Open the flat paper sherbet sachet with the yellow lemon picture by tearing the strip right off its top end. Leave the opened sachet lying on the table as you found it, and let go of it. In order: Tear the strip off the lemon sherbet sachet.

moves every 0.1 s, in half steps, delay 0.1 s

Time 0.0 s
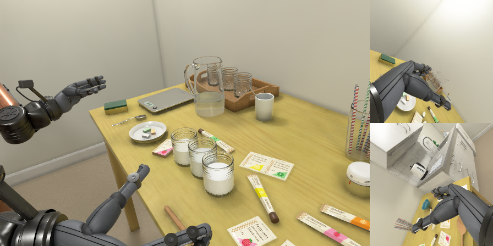C529 R492552300575488565565529430081t513490603i518589604m503589605r489590602e419530220 L436555415598487513513499401080t513510603i518411604m503411605r489410602e341533426

hold
Lm500501500
Li498500500m500516499r500509501
Li496500500m500537488r500536496
Li496500500m501547468r502554473
Li497500500m502535463r502543457
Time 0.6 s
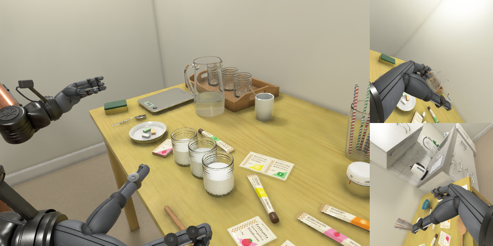C529 R492552300575488565565529430081t513490603i518589604m503589605r489590602e419530220 L436555415598487513513499401073t513510603i515411604m503439599r489435601e341533426

Lm501515473r502520463
hold
Lm500501495r500501494
Lm500500496r500500496
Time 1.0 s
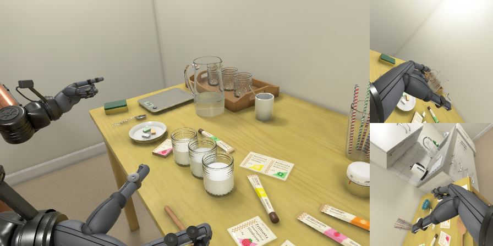C529 R492552300575488565565529430081t513490603i518589604m503589605r489590602e419530220 L436555415598487513513499401061t513511603i513411604m505463566r491467560e341533426

Rt506503501i500503499m500501500 Lr500499496
Rt531522501i501508497m500508499r500503499
Rt548548489i503521488m500519496r499511496
Rt542569472i504526481m500530487r497523487
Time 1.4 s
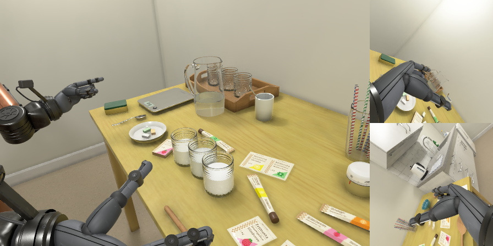C529 R492552300575488565565529430081t532501605i518594602m503595605r489592602e419530220 L436555415598487513513499401061t513511603i513411604m505463562r491466556e341533426

Rt509574460i504522481m500528483r496526483
Rt489553469i502512488m500515489
Rt483528482m501508493
Rt488511493m501504496r499504496
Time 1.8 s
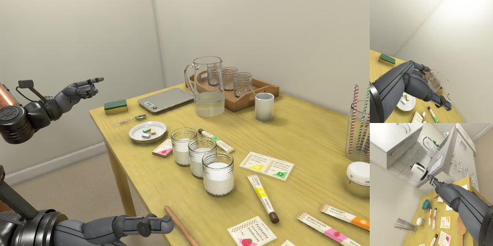C529 R492551300575488565565529430028t556580566i522617586m503624590r486619585e419530220 L436555415598487513513499401061t513511603i513411604m505463562r491466555e341533426

Rt493504498i500503496m500504496
R506498508492494496500m500502498 L512496498500502504500
R514494522482486492500r500501499 L530490498502508510500t500499500
R522492530474480490500r500501498 L542486498504510516500
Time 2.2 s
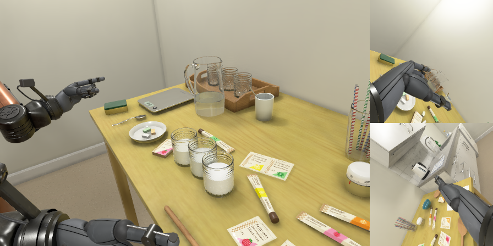C529 R493551301573489567568524431024t547587562i522618585m504629585r485622582e420529220 L438554414599489512512499401061t513511603i513411604m505463562r491466555e341533426

R524490532472478490500 L544484498504510518500i500501500
R522490534472478488500 L544484496502512516500
R520490534472478488500r500501499 L544484496502512516500t500497501i500503501
R522490534472478488500r500501499 L544484498502510518500t500500501i500499500
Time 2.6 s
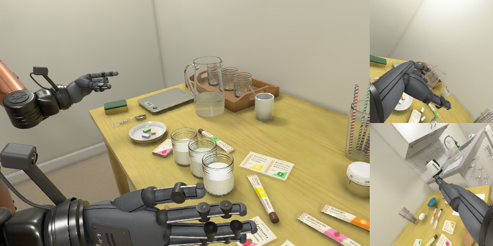C529 R497549309560498580580504440024t547587562i522618585m504629586r485621583e429523221 L447551413600501503503503400059t513509603i513412604m505463562r491466555e347527430

R522490532472478490500r500501498 L544484498504510518500t500498501i500502501
R522490532472478490500r500502498 L544484496504512516500t500501500i500499500
R522490532472478488500 L544484496502512516500i500501500
R522490534472478488500r500501498 L544484498502510516500
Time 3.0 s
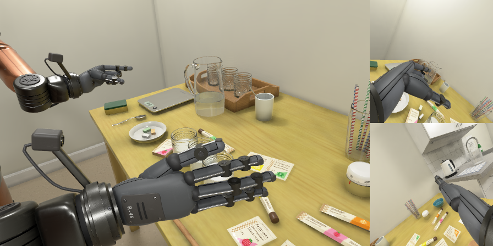C529 R501547317547511588588486455024t547587562i522618585m504629586r485621583e439514223 L457549413599514495494505400058t513509604i513413605m505463562r491466555e354520433

R522490534472478490500r500501498 L544484498502510516500t500499500
R522490532472478490500 L546484498504512518500t500499500
R522490532472478488500r500502498 L546484498504512518500
R522490534474478488500 L544484498502510516500
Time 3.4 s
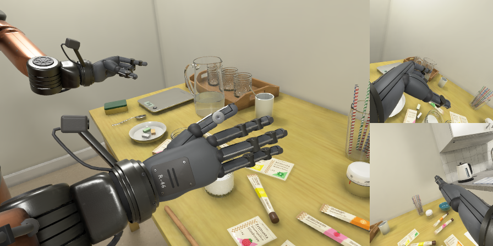C529 R506546324534526591592470474024t547587562i522618585m504629586r485621584e447504227 L467546412596526487485506401055t513508604i513417606m505463562r491466555e362511435

R522490534472478490500r500501498 L544484496502510516500t500499500i500497499
R522490534472478490500r500501498 L546482496504512516500t500500501
R522490534472478488500r500500499 L544484496504512518500
R522490534472478488500r500500501 L544484496502510518500
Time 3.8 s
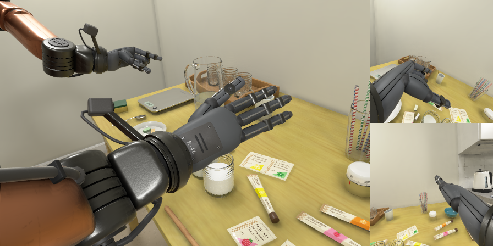C529 R510544332522541588591459497024t547587562i522618584m504629586r485622581e455494232 L477543411590538480476505403055t513508604i513417606m505463562r491466555e370502436

R522488534472478488500r500500501 L546482496502510516500t500499500e532460494
R522488534472478488500 L546484498502510516500
R522490536472478488500 L544484498502512516500i500498499
R522490536472480490500 L546482496504512516500
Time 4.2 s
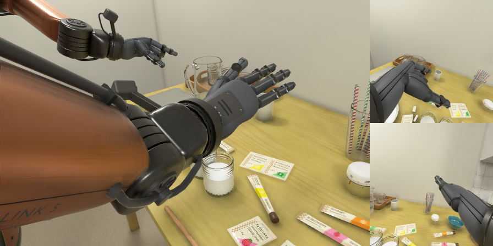C529 R514542340512558581585452521024t547587562i522618584m504629586r485622582e460485240 L486540410583549474468503405054t513507604i513417606m505463562r491466555e378493434

R522490534472480490500 L546484496504510516500
R522490536472478488500 L546484496502510518500
R522488536472478488500 L544484496502512518500t500499500i500497499
R520488538472478488500 L544482496504512516500
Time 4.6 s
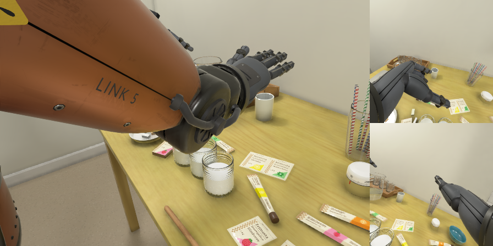C529 R519540348506572569576452544024t547587562i522618584m504629586r485622582e464479248 L496537409573560468460500408054t513507604i513418606m505463562r491466555e386482430

R518490542474476488500e508556506 L546484496504510516500
R522490540472478488500e500614490 L546484496504510516500
R530488528472482488500i501502497e506600514 L546482494504512516500i500498499
R528488530472480488500e512546538 L546482496502512516500
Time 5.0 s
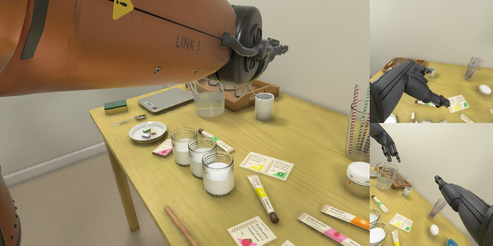C529 R523538356503585553562457565024t547587562i522619584m504629586r485622582e466490251 L506535408563569464452497412053t513506604i513418606m505463562r491466555e396473423

R522488538472478488500e520508556 L546482498502510516500t500499500e544474452
R520490540472478488500i500502497e522492564 L546484498504510516500e544488452
R520490538472478488500e522488570 L546484496504510516500
R520490536472480488500 L548482494504510516500
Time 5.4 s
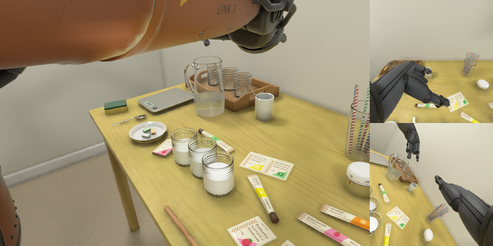C529 R528536364503593535546467582024t547587562i522618584m504629586r485622582e470495262 L516532407550577461446493416051t513505604i513420606m505463562r491466555e405468413

R520490538472480488500 L546484494504510516500
R520490538472480488500 L544486494504510516500i500497499
R518490536474480490500 L542486496504510516500
R516492526480484492500 L532492496502508514500
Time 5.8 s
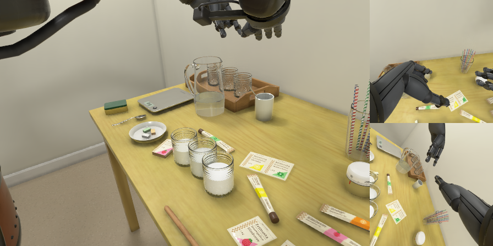C529 R532535371508598517530481594024t547587562i522618584m504629586r485622582e473491279 L526529406538583459441488420051t513505604i513420606m505463562r491466555e414475404

R508496514490492496500 L514498498
R500498502496498498500 L502498500502502502500
hold
hold
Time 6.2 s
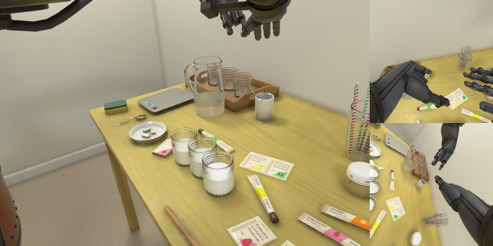C529 R533534374510599510524488596024t547587562i522618584m504629586r485622582e473490288 L528528406532585458439485423051t513505604i513420607m505463562r491466555e421481395

hold
hold
L500498502
hold
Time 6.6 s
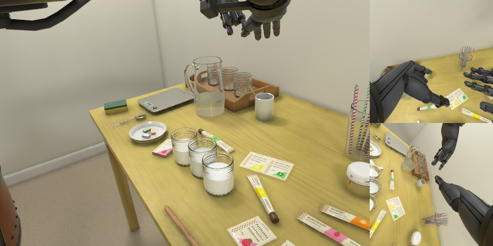C529 R533534374510599510524487596024t547587562i522619584m504629586r485622582e473490288 L529528406532585458439485422051t513505604i513420607m505463562r491466555e421481395

hold
hold
R500502500 L500502500
R500510500e500516500 L500508500e498510500
R498520500e500526500 L500518500e498520500
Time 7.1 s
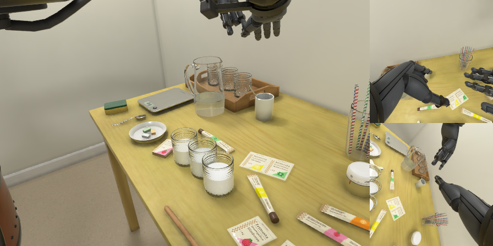C529 R533534374510599510524487596024t547587562i522619584m504629586r485622582e473490288 L529528406532585459439485422051t513505604i513420607m505463562r491466555e421482394

R500528500e500528500 L498528500e498526502
R500534500e502536500 L500536500e498534500
R500540500e500540500 L500542500e498538500
R500534500e500530500 L500534500e498532500
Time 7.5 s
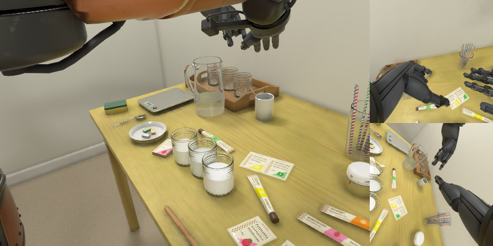C529 R533541374510599510524487596024t547587562i522619584m504629586r485622582e473496288 L529535406532585459439485422051t513505604i513420607m505463562r491466555e421488395

R498528500e500526500 L498528498e500526500
R498530500e500532500 L498532500e500532500
R498532500e502534498 L500530500e498534500
R500530500i500501499e500530500 L500530500e498532500
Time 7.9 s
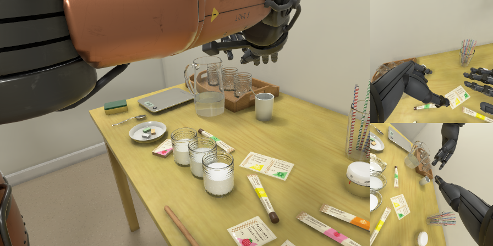C529 R533549374510599510524487596024t547587562i522619584m504629586r485622582e473503288 L529543406532585459439485422051t513505604i513420607m505463562r491466555e421495395

R500534500e502534500 L500534498e498534500
R500532500i500502498e502534500 L500532500e498534500
R500528500e502530498 L500528500e498530500
R500530500e500530500 L498530500e498530502
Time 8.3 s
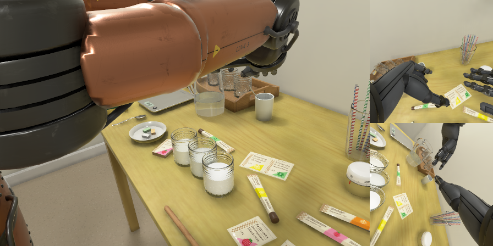C529 R533556374510599510524487596025t547587562i522620582m504629586r485622582e473510288 L529550406532585458439485422051t513505604i513420607m505463562r491466555e421502395

R498532500e500532500 L498532500e498532500
R498536500i500500499e502538498 L500536500e498536500
R500534500e500536500 L500534500e500534498
R500534498e502536498 L500534500e498536500
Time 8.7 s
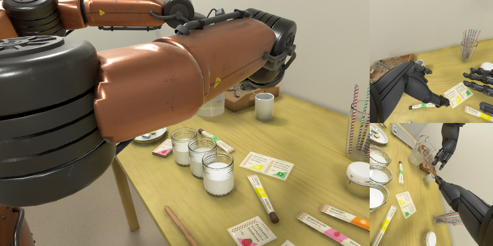C529 R533564374510599510524487596025t547587562i522620582m504629586r485622582e473518288 L529557406532585458439485422051t513505604i513420607m505463562r491466555e421509395

R500536500e502538498 L500536500e498538500
R500538500i500500499e500538500 L498538500e498538502
R500540500e500540500 L500540500e498540500
R498536498e502538498 L500536500e498536500
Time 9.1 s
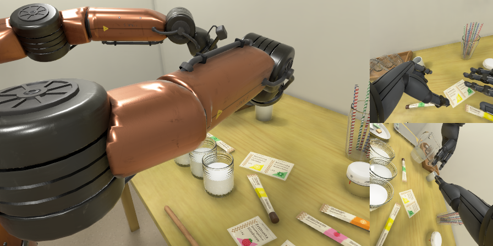C529 R533572374510599510524487596024t547587562i522618585m504629586r485622582e473526288 L529566406532585458439485422051t513505604i513420607m505463562r491466555e421517395

R498528498i500501499e502530498 L500528500e498530500
R498526500i501503496e500526500 L498524500e500526500
R500530502e500530502 L498530500e500530500
R500534500e502536500 L500534498e498536500
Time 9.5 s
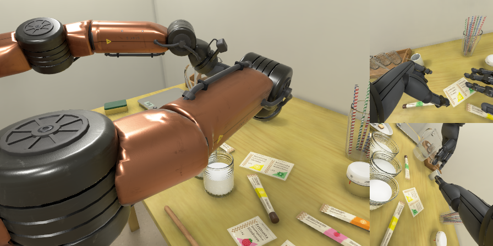C529 R533579374510599510524487596024t547587562i522618585m504629586r485622582e473533288 L528572406532585459439485422051t513505604i513420607m505463562r491466555e421524395

R500536500e500538500 L500538500e500538500
R500536498e502538498 L500536500e498538500
R500536500e500536500 L500534500e498536500
R500530500e502532498 L500530500e498532500
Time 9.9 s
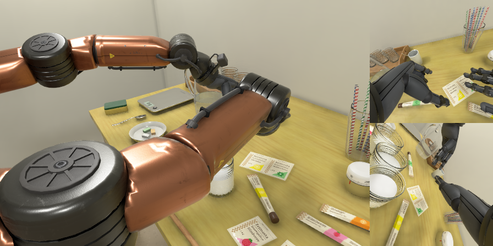C529 R533587374510599510524487596024t547587562i523618585m504629586r485622582e473541288 L529580406532585459439485422051t513505604i513420607m505463562r491466555e421532395

R498528500e502532498 L500530500e498532500
R498532500e500532500 L498532500e498530500
R500536500e500536500 L498536500e498536502
R500538500e500538500 L500538500e498540500
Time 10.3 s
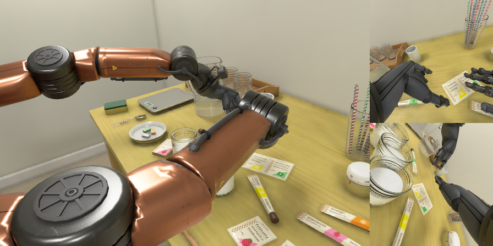C529 R533594374510599510524487596024t547587562i523618585m504629586r485622582e473548288 L528588406532585459439485422051t513505604i513420607m505463562r491466555e421539395

R500536500e500538500 L500538500e498540500
R500532500e500536500 L500532498e498534500
R498524500e502532498 L500524500e498528500
R498516500e500522498 L500514500e498522498
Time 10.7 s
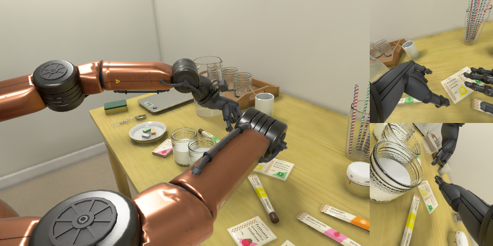C529 R533601374510599510524487596024t547587562i523618585m504629586r485622582e473556288 L529595406532585459439485422051t513505604i513420607m505463562r491466555e421548395

Le500512498
hold
hold
hold
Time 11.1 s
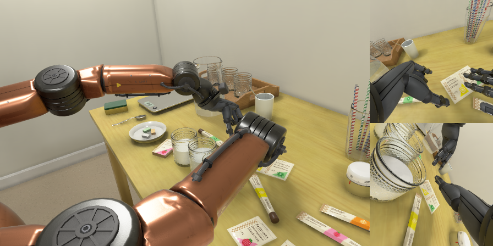C529 R533602374510599510524487596024t547587562i523618585m504629586r485622582e473559288 L529596406532585459439485422051t513505604i513420607m505463562r491466555e421550394

hold
R494520506500500504500 L500506500
R488538512500502506500i500502497 L498512498500502498500
R488544514500502508500 L500514496
R490542510500502506500 L500512498
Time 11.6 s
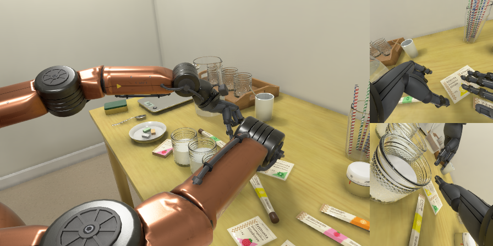C529 R532607375508599510525488596024t547587562i523618584m504629586r485622582e473561289 L529598406532585458438486423051t513505604i513420607m505463562r491466555e421551395

R492544506 L500512496498502500500
R496542502 L500514498
R498532502 L498514498
R498522500 L500512496500502498500
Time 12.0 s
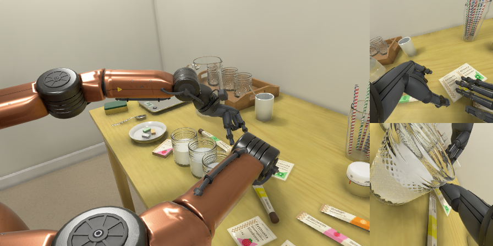C529 R530616377505599510526489596024t547587562i522618585m504629586r485622582e472565291 L529601405532585457437485424051t513505604i513420607m505463562r491466555e421553395

R498514500 L500510498
R500510500500498500500 L498512498500502500500
R500506500498496500500i500502497 L500512498500502500500
R498502502494492500500i500502497 L500514498
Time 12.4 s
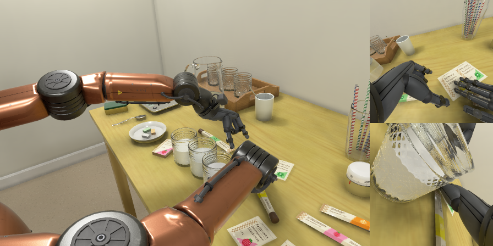C529 R530619377506599511526488596025t547587562i522619583m504630585r485622582e472567292 L529603405532584457436485424051t513505604i513420607m505463562r491466555e421554396

R498500504490486500500 L500514496498502500500
R498500504490482500500i501502497m500498502 L500514498
R498500504494480500500i501501497m501498502 L500512498500502498500
R498502504496480500500i502501497m502498503 L500512496500502498500
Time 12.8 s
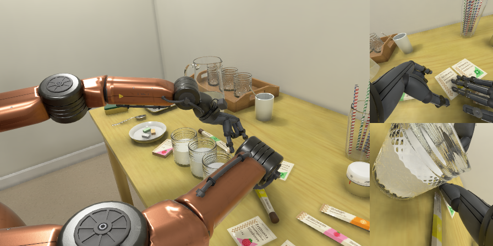C529 R530619377506600508517492598026t547587562i521620582m502630584r485622582e471567296 L529606404531584456435485425051t513505604i513420607m505463562r491466555e421556395

R498502506496484500500i502501497m502498503 L500512498500502500500
R498502504496488502500i502501496m502497503 L500512498500502500500
Rm502498502
R496502500498496500500i501500498m502497503
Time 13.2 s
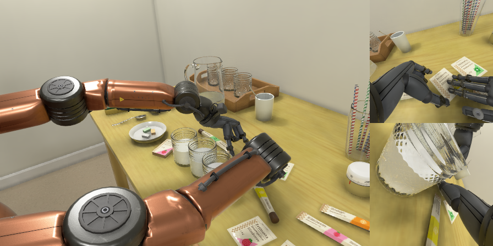C529 R531619378505600507506492599026t547587562i523621581m503630584r485622582e470567303 L529609403531584455434485426051t513505604i513420607m505463562r491466555e421558395

Ri499499502m502496504
Ri499499502m502496505
R498502500i499498503 L500500500
Ri500500501m502496505
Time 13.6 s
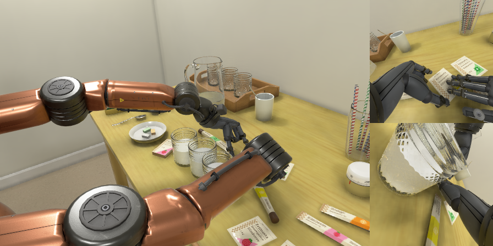C529 R530619378505600508505492600026t547587562i523620581m503630584r485622582e470567303 L529609404531584455434485426051t513505604i513420607m505463562r491466555e421558395

R498498500m502495505
R498492500m502495505
R498486494496496500500 L500502500t500501501i500495499
R500484482496492498500m502496504 L502504500498498498500
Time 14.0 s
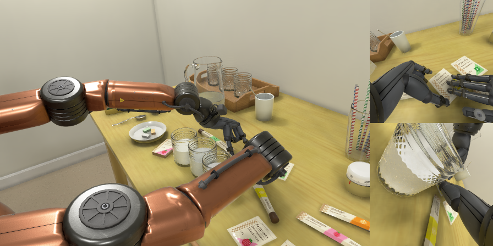C529 R530618378505600507504493600024t547587562i523620582m504627587r485622582e470567303 L529609403531584455434485426051t513505604i513420607m505463562r491466555e421558395

R500488476494490496500m501498502 L504506502t500502500i500495498
R500500472494488496500m499502498 L504508502498496498500t500501500
R500510478496490498500m498504497 L502510500498496498500
R500514488m498502498 L500512500
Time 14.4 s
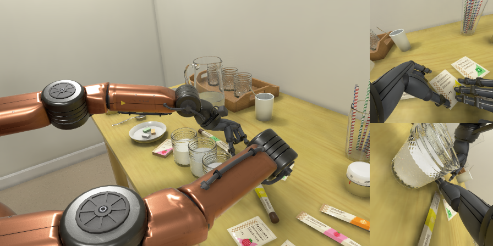C529 R531617373507600504496496600024t547587562i523620582m505627588r485622582e471565300 L530611404533583455435485425054t513507604i513417606m505463562r491466555e422559394

R500512498m499501499 L500512502
R500512500m500501499 L500512500
R498512500m500498502 L500508500
R498510500 L498506500
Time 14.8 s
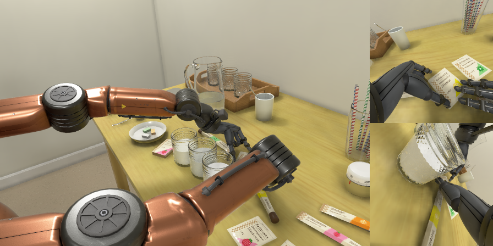C529 R531619372507600505496496600027t547587562i523620582m503633581r485622582e470567300 L530613404534582455436485425054t513507604i513418606m505463562r491466555e422561393

Ri500501499m500495506 L498508500i499496499
Rm500496505 Li499495498
R500506500i500499500m501494507 L500506500i498495498
Ri500499501m501495506 Li498494498
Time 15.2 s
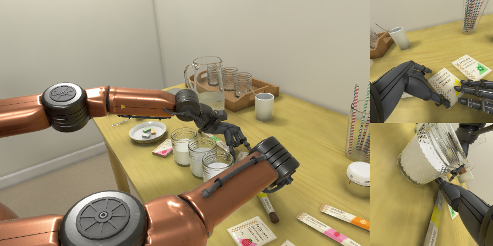C529 R531619372508600505496495600027t547587562i523621581m503633581r485622582e470567300 L530613404535582455435486425054t513507604i514417606m505463562r491466555e422561394

hold
R500502502m501495506 Li498494498
R500496504m501494507 L498504500i498496498
R500488504m501494508 L496502500500502502500
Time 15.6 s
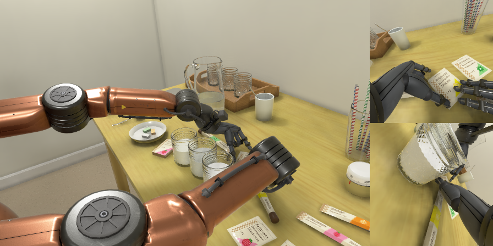C529 R531619372507600505496495600027t547587562i523621581m503632582r485622582e470567300 L530613404534582455435486425056t513507604i513413605m505463562r491466555e422561393

R500482502492500500500m501494507
R498480496488502500500m501494507 L496500500i498498499
R496480488482502500500e502482506 L496500498500502502500i498498499
R498484486482502500500m500497503e500484508
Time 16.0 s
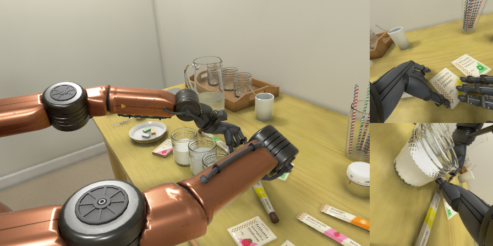C529 R530615372507600499496501600024t547587562i523621581m504626589r485622582e470564302 L530613404534583455435486426056t513507604i513413604m505463562r491466555e421561394

R498496494488502500500m500499501e498496510 Li499500500
R500506498m499500500 L498500498500502502500
R498512500m500500499 Li499501500
R498514498 L498502498500502502500
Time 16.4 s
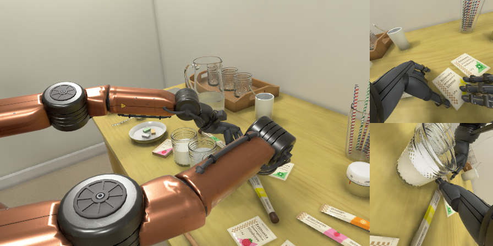C529 R530614370508599492497508600024t547587562i523621581m504626589r485622582e470563303 L529613403532583455434486427057t513507604i512412604m505463562r491466555e421561394

R498516498m500499501 L498502498i499503501
R500516498m500498502 L498504498
R498514498 L498506498500502502500i499505501
R498512500m499497504 Li499506502
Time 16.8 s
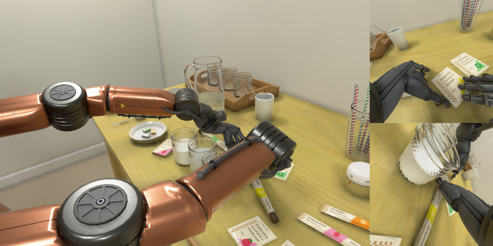C529 R530616370508599494497507600026t547587562i523621581m504630584r485622582e470564302 L529613403531584455433486427057t513507604i512411604m505463562r491466555e421561394

Li499506502
Li499507502
Rm500494507 Li499507502
Li499507502
R500508502496498500500m501494507 Li499507502
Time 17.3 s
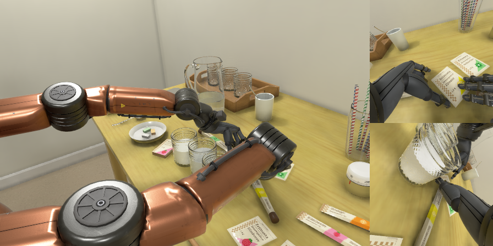C529 R530616370508600494497506600026t547587562i523621581m503631583r485622582e470564301 L529613403531584455433486427056t513507604i513412604m505463562r491466555e421561394

R500510506498496498500m501493507 Li499508502
R502512510500494496500m501493508
R504512514502492492500m501493508
R504514516502492492500
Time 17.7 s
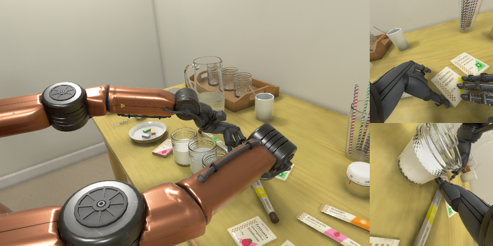C529 R531616371511599497494504600025t547587562i523621581m503630585r485622582e470565302 L529613403531584455433486427055t513507604i513415605m505463562r491466555e421561394

R504514514502494492500
R502512510500496494500m501494506
hold
R498506502
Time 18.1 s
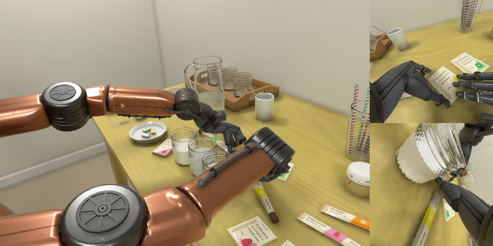C529 R532617374516599502491500600025t547587562i523621581m503628586r485622582e470566302 L529613403531584455433486427055t513507604i513415605m505463562r491466555e421561394

R498500504
R498494504
R498484502 Li499505501
R500478500m501498502
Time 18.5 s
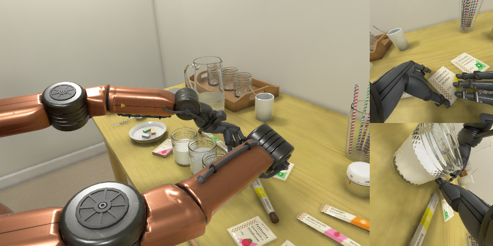C529 R532616374516599501491501600023t547587562i523621581m503625589r485622582e470565302 L529613404531584455433486427055t513507604i513416605m505463562r491466555e421561394

R502476498m501501499 Li499504501
R500482496498500502500m500504496
R496490494500502506500m499505495
R494498494500504508500 Li499503501
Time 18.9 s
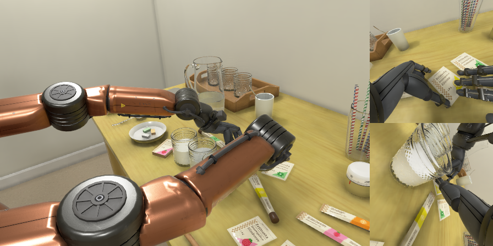C529 R532611374515599499491502600024t547587562i523621581m504626588r485622582e470562302 L529613403531584455433486427055t513507604i513416605m505463562r491466555e421561394

R494506492500506510500
R496506494500504508500
hold
R500500500 Li499502501
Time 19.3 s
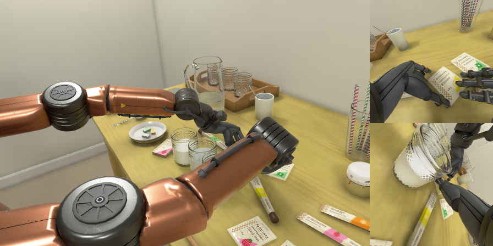C529 R531612372509600499494501600025t547587562i523621581m503629586r485622582e471563301 L529613403531584455433486427055t513507604i513416605m505463562r491466555e421561394

hold
hold
R498500494494502500500 Li499502501
R498500490488502500500
R500504492
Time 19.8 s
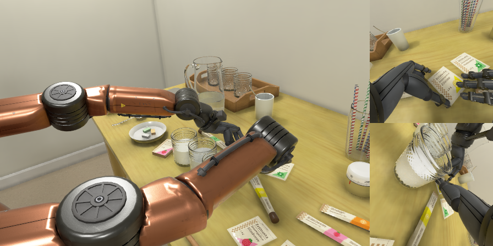C529 R530612371509600496494504600025t547587562i523621581m503629586r485622582e471562301 L529613403531584455433486427055t513507604i513415605m505463562r491466555e421561394

R500510498 Li499501500
R500514500
R500514500
R498512500 Li499500500
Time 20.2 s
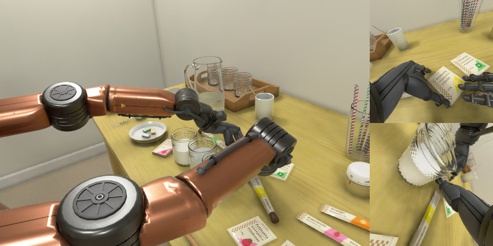C529 R530614371509599494494507600025t547587562i523621581m503629586r485622582e470562302 L529613403531584455433486427055t513507604i513416605m505463562r491466555e421561394

R500512500
R500510500
R500510500
R500510500m501499501
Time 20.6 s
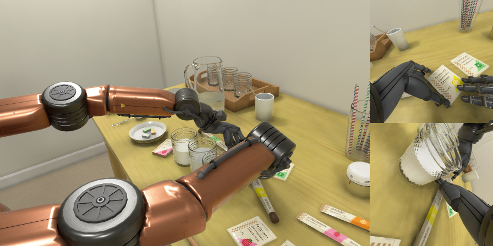C529 R530616370509599494495506600026t547587562i523621581m503630584r485622582e470564302 L529613403531584455433486427055t513507604i513415605m505463562r491466555e421561394

R500510500
Rm501497503 Li499501500
Rm501496505
R498506502m500496504
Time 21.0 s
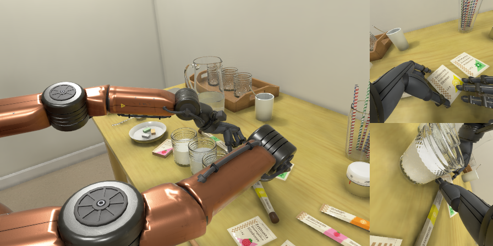C529 R530617370509599496495505600027t547587562i523621581m504632582r485622582e470564301 L529613403531584455433486427055t513507604i513415605m505463562r491466555e421561394

Li499500500
Rm500496505
Rm501497504 L496504494
L494504490
Rm501496506 L494504490
L494504488
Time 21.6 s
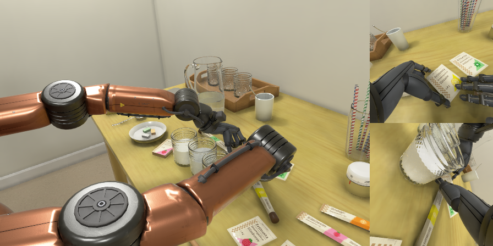C529 R530617371509599496495505600026t547587562i523621581m504631582r485622582e470564301 L528613402531584455433486427056t513507604i513413604m505463562r491466555e421560396

Rm500493508 L494504488i499503501
Rm500495506 L494504490i499504501
Rm500495506
Rm500495506 L498502496496500500500i500505501
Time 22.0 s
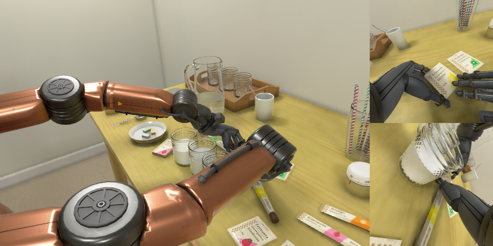C529 R530617371509599496495504600026t547587562i523621581m504631584r485622582e471564301 L527613400531584455433486427057t513507604i513412604m505463562r491466555e420558398

L500502496488492500500i500506502
L502500496478482500500i500507502
Rm501494506 L502498494472478500500i499507502
L502496496472478498500
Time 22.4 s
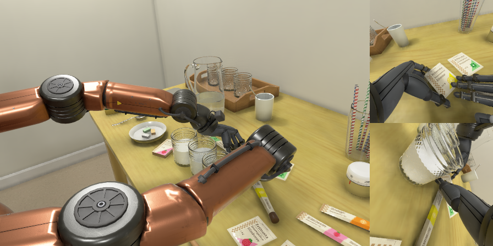C529 R530617371509599496495504600026t547587562i523621581m504631584r485622582e471564301 L527613400535580451437481424057t513507604i513412604m505463562r491466555e419558399

L504496496472478498500i499508502
Rm500492508 L504496496472478500500i498508502
L504494494472478500500
Re498502508 L502494494472478498500i498508502e498492502
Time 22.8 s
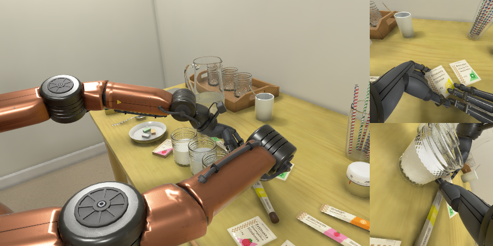C529 R530617371509599496495504600026t547587562i523621581m504630584r485622582e471564301 L529611400545569443450467420056t513507604i513413605m505463562r491466555e419558400

Rm500492508 L502492496472478498500
Rm500492508 L504490496472478498500
Rm500493507 L504490496472478498500
Rm500493507 L504488494472478498500
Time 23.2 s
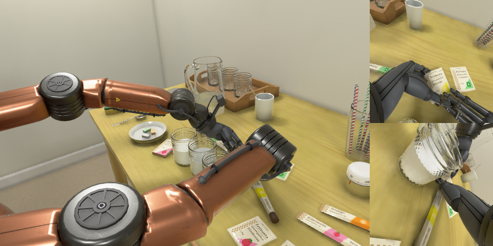C529 R530616371509600497494504600025t547587562i523621581m504629585r485622582e471565301 L529609400556557439463452421055t513507604i512415605m505463562r491466555e418557401

L504486494474478498500i500506502
Rm499493508 L506486496474478498500
L506488496472478498500i501505501
L504488496474478498500
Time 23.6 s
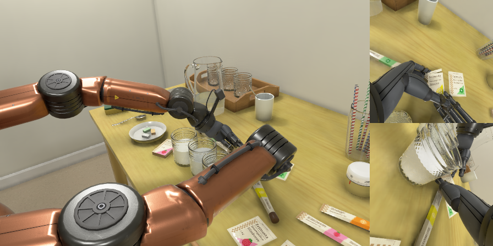C529 R530616371509600497494503600025t547587562i523621581m504629585r485622582e471565301 L530606400567544440475438426054t513507604i512416605m505463562r491466555e417556402

L502492496484486498500
Rm499492508 L502496498i500503501
hold
Rm498492508 L502498498498500500500
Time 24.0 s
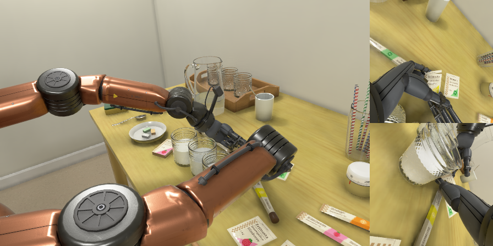C529 R530616371510600497494503600025t547587562i523621581m504629585r485622582e471565300 L531604400573537443481430431055t513507604i513416605m505463562r491466555e417554403

Li499504501
Lt500495500i499502500
L502500498t500495501i500504501
L504502502t500492502i500508502m501500498r500500498
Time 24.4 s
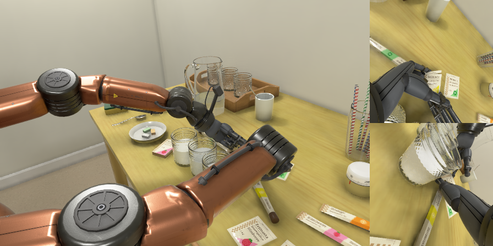C529 R530616371510600498494503600025t547587562i523621581m504629586r485622582e471565300 L531604400573537443482430431054t513506605i513415605m505463562r491466555e417555403

L504504504t500491502i500512503m501500497
L502504504t500496501i500508502r500500497
L502504502t500495501i500508502m500500497
L502504502t500501500i500503501r500500498
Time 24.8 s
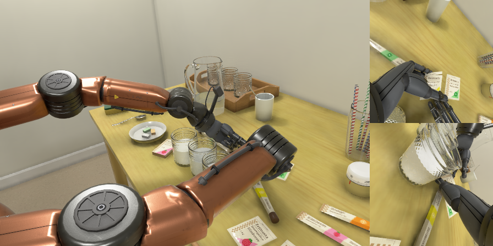C529 R530616371510600498494503600025t547587562i523621581m504629586r485622582e471565300 L531605401573537443481430432042t513497607i513421607m506463560r491466553e417556403

L502502504t500497500i500506501m500500497r500500498
L502502504t500501499i499502500r500500498
L504504504t500498500i499504501m500500497r500500498
Rm498493508 L504504504t500502500i499500500r500499498
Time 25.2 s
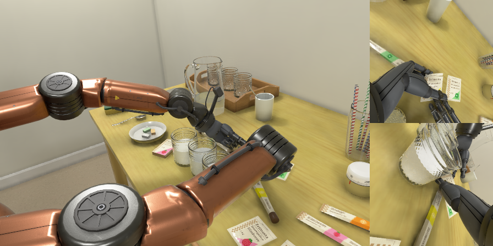C529 R530616371510600498494503600025t547587562i523621581m504629586r485622582e471565300 L531606402573536442481429432039t513495607i513424607m506463556r491466551e417557402

L502504506t500499500i500502500m500500498r500499498
Rm498493507 L502504506t500502500i500499500m500499498r500499498
L502504508t500498500i500503500
L502504508t500502500i501500500r500499499
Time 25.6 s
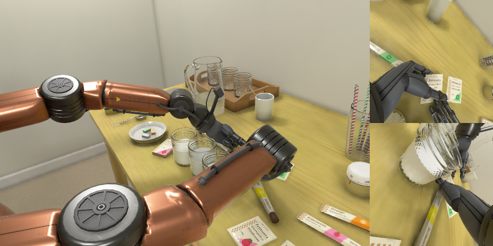C529 R530616371510600497494503600025t547587562i523621581m504629586r485622582e471565301 L532607403573536442481429432040t513496607i513424607m506463554r491465548e418559401

L502504508t500498500i500503500r500499499
L502504506t500497500i500503500
Lt500506498i500496498m500501510r500502508
Lt500507498i500495498
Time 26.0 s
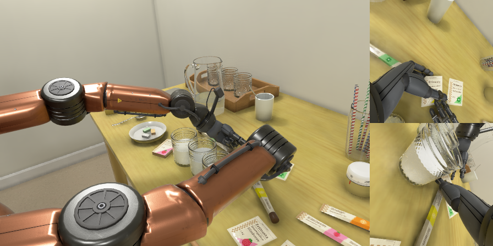C529 R530616371509600497494504600025t547587562i523621581m503629586r485622582e471565301 L532607404573536442481429432037t513494607i513427607m506462553r491464547e418560401

R500504498m500492507 Lt500505498i500497498
R500498498 Lt500500499i500502499
R500490500 Lt500497500i500505500
R500482500494500500500m500493507 Lt500496500i500506500
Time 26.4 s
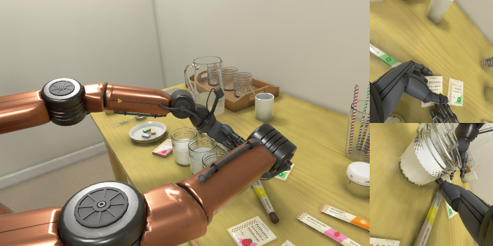C529 R530616371509599496494504600024t547587562i523621581m503627587r485622582e471564301 L532607404573536442481429432043t513500605i513424605m506463563r491466555e418560401

R502482506498500496500 Lt500496500i500506500
R504484512502498492500m500501499 Li500506500
R506486514504498492500m500506495 Lt500497500i500506500
R506488514504498492500m501507494 Lt500497500i500505500
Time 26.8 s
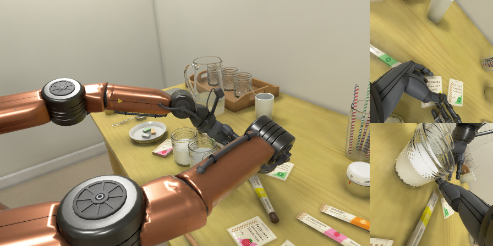C529 R531613372512599496494505600021t547587562i523621581m503621593r485622582e471562302 L532607404573536442481429432035t513495605i513431605m506463563r491466555e418560401

R504492510m501505495 Lt500497500i500505500
Lt500497500i500505500
Lt500496500
Lt500496500i500504500
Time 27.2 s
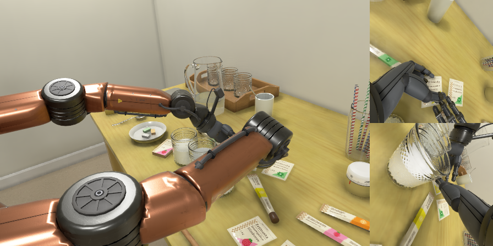C529 R532611374516599498493504600025t547587562i523621581m504628586r485622582e470561302 L532607404573536442481429432029t513492605i513438605m506463563r491466555e418560401

Lt500496500i500504500
Lt500495500i500504500
Lt500495500i500504500
L498500500t500495500i500504500
Lt500495500i500504500
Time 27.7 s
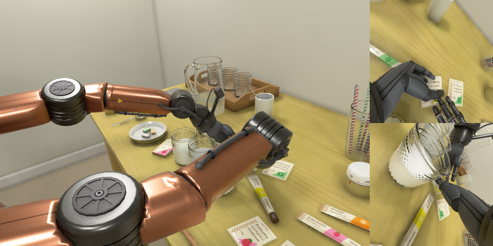C529 R532611374515599498493504600025t547587562i523621581m504629586r485622582e470561302 L532607404573536442481429432020t513485605i513443605m506463563r491466555e418560401

Lt500495500i500504500
L500498498t500495500i500504500
Lt500494500i500505500
Lt499494500i500505500
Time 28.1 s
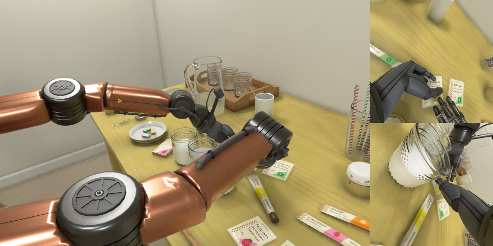C529 R532611374515599498493504600025t547587562i523621581m504629586r485622582e470562302 L532608404573536442481429432011t513480605i513448605m506463563r491466555e418560401

Lt499494500i500505500
Lt500494500i501505500
Lt500494500i501505500
Lt500494500
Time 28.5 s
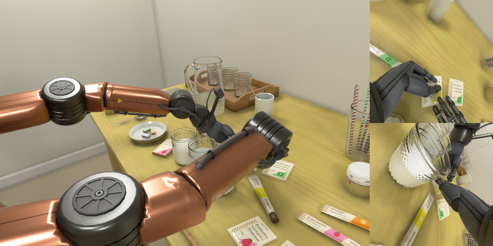C529 R532611374515599498493504600025t547587562i523621581m504629586r485622582e470562302 L532608404573536442481429432002t512473605i514454606m506463563r491466555e418560401

R498500498 L500496500506504500500t500504500i499491500
R498500496498500502500 L500492502516514502500
R498498492 L500490500522522502500t500507500i498490500
R496498492498502504500 L500490500524524502500t500508500i499491500
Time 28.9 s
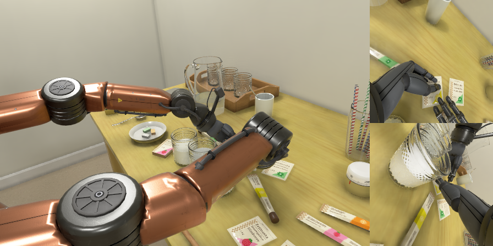C529 R532611374515599497493504600025t547587562i523621581m504629586r485622582e470561302 L532607404570540441478433429003t513472605i513450606m506463563r491466555e418560400

R498498492496502504500 L500490498526524502500t500507500i500492500
R498498494496502504500 L500492496526524502500t500508500i500491500
R496498494 L498496498526524502500t500506500
R496498492498502502500 L498498496526524502500t500508500i500492500
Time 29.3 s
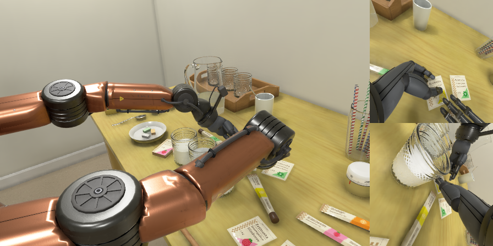C529 R531611372512599494494506600025t547587562i523621581m504629586r485622582e470561303 L532606404558552438466446423017t512481605i513440606m506463563r491466555e420560397

R496498492496502504500 L498498496526522500500t500507500
R498498492 L496502496526522500500t500509500i500492500
R498500494498500502500 L494504498526524502500
R498502496 L494504498526524502500t500508500i500492500
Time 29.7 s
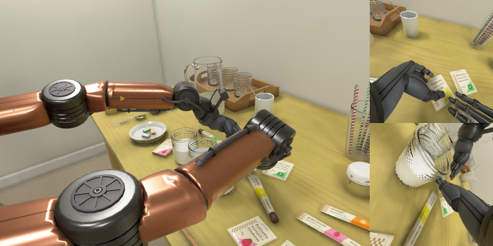C529 R531611371510599492495508600025t547587562i523621581m504629586r485622582e471560302 L531606403547565440452461421030t512490605i513432606m506463563r491466555e421559396

R498506498 L494508496524524502500t500509499i500492499
R498510500 L492510498526524502500t500509499i500492499
R500514500 L492512498526524502500t500510499i500490499
R500514500 L492512500526524502500
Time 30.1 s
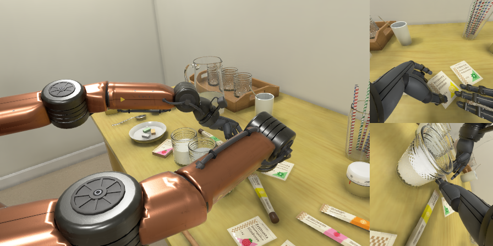C529 R530612370510599492495509599025t547587562i523621581m504629586r485622582e471561302 L529608403535576446439476425045t512500604i513422605m506463563r491466555e421559395

R500512500 L492514500520518500500i500496500
R500510500 L496514500510508500500
R498510500 L498512500
R500510500 L500512498
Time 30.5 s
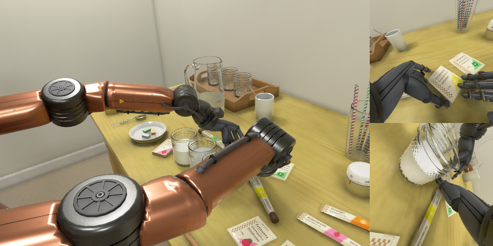C529 R530615370510599492495509599025t547587562i523621581m504629586r485622582e470562302 L528612403529584454430485431056t512507604i512414605m506463563r491466555e420559397

R500510498 L498510500
R498508500 L500506500
R498508500 L500508500
Rm500497503
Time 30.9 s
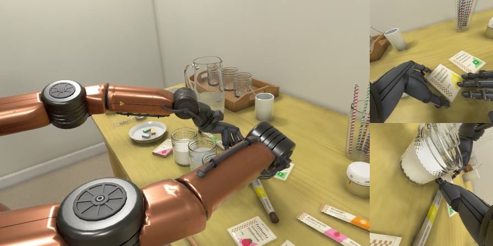C529 R530616370510599493495507600026t547587562i523621581m504631583r485622582e471563302 L528613403529584454430486430055t512507604i513415605m506463563r491466555e420560396

Rm500497504
hold
hold
R500506502m500496505 L498504496
L496504492
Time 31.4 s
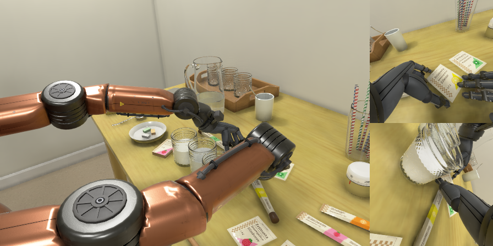C529 R530616370510599494495507600026t547587562i523621581m503631583r485622582e471563301 L528613403529584454430486430055t512507604i513415605m506463563r491466555e420560396

L494504490i499500500
Rm500495505 L494504490
L494502490
Rm499494506 L494504490i499503501
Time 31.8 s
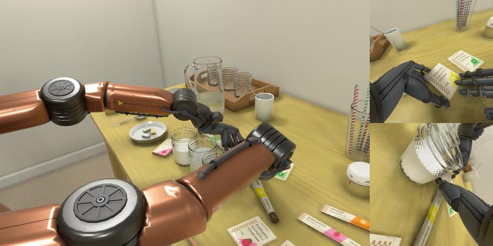C529 R531616370510599494495507600026t547587562i523621581m504631584r485622582e471563301 L527613402529584454430486430056t512507604i513412604m506463563r491466555e419559398

Rm499495506
L498502496498500502500i499504501
Rm500495506 L500500496490492500500i499505501
Rm500494507 L502498494480482500500i499506502
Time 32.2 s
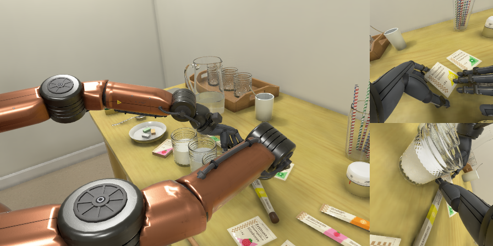C529 R531616370510599494495506600026t547587562i523621581m504630584r485622582e471563301 L526613401529584454430486430057t512507604i513411604m506463563r491466555e419558399

L504496494476478500500i499506502
Rm499493507 L504496492476476500500i499507502
Rm499493507 L504494494476476500500
Rm499493507 L504494494476478500500i499508502
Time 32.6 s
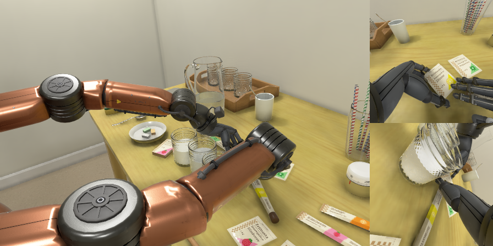C529 R531616370510599494495506600026t547587562i523621581m504630585r485622582e471563301 L527612400538576447441476423056t512507604i512412604m506463563r491466555e419557400

L504492494474478498500
Rm499494507 L504492492476476498500i500507502
L506490492476476500500
L506490492476478500500i501507502
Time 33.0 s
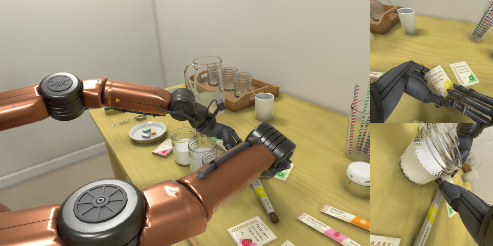C529 R531616370510599495495506600025t547587562i523621581m504629585r485622582e471563301 L528610399548566442454462419056t512507604i512414605m506463563r491466555e418556401

L506490494476478498500
L504490494476476498500i500508502
L504488492476476498500
L506488492476478498500
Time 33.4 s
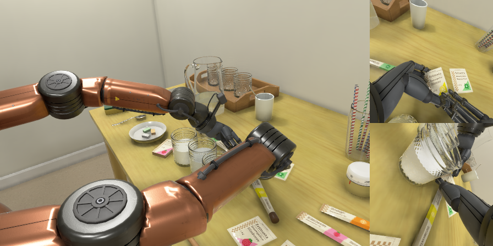C529 R531616370510599495495506600025t547587562i523621581m504629585r485622582e471563301 L530608399559555441468449420055t512507604i513415605m506463563r491466555e418555401

R498510500 L506490494476478498500
Rm498494506 L506490494476478500500
L504494494484486500500
hold
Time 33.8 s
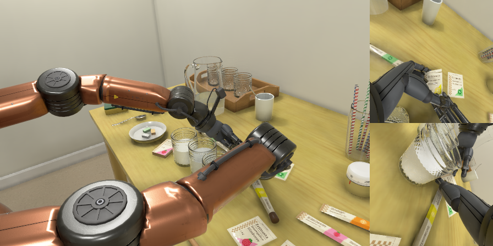C529 R531616370510599495495505600025t547587562i523621581m504629585r485622582e471563301 L531605399570545444481436425055t512507604i513415605m506463563r491466555e418554401

hold
hold
L502500498t500495501i499505501
L504504502t501485502i500513502m500500498r500500499
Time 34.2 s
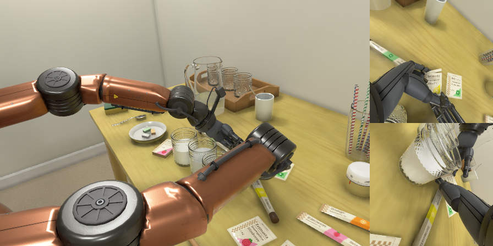C529 R531616370510599495495505600025t547587562i523621581m504629585r485622582e471563301 L531605399571544445483435426055t512507604i513415605m506463563r491466555e418554401

Rm498493507 L504506504t501473501i500526502m500500497r500500498
L504504504t501471500i501529501r500500497
L504504502t502470495i502534496m500500497
L504506500t501481496i501527496m500500497r500500498
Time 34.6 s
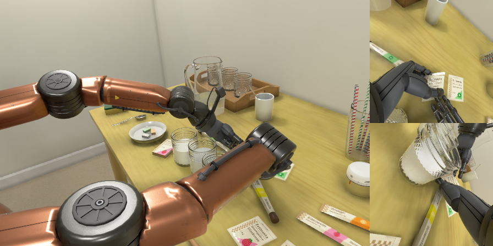C529 R530616370510599495495505600025t547587562i523621581m504629585r485622582e471563300 L531606401571544445483435426018t513479605i514433608m506464559r491466553e418555401

L504508500r500500498
L506508502t498513502i498495499m499500506r500500504
R498514502 L506506502t498517503i498489499
L504504502t499510502i499495499m499499507
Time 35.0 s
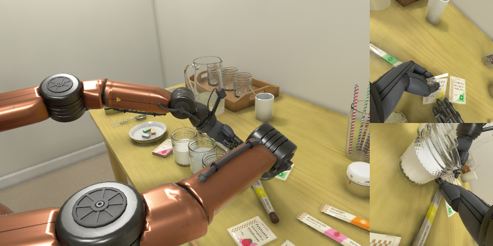C529 R531616370510599496494505600025t547587562i523621581m504629585r485622582e471563300 L532607402571544444483434426005t513472604i513444606m505464560r491467553e418557400

L504504504t500502500m500499504
L504504506t500493500i500500499m500500501
L504504508t501488497i502510498m500500498r500500499
L502506508t502477492i504524493r500500497
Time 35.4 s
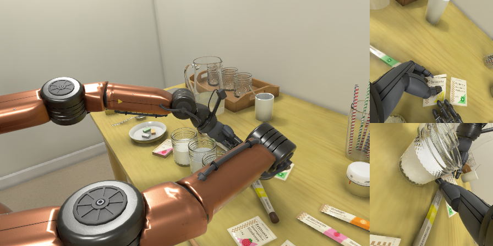C529 R530616370510599495495505600025t547587562i523621581m503629585r485622582e471563301 L532608403571543444482434427012t513475605i512438605m505463564r491466556e419559399

Rm499493508 L502504506t504469483i506534485m500500497
Lt504473484i506532483m500500497r500500497
Rm499492508 Lt502481489i504524487r500500498
Rm499494507 Lt502481489i505525486m500500497r500500498
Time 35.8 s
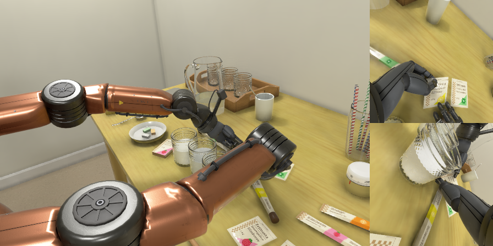C529 R531616370510599495495505600026t547587562i523621581m503630585r485622582e471563301 L532609404571543444482434427000t515459599i514452602m505463560r491466552e419561398

Lt501487493i503519491r500500498
Rm500493507 Lt500494497i502512495m500500497r500500498
Rm500492508 Lt498502501i500505499r500499498
Lt498506503i499501500m500500498r500499498
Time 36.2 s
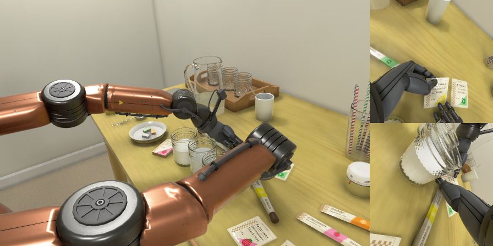C529 R531616370510599495495505600026t547587562i523621581m503630585r485622582e471563301 L532609404571543444482434427000t515459600i515451603m505463556r491466550e419560398

R498510500m500493507 Li500501500m500500498r500499498
R498504500m500492507 Lt499502501i500502499m500500498r500499498
R498496500 Lt500502501i500499500m500500498
R498486500494500500500m500492507 Lt500501500i500501500m500499498r500499499
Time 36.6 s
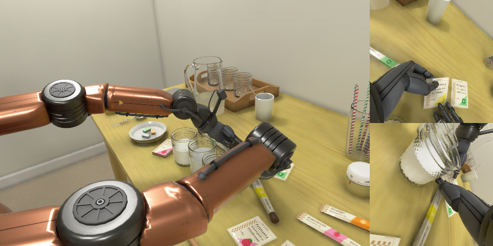C529 R530615370510599495495506600025t547587562i523621581m503628586r485622582e471563301 L532609404571543444482434427000t513464602i514451604m505463554r491465547e419561398

R500482500498500498500m500492507 Lt500502500i500499500
R502480504502500496500m500499501 Lt500498500i500502500m500499500
R502484512504500496500m500505496 Lt500496499i500504499
R506492520506500494500m500506495 Lt499502502i499499501m500501510r500502509
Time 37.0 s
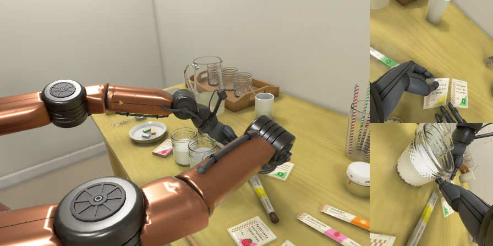C529 R531612371512599495495505600021t547587562i523621581m504621592r485622582e471561300 L532609404571543444482434427000t513464602i514451604m505462553r491464547e419560398

R506500524506500494500m500505496 Lt499506502i499496501
R504502516m500504496 Lt500499500i500501500m500501506r500501506
Lt501491497i501509497m500500499r500500499
R500500500502500500500 Lt502487495i502513496
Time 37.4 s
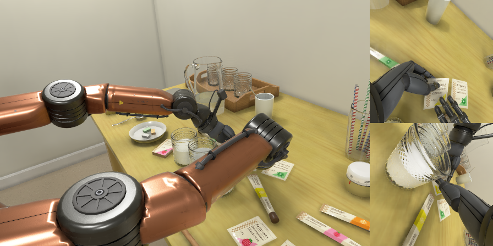C529 R532612375514599498495502600025t547587562i523621581m503628586r485622582e470562302 L532609404571543444482434427000t513466603i513450604m505463561r491466555e419560398

Lt500503501i500496501m500500502r500500501
Lt500499500i500500501m500500502r500500502
Lt500494498i501506498m500500499r500500499
R498506498 Lt501489496i502511496
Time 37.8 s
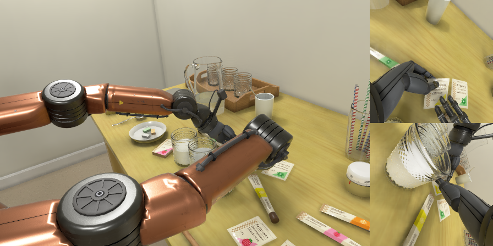C529 R532612375514599499495501600025t547587562i523621581m503629585r485622582e470562302 L532609404571543444482434427000t513464603i514451605m505464562r491466555e419560398

R498514498 Lm500500497
R498514498 Li501509496m500500497r500500498
R500510498 Lr500500498
R500508500 Lm500500497r500500498
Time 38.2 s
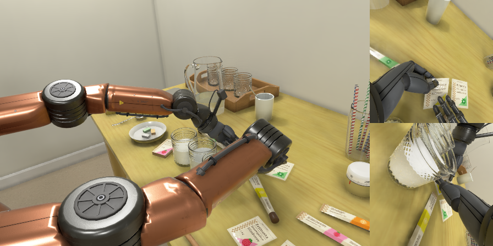C529 R532614375514599499495501600026t547587562i523621581m503630585r485622582e471563302 L532609404571543444482434427000t514462603i514453604m505463558r491466552e419560398

R500508500m500499502 Lr500500498
R498510500
R498512500498502500500 Lm500500498r500499498
R498512502m500496504
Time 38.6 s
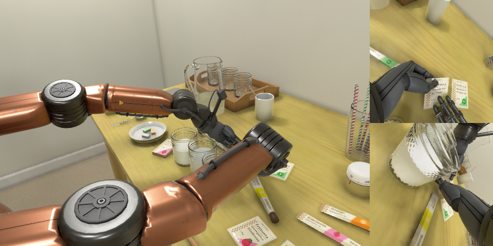C529 R532615374515599500495500600027t547587562i523621581m504632582r485622582e471564301 L532609404571543444482434427000t514461603i513452604m505463555r491466549e419561398

R498514502
R498516502m500495506 Lt500493497i502511496m500499499r500499499
R498516500m500495505 Li502512496m500499499
Rm500495506 L500494498504500502500m500499499r500499499
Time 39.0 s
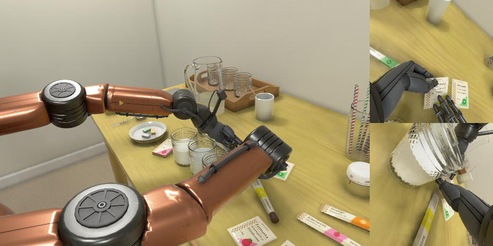C529 R532617375515599502496499600027t547587562i523621581m504633580r485622582e471565301 L532609404571543444482434427000t513460602i513451604m505463554r491465548e419561398

R496512502m499494507 L500488498508500504500t500494498
Rm499493509 L500482500510500506500
Rm500492510 L500480502512500508500
R498512500 L500478502516500510500
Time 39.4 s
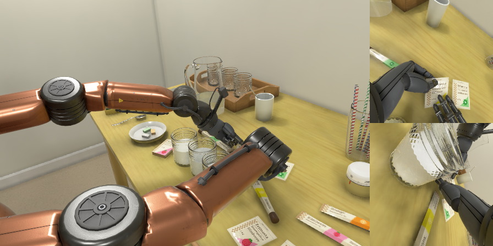C529 R532617375515599503496498600028t547587562i523621581m503634578r485622582e471565300 L532607405569549447485438423000t513460603i513451605m505462553r491464547e420559397

Rm501490513 L498474502518500510500
Rm501489514 L498472504516498510500t501494497
Rm501489513 L496476504516498510500t500493497i502513495
Rm501493507 Lt501491496
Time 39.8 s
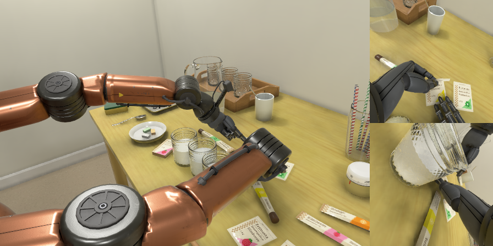C529 R532618375515599502496499600026t547587562i523621581m503630584r485622582e470565301 L531602406565560454490447416000t513461603i514453604m505462553r491464547e422554394

Rm501493507 L500496500i502511496
hold
Rm502493507 L500500500
Rm502493508
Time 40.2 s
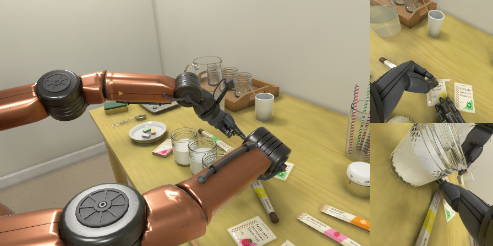C529 R532617375515599501496499600025t547587562i523621581m503629584r485622582e470565301 L531601406564563456491449414000t513461603i514453605m505462553r491464547e422553392

hold
hold
hold
Rm502492508 L502502500
hold
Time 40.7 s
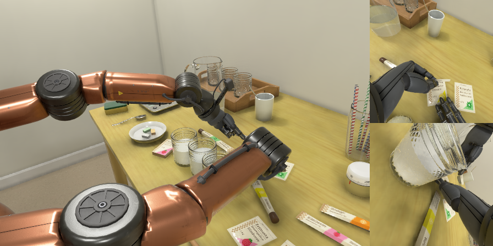C529 R532617375515599501496499600026t547587562i523621581m503630585r485622582e470565301 L531601406564563456491449414000t513461603i514453605m505462553r491464547e422553393

Rm502492508 L500502500500500502500
Rm502492508 L500500502
hold
Rm502492508
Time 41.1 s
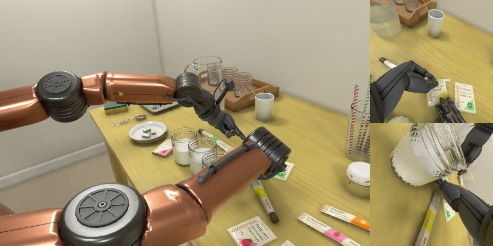C529 R532617375515599501496499600025t547587562i523621581m504629585r485622582e470565301 L531602406564563456491449414000t513461603i514453605m505462553r491464547e423554392

R498504500 L498502508502500498500
R498498502 L494502522504500494500
R498490504m502492508 L492500534504500492500
R498482502 L492500538504502492500
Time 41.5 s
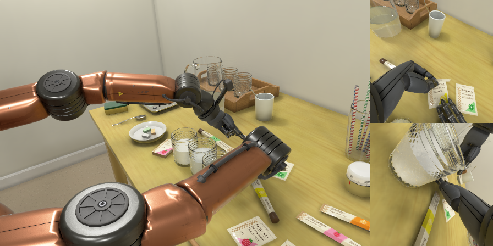C529 R532617375515599501496500600025t547587562i523621581m504628586r485622582e470565302 L531602408565563457490451413000t513461603i514453605m505462553r491464547e421553394

R498482502500504502500e500498496 L492500536504502492500
R500486506504508502500m500500501 L490500536504502492500
R504494510506508502500m499506495 L490504534504502494500
R506502514506508502500m498506494 L490506534504500494500
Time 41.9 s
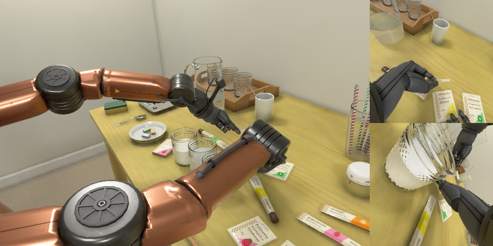C529 R532614376513599501499499600022t547587562i523621581m505622593r485622582e471564301 L529602416568560458486454412000t513461603i514453605m505462553r491464547e418552401

R504512512m499503497 L492508534504500494500
R502516506m499503496 L492508530504502494500
R500516502m500503496 L492512528504502494500
R498516500 L492512528504500494500
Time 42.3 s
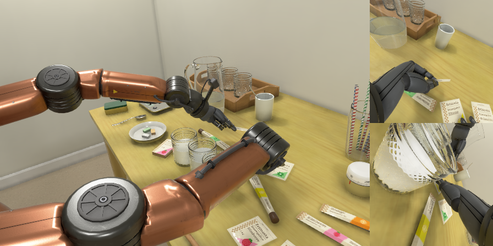C529 R532616378512599503502497600024t547587562i523621581m504627588r485622582e470565304 L527604423570558459484457411000t513461603i514453605m505462553r491464547e415553405

R498512500m500502498 L492514528504500496500
R500512498 L494514528504500496500
R500512498500502502500m500501499 L494516528502500494500
R496510498502504502500i499500500 L494518528502502494500
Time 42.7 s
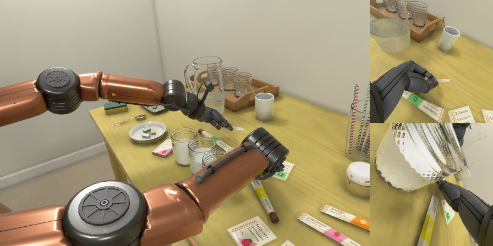C529 R533618378513599504502496600026t547587562i523621581m503630584r485622582e469567304 L526607429572557461482461410000t513461603i514453605m505462553r491464547e413555407

R494510496502506502500m500499500 L494518522502502496500t503490496
R496510494504508504500i500499501m501499500 L496516516502500498500
R496510494506508504500i500498502 L498512510
R494510492506510504500i500498502m501498502 L500512502
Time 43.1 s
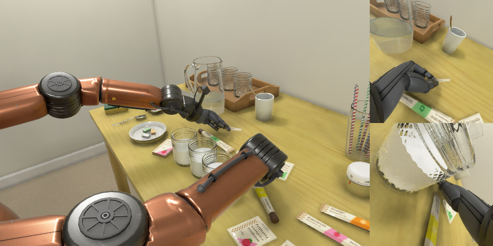C529 R532619378511599508507492599027t547587562i522622579m503631583r485622582e470568300 L524610434574555461480463409000t514461603i514453605m505462553r491464547e412559409

R494512490508510504500i500498502m501497502 L500508500
R494512492508510504500i500498503m500497503 L500506500
R496512494506510504500i500498503m500497502 L500506500
R496510492504508502500m500497501 L500506500
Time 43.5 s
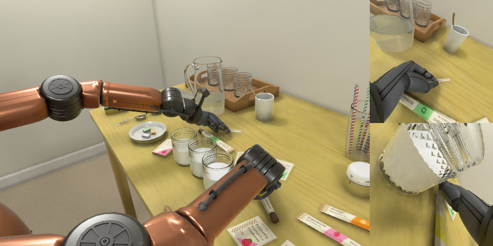C529 R531621377509599514514485598026t547587562i522621580m504631584r485622582e471571293 L524613435574555461480463409000t514461603i514453605m505462553r491464547e412561408

R496508492502504502500m500498500
R498506494500502502500m500499499
R500506498i500497502m500499499
Rm500497501
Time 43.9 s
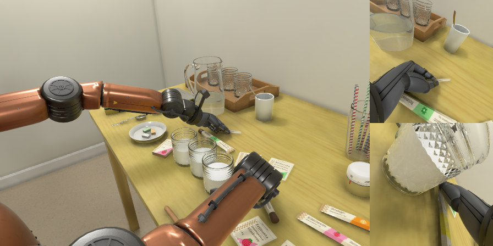C529 R530621377508598517518481597026t547587562i523621580m504630582r485622582e471572289 L524613435574555461480463409000t514461603i514453605m505462553r491464547e413561408

Rm500497502 L500500498
Ri500498502m500497504
Ri500499501
Rm500497505
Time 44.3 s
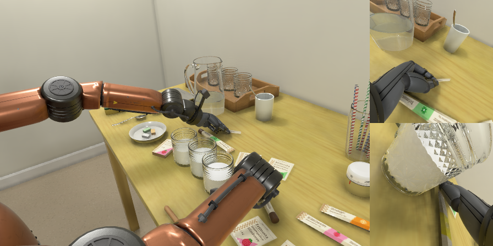C529 R530622377508598518518481597026t547587562i523621580m504629582r485622582e471572290 L524613435574555461480463409000t514461603i514453605m505462553r491464547e413561408

R500502498i500499502 Lt501495498i501506498
R500498502 Lt500499500i500501500
R502494504i499498503m499497505 Lt500502500i500498500
R502488502i499496504m499497505 L500498500t500504500i499496500
R500478500i499498503m499497505 L500494500t500501500i500500499
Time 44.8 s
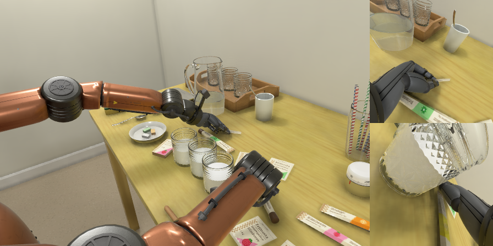C529 R530621377508598517518481597025t547587562i523620581m504629585r485622582e471571290 L524613434574555461480463409000t514463603i514451605m505462553r491464547e413561408

R500466500i500501500m500498503 L500490500t500502500i500498500
R500456500i500502498m501501499 L498484500t500514501i500489501m500502503r500501504
R500448500m501502497 L500476500t499519501i499488501m500501503
R498442500i500502498m500502497e502472490 L498460502t499514501i499493500m500501506r500501504e496464508
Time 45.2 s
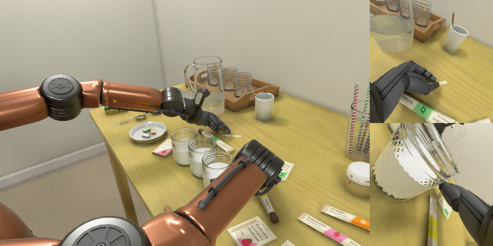C529 R531614377508598517518482597024t547587562i522620582m503626589r485622582e472567290 L524612434574555461480463409000t514467604i514447605m505463553r491464548e412560409

R498438496i500502497m500502498e502472488 L498440498t499513500i499492500m500500505r500501504
R494438492m500501499e504468486 L496426498m500500505r500501504
R490440490e500466476 L494424496t500510500i500491500m500500504
R484446488e502468472 L488426496
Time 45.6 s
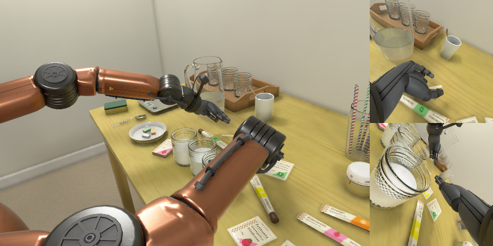C529 R530602377508598516518482597025t547587562i522619583m504629585r485622582e473560287 L524600434574555461480463409023t512485604i512435605m505464560r491466553e411551410

R478452484e498470464 L482432492t500508500i500493500r500500501
R470456478500502500500e500470458 L472438488t500508500i500493500
R462464474 L458446482t500507500i500494500
R458468472 L448450480t500507500i500493500
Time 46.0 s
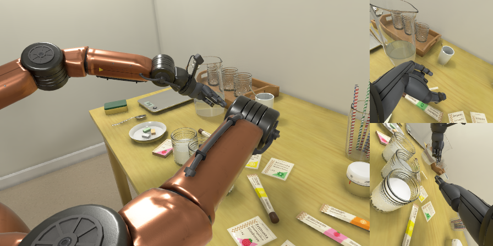C529 R525591373508598516518482597024t547587562i522619584m504629586r485622582e473553280 L520586433574555461480463409037t512495605i512427606m505464562r491466555e406538413

R454470470 L444454476
R460478476 L452466480
R478490486 L474484490
L492498498
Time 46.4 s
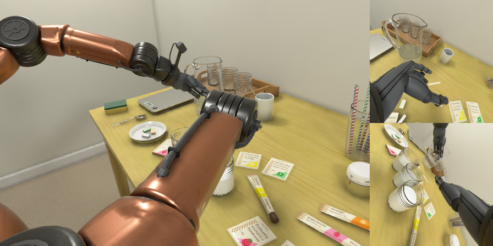C529 R516585367509598516518483597024t547587562i522619584m504629585r485622582e471547269 L509576428574555462480463409047t512502604i512420605m505464562r491466555e395523415

hold
hold
hold
hold
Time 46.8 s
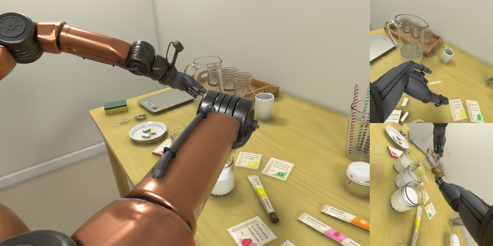C529 R516585366508598516518483597024t547587562i522619584m504629585r485622582e471547268 L508576428574555462480463409047t512502604i512420605m505464562r491466555e394522416

L500498498
hold
hold
hold
hold
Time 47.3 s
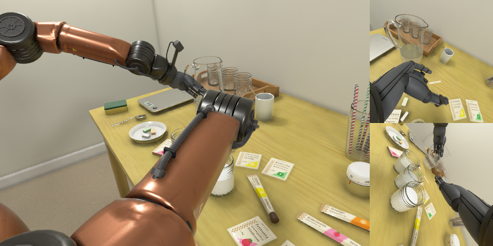C529 R516585366508598516518483597024t547587562i522619583m504629585r485622582e471547268 L508576427574555461480463409047t512502604i512420605m505464562r491466555e394522415

hold
hold
hold
hold
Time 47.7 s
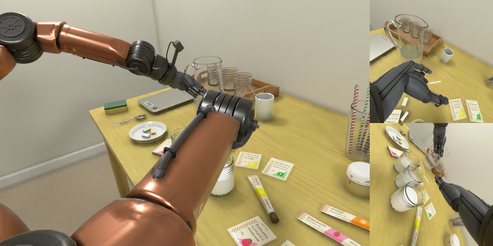C529 R516585366508598516518483597024t547587562i522619583m504629585r485622582e471547268 L508576427574555461480463409047t512502604i512420605m505464562r491466555e394522415

hold
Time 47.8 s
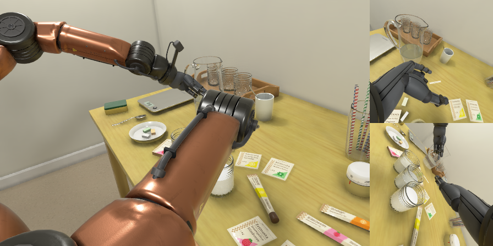C529 R516585366508598516518483597024t547587562i522619583m504629585r485622582e471547268 L508576427574555461480463409047t512502604i512420605m505464562r491466555e394522415

hold
hold
hold
hold
hold
hold
hold
hold
hold
hold
hold
hold
hold
hold
hold
hold
hold
hold
hold
hold
hold
Ri501501498
hold
hold
Ri500502498
hold
hold
Ri500501498
hold
hold
Ri500501499
hold
hold
Ri500502498
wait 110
done
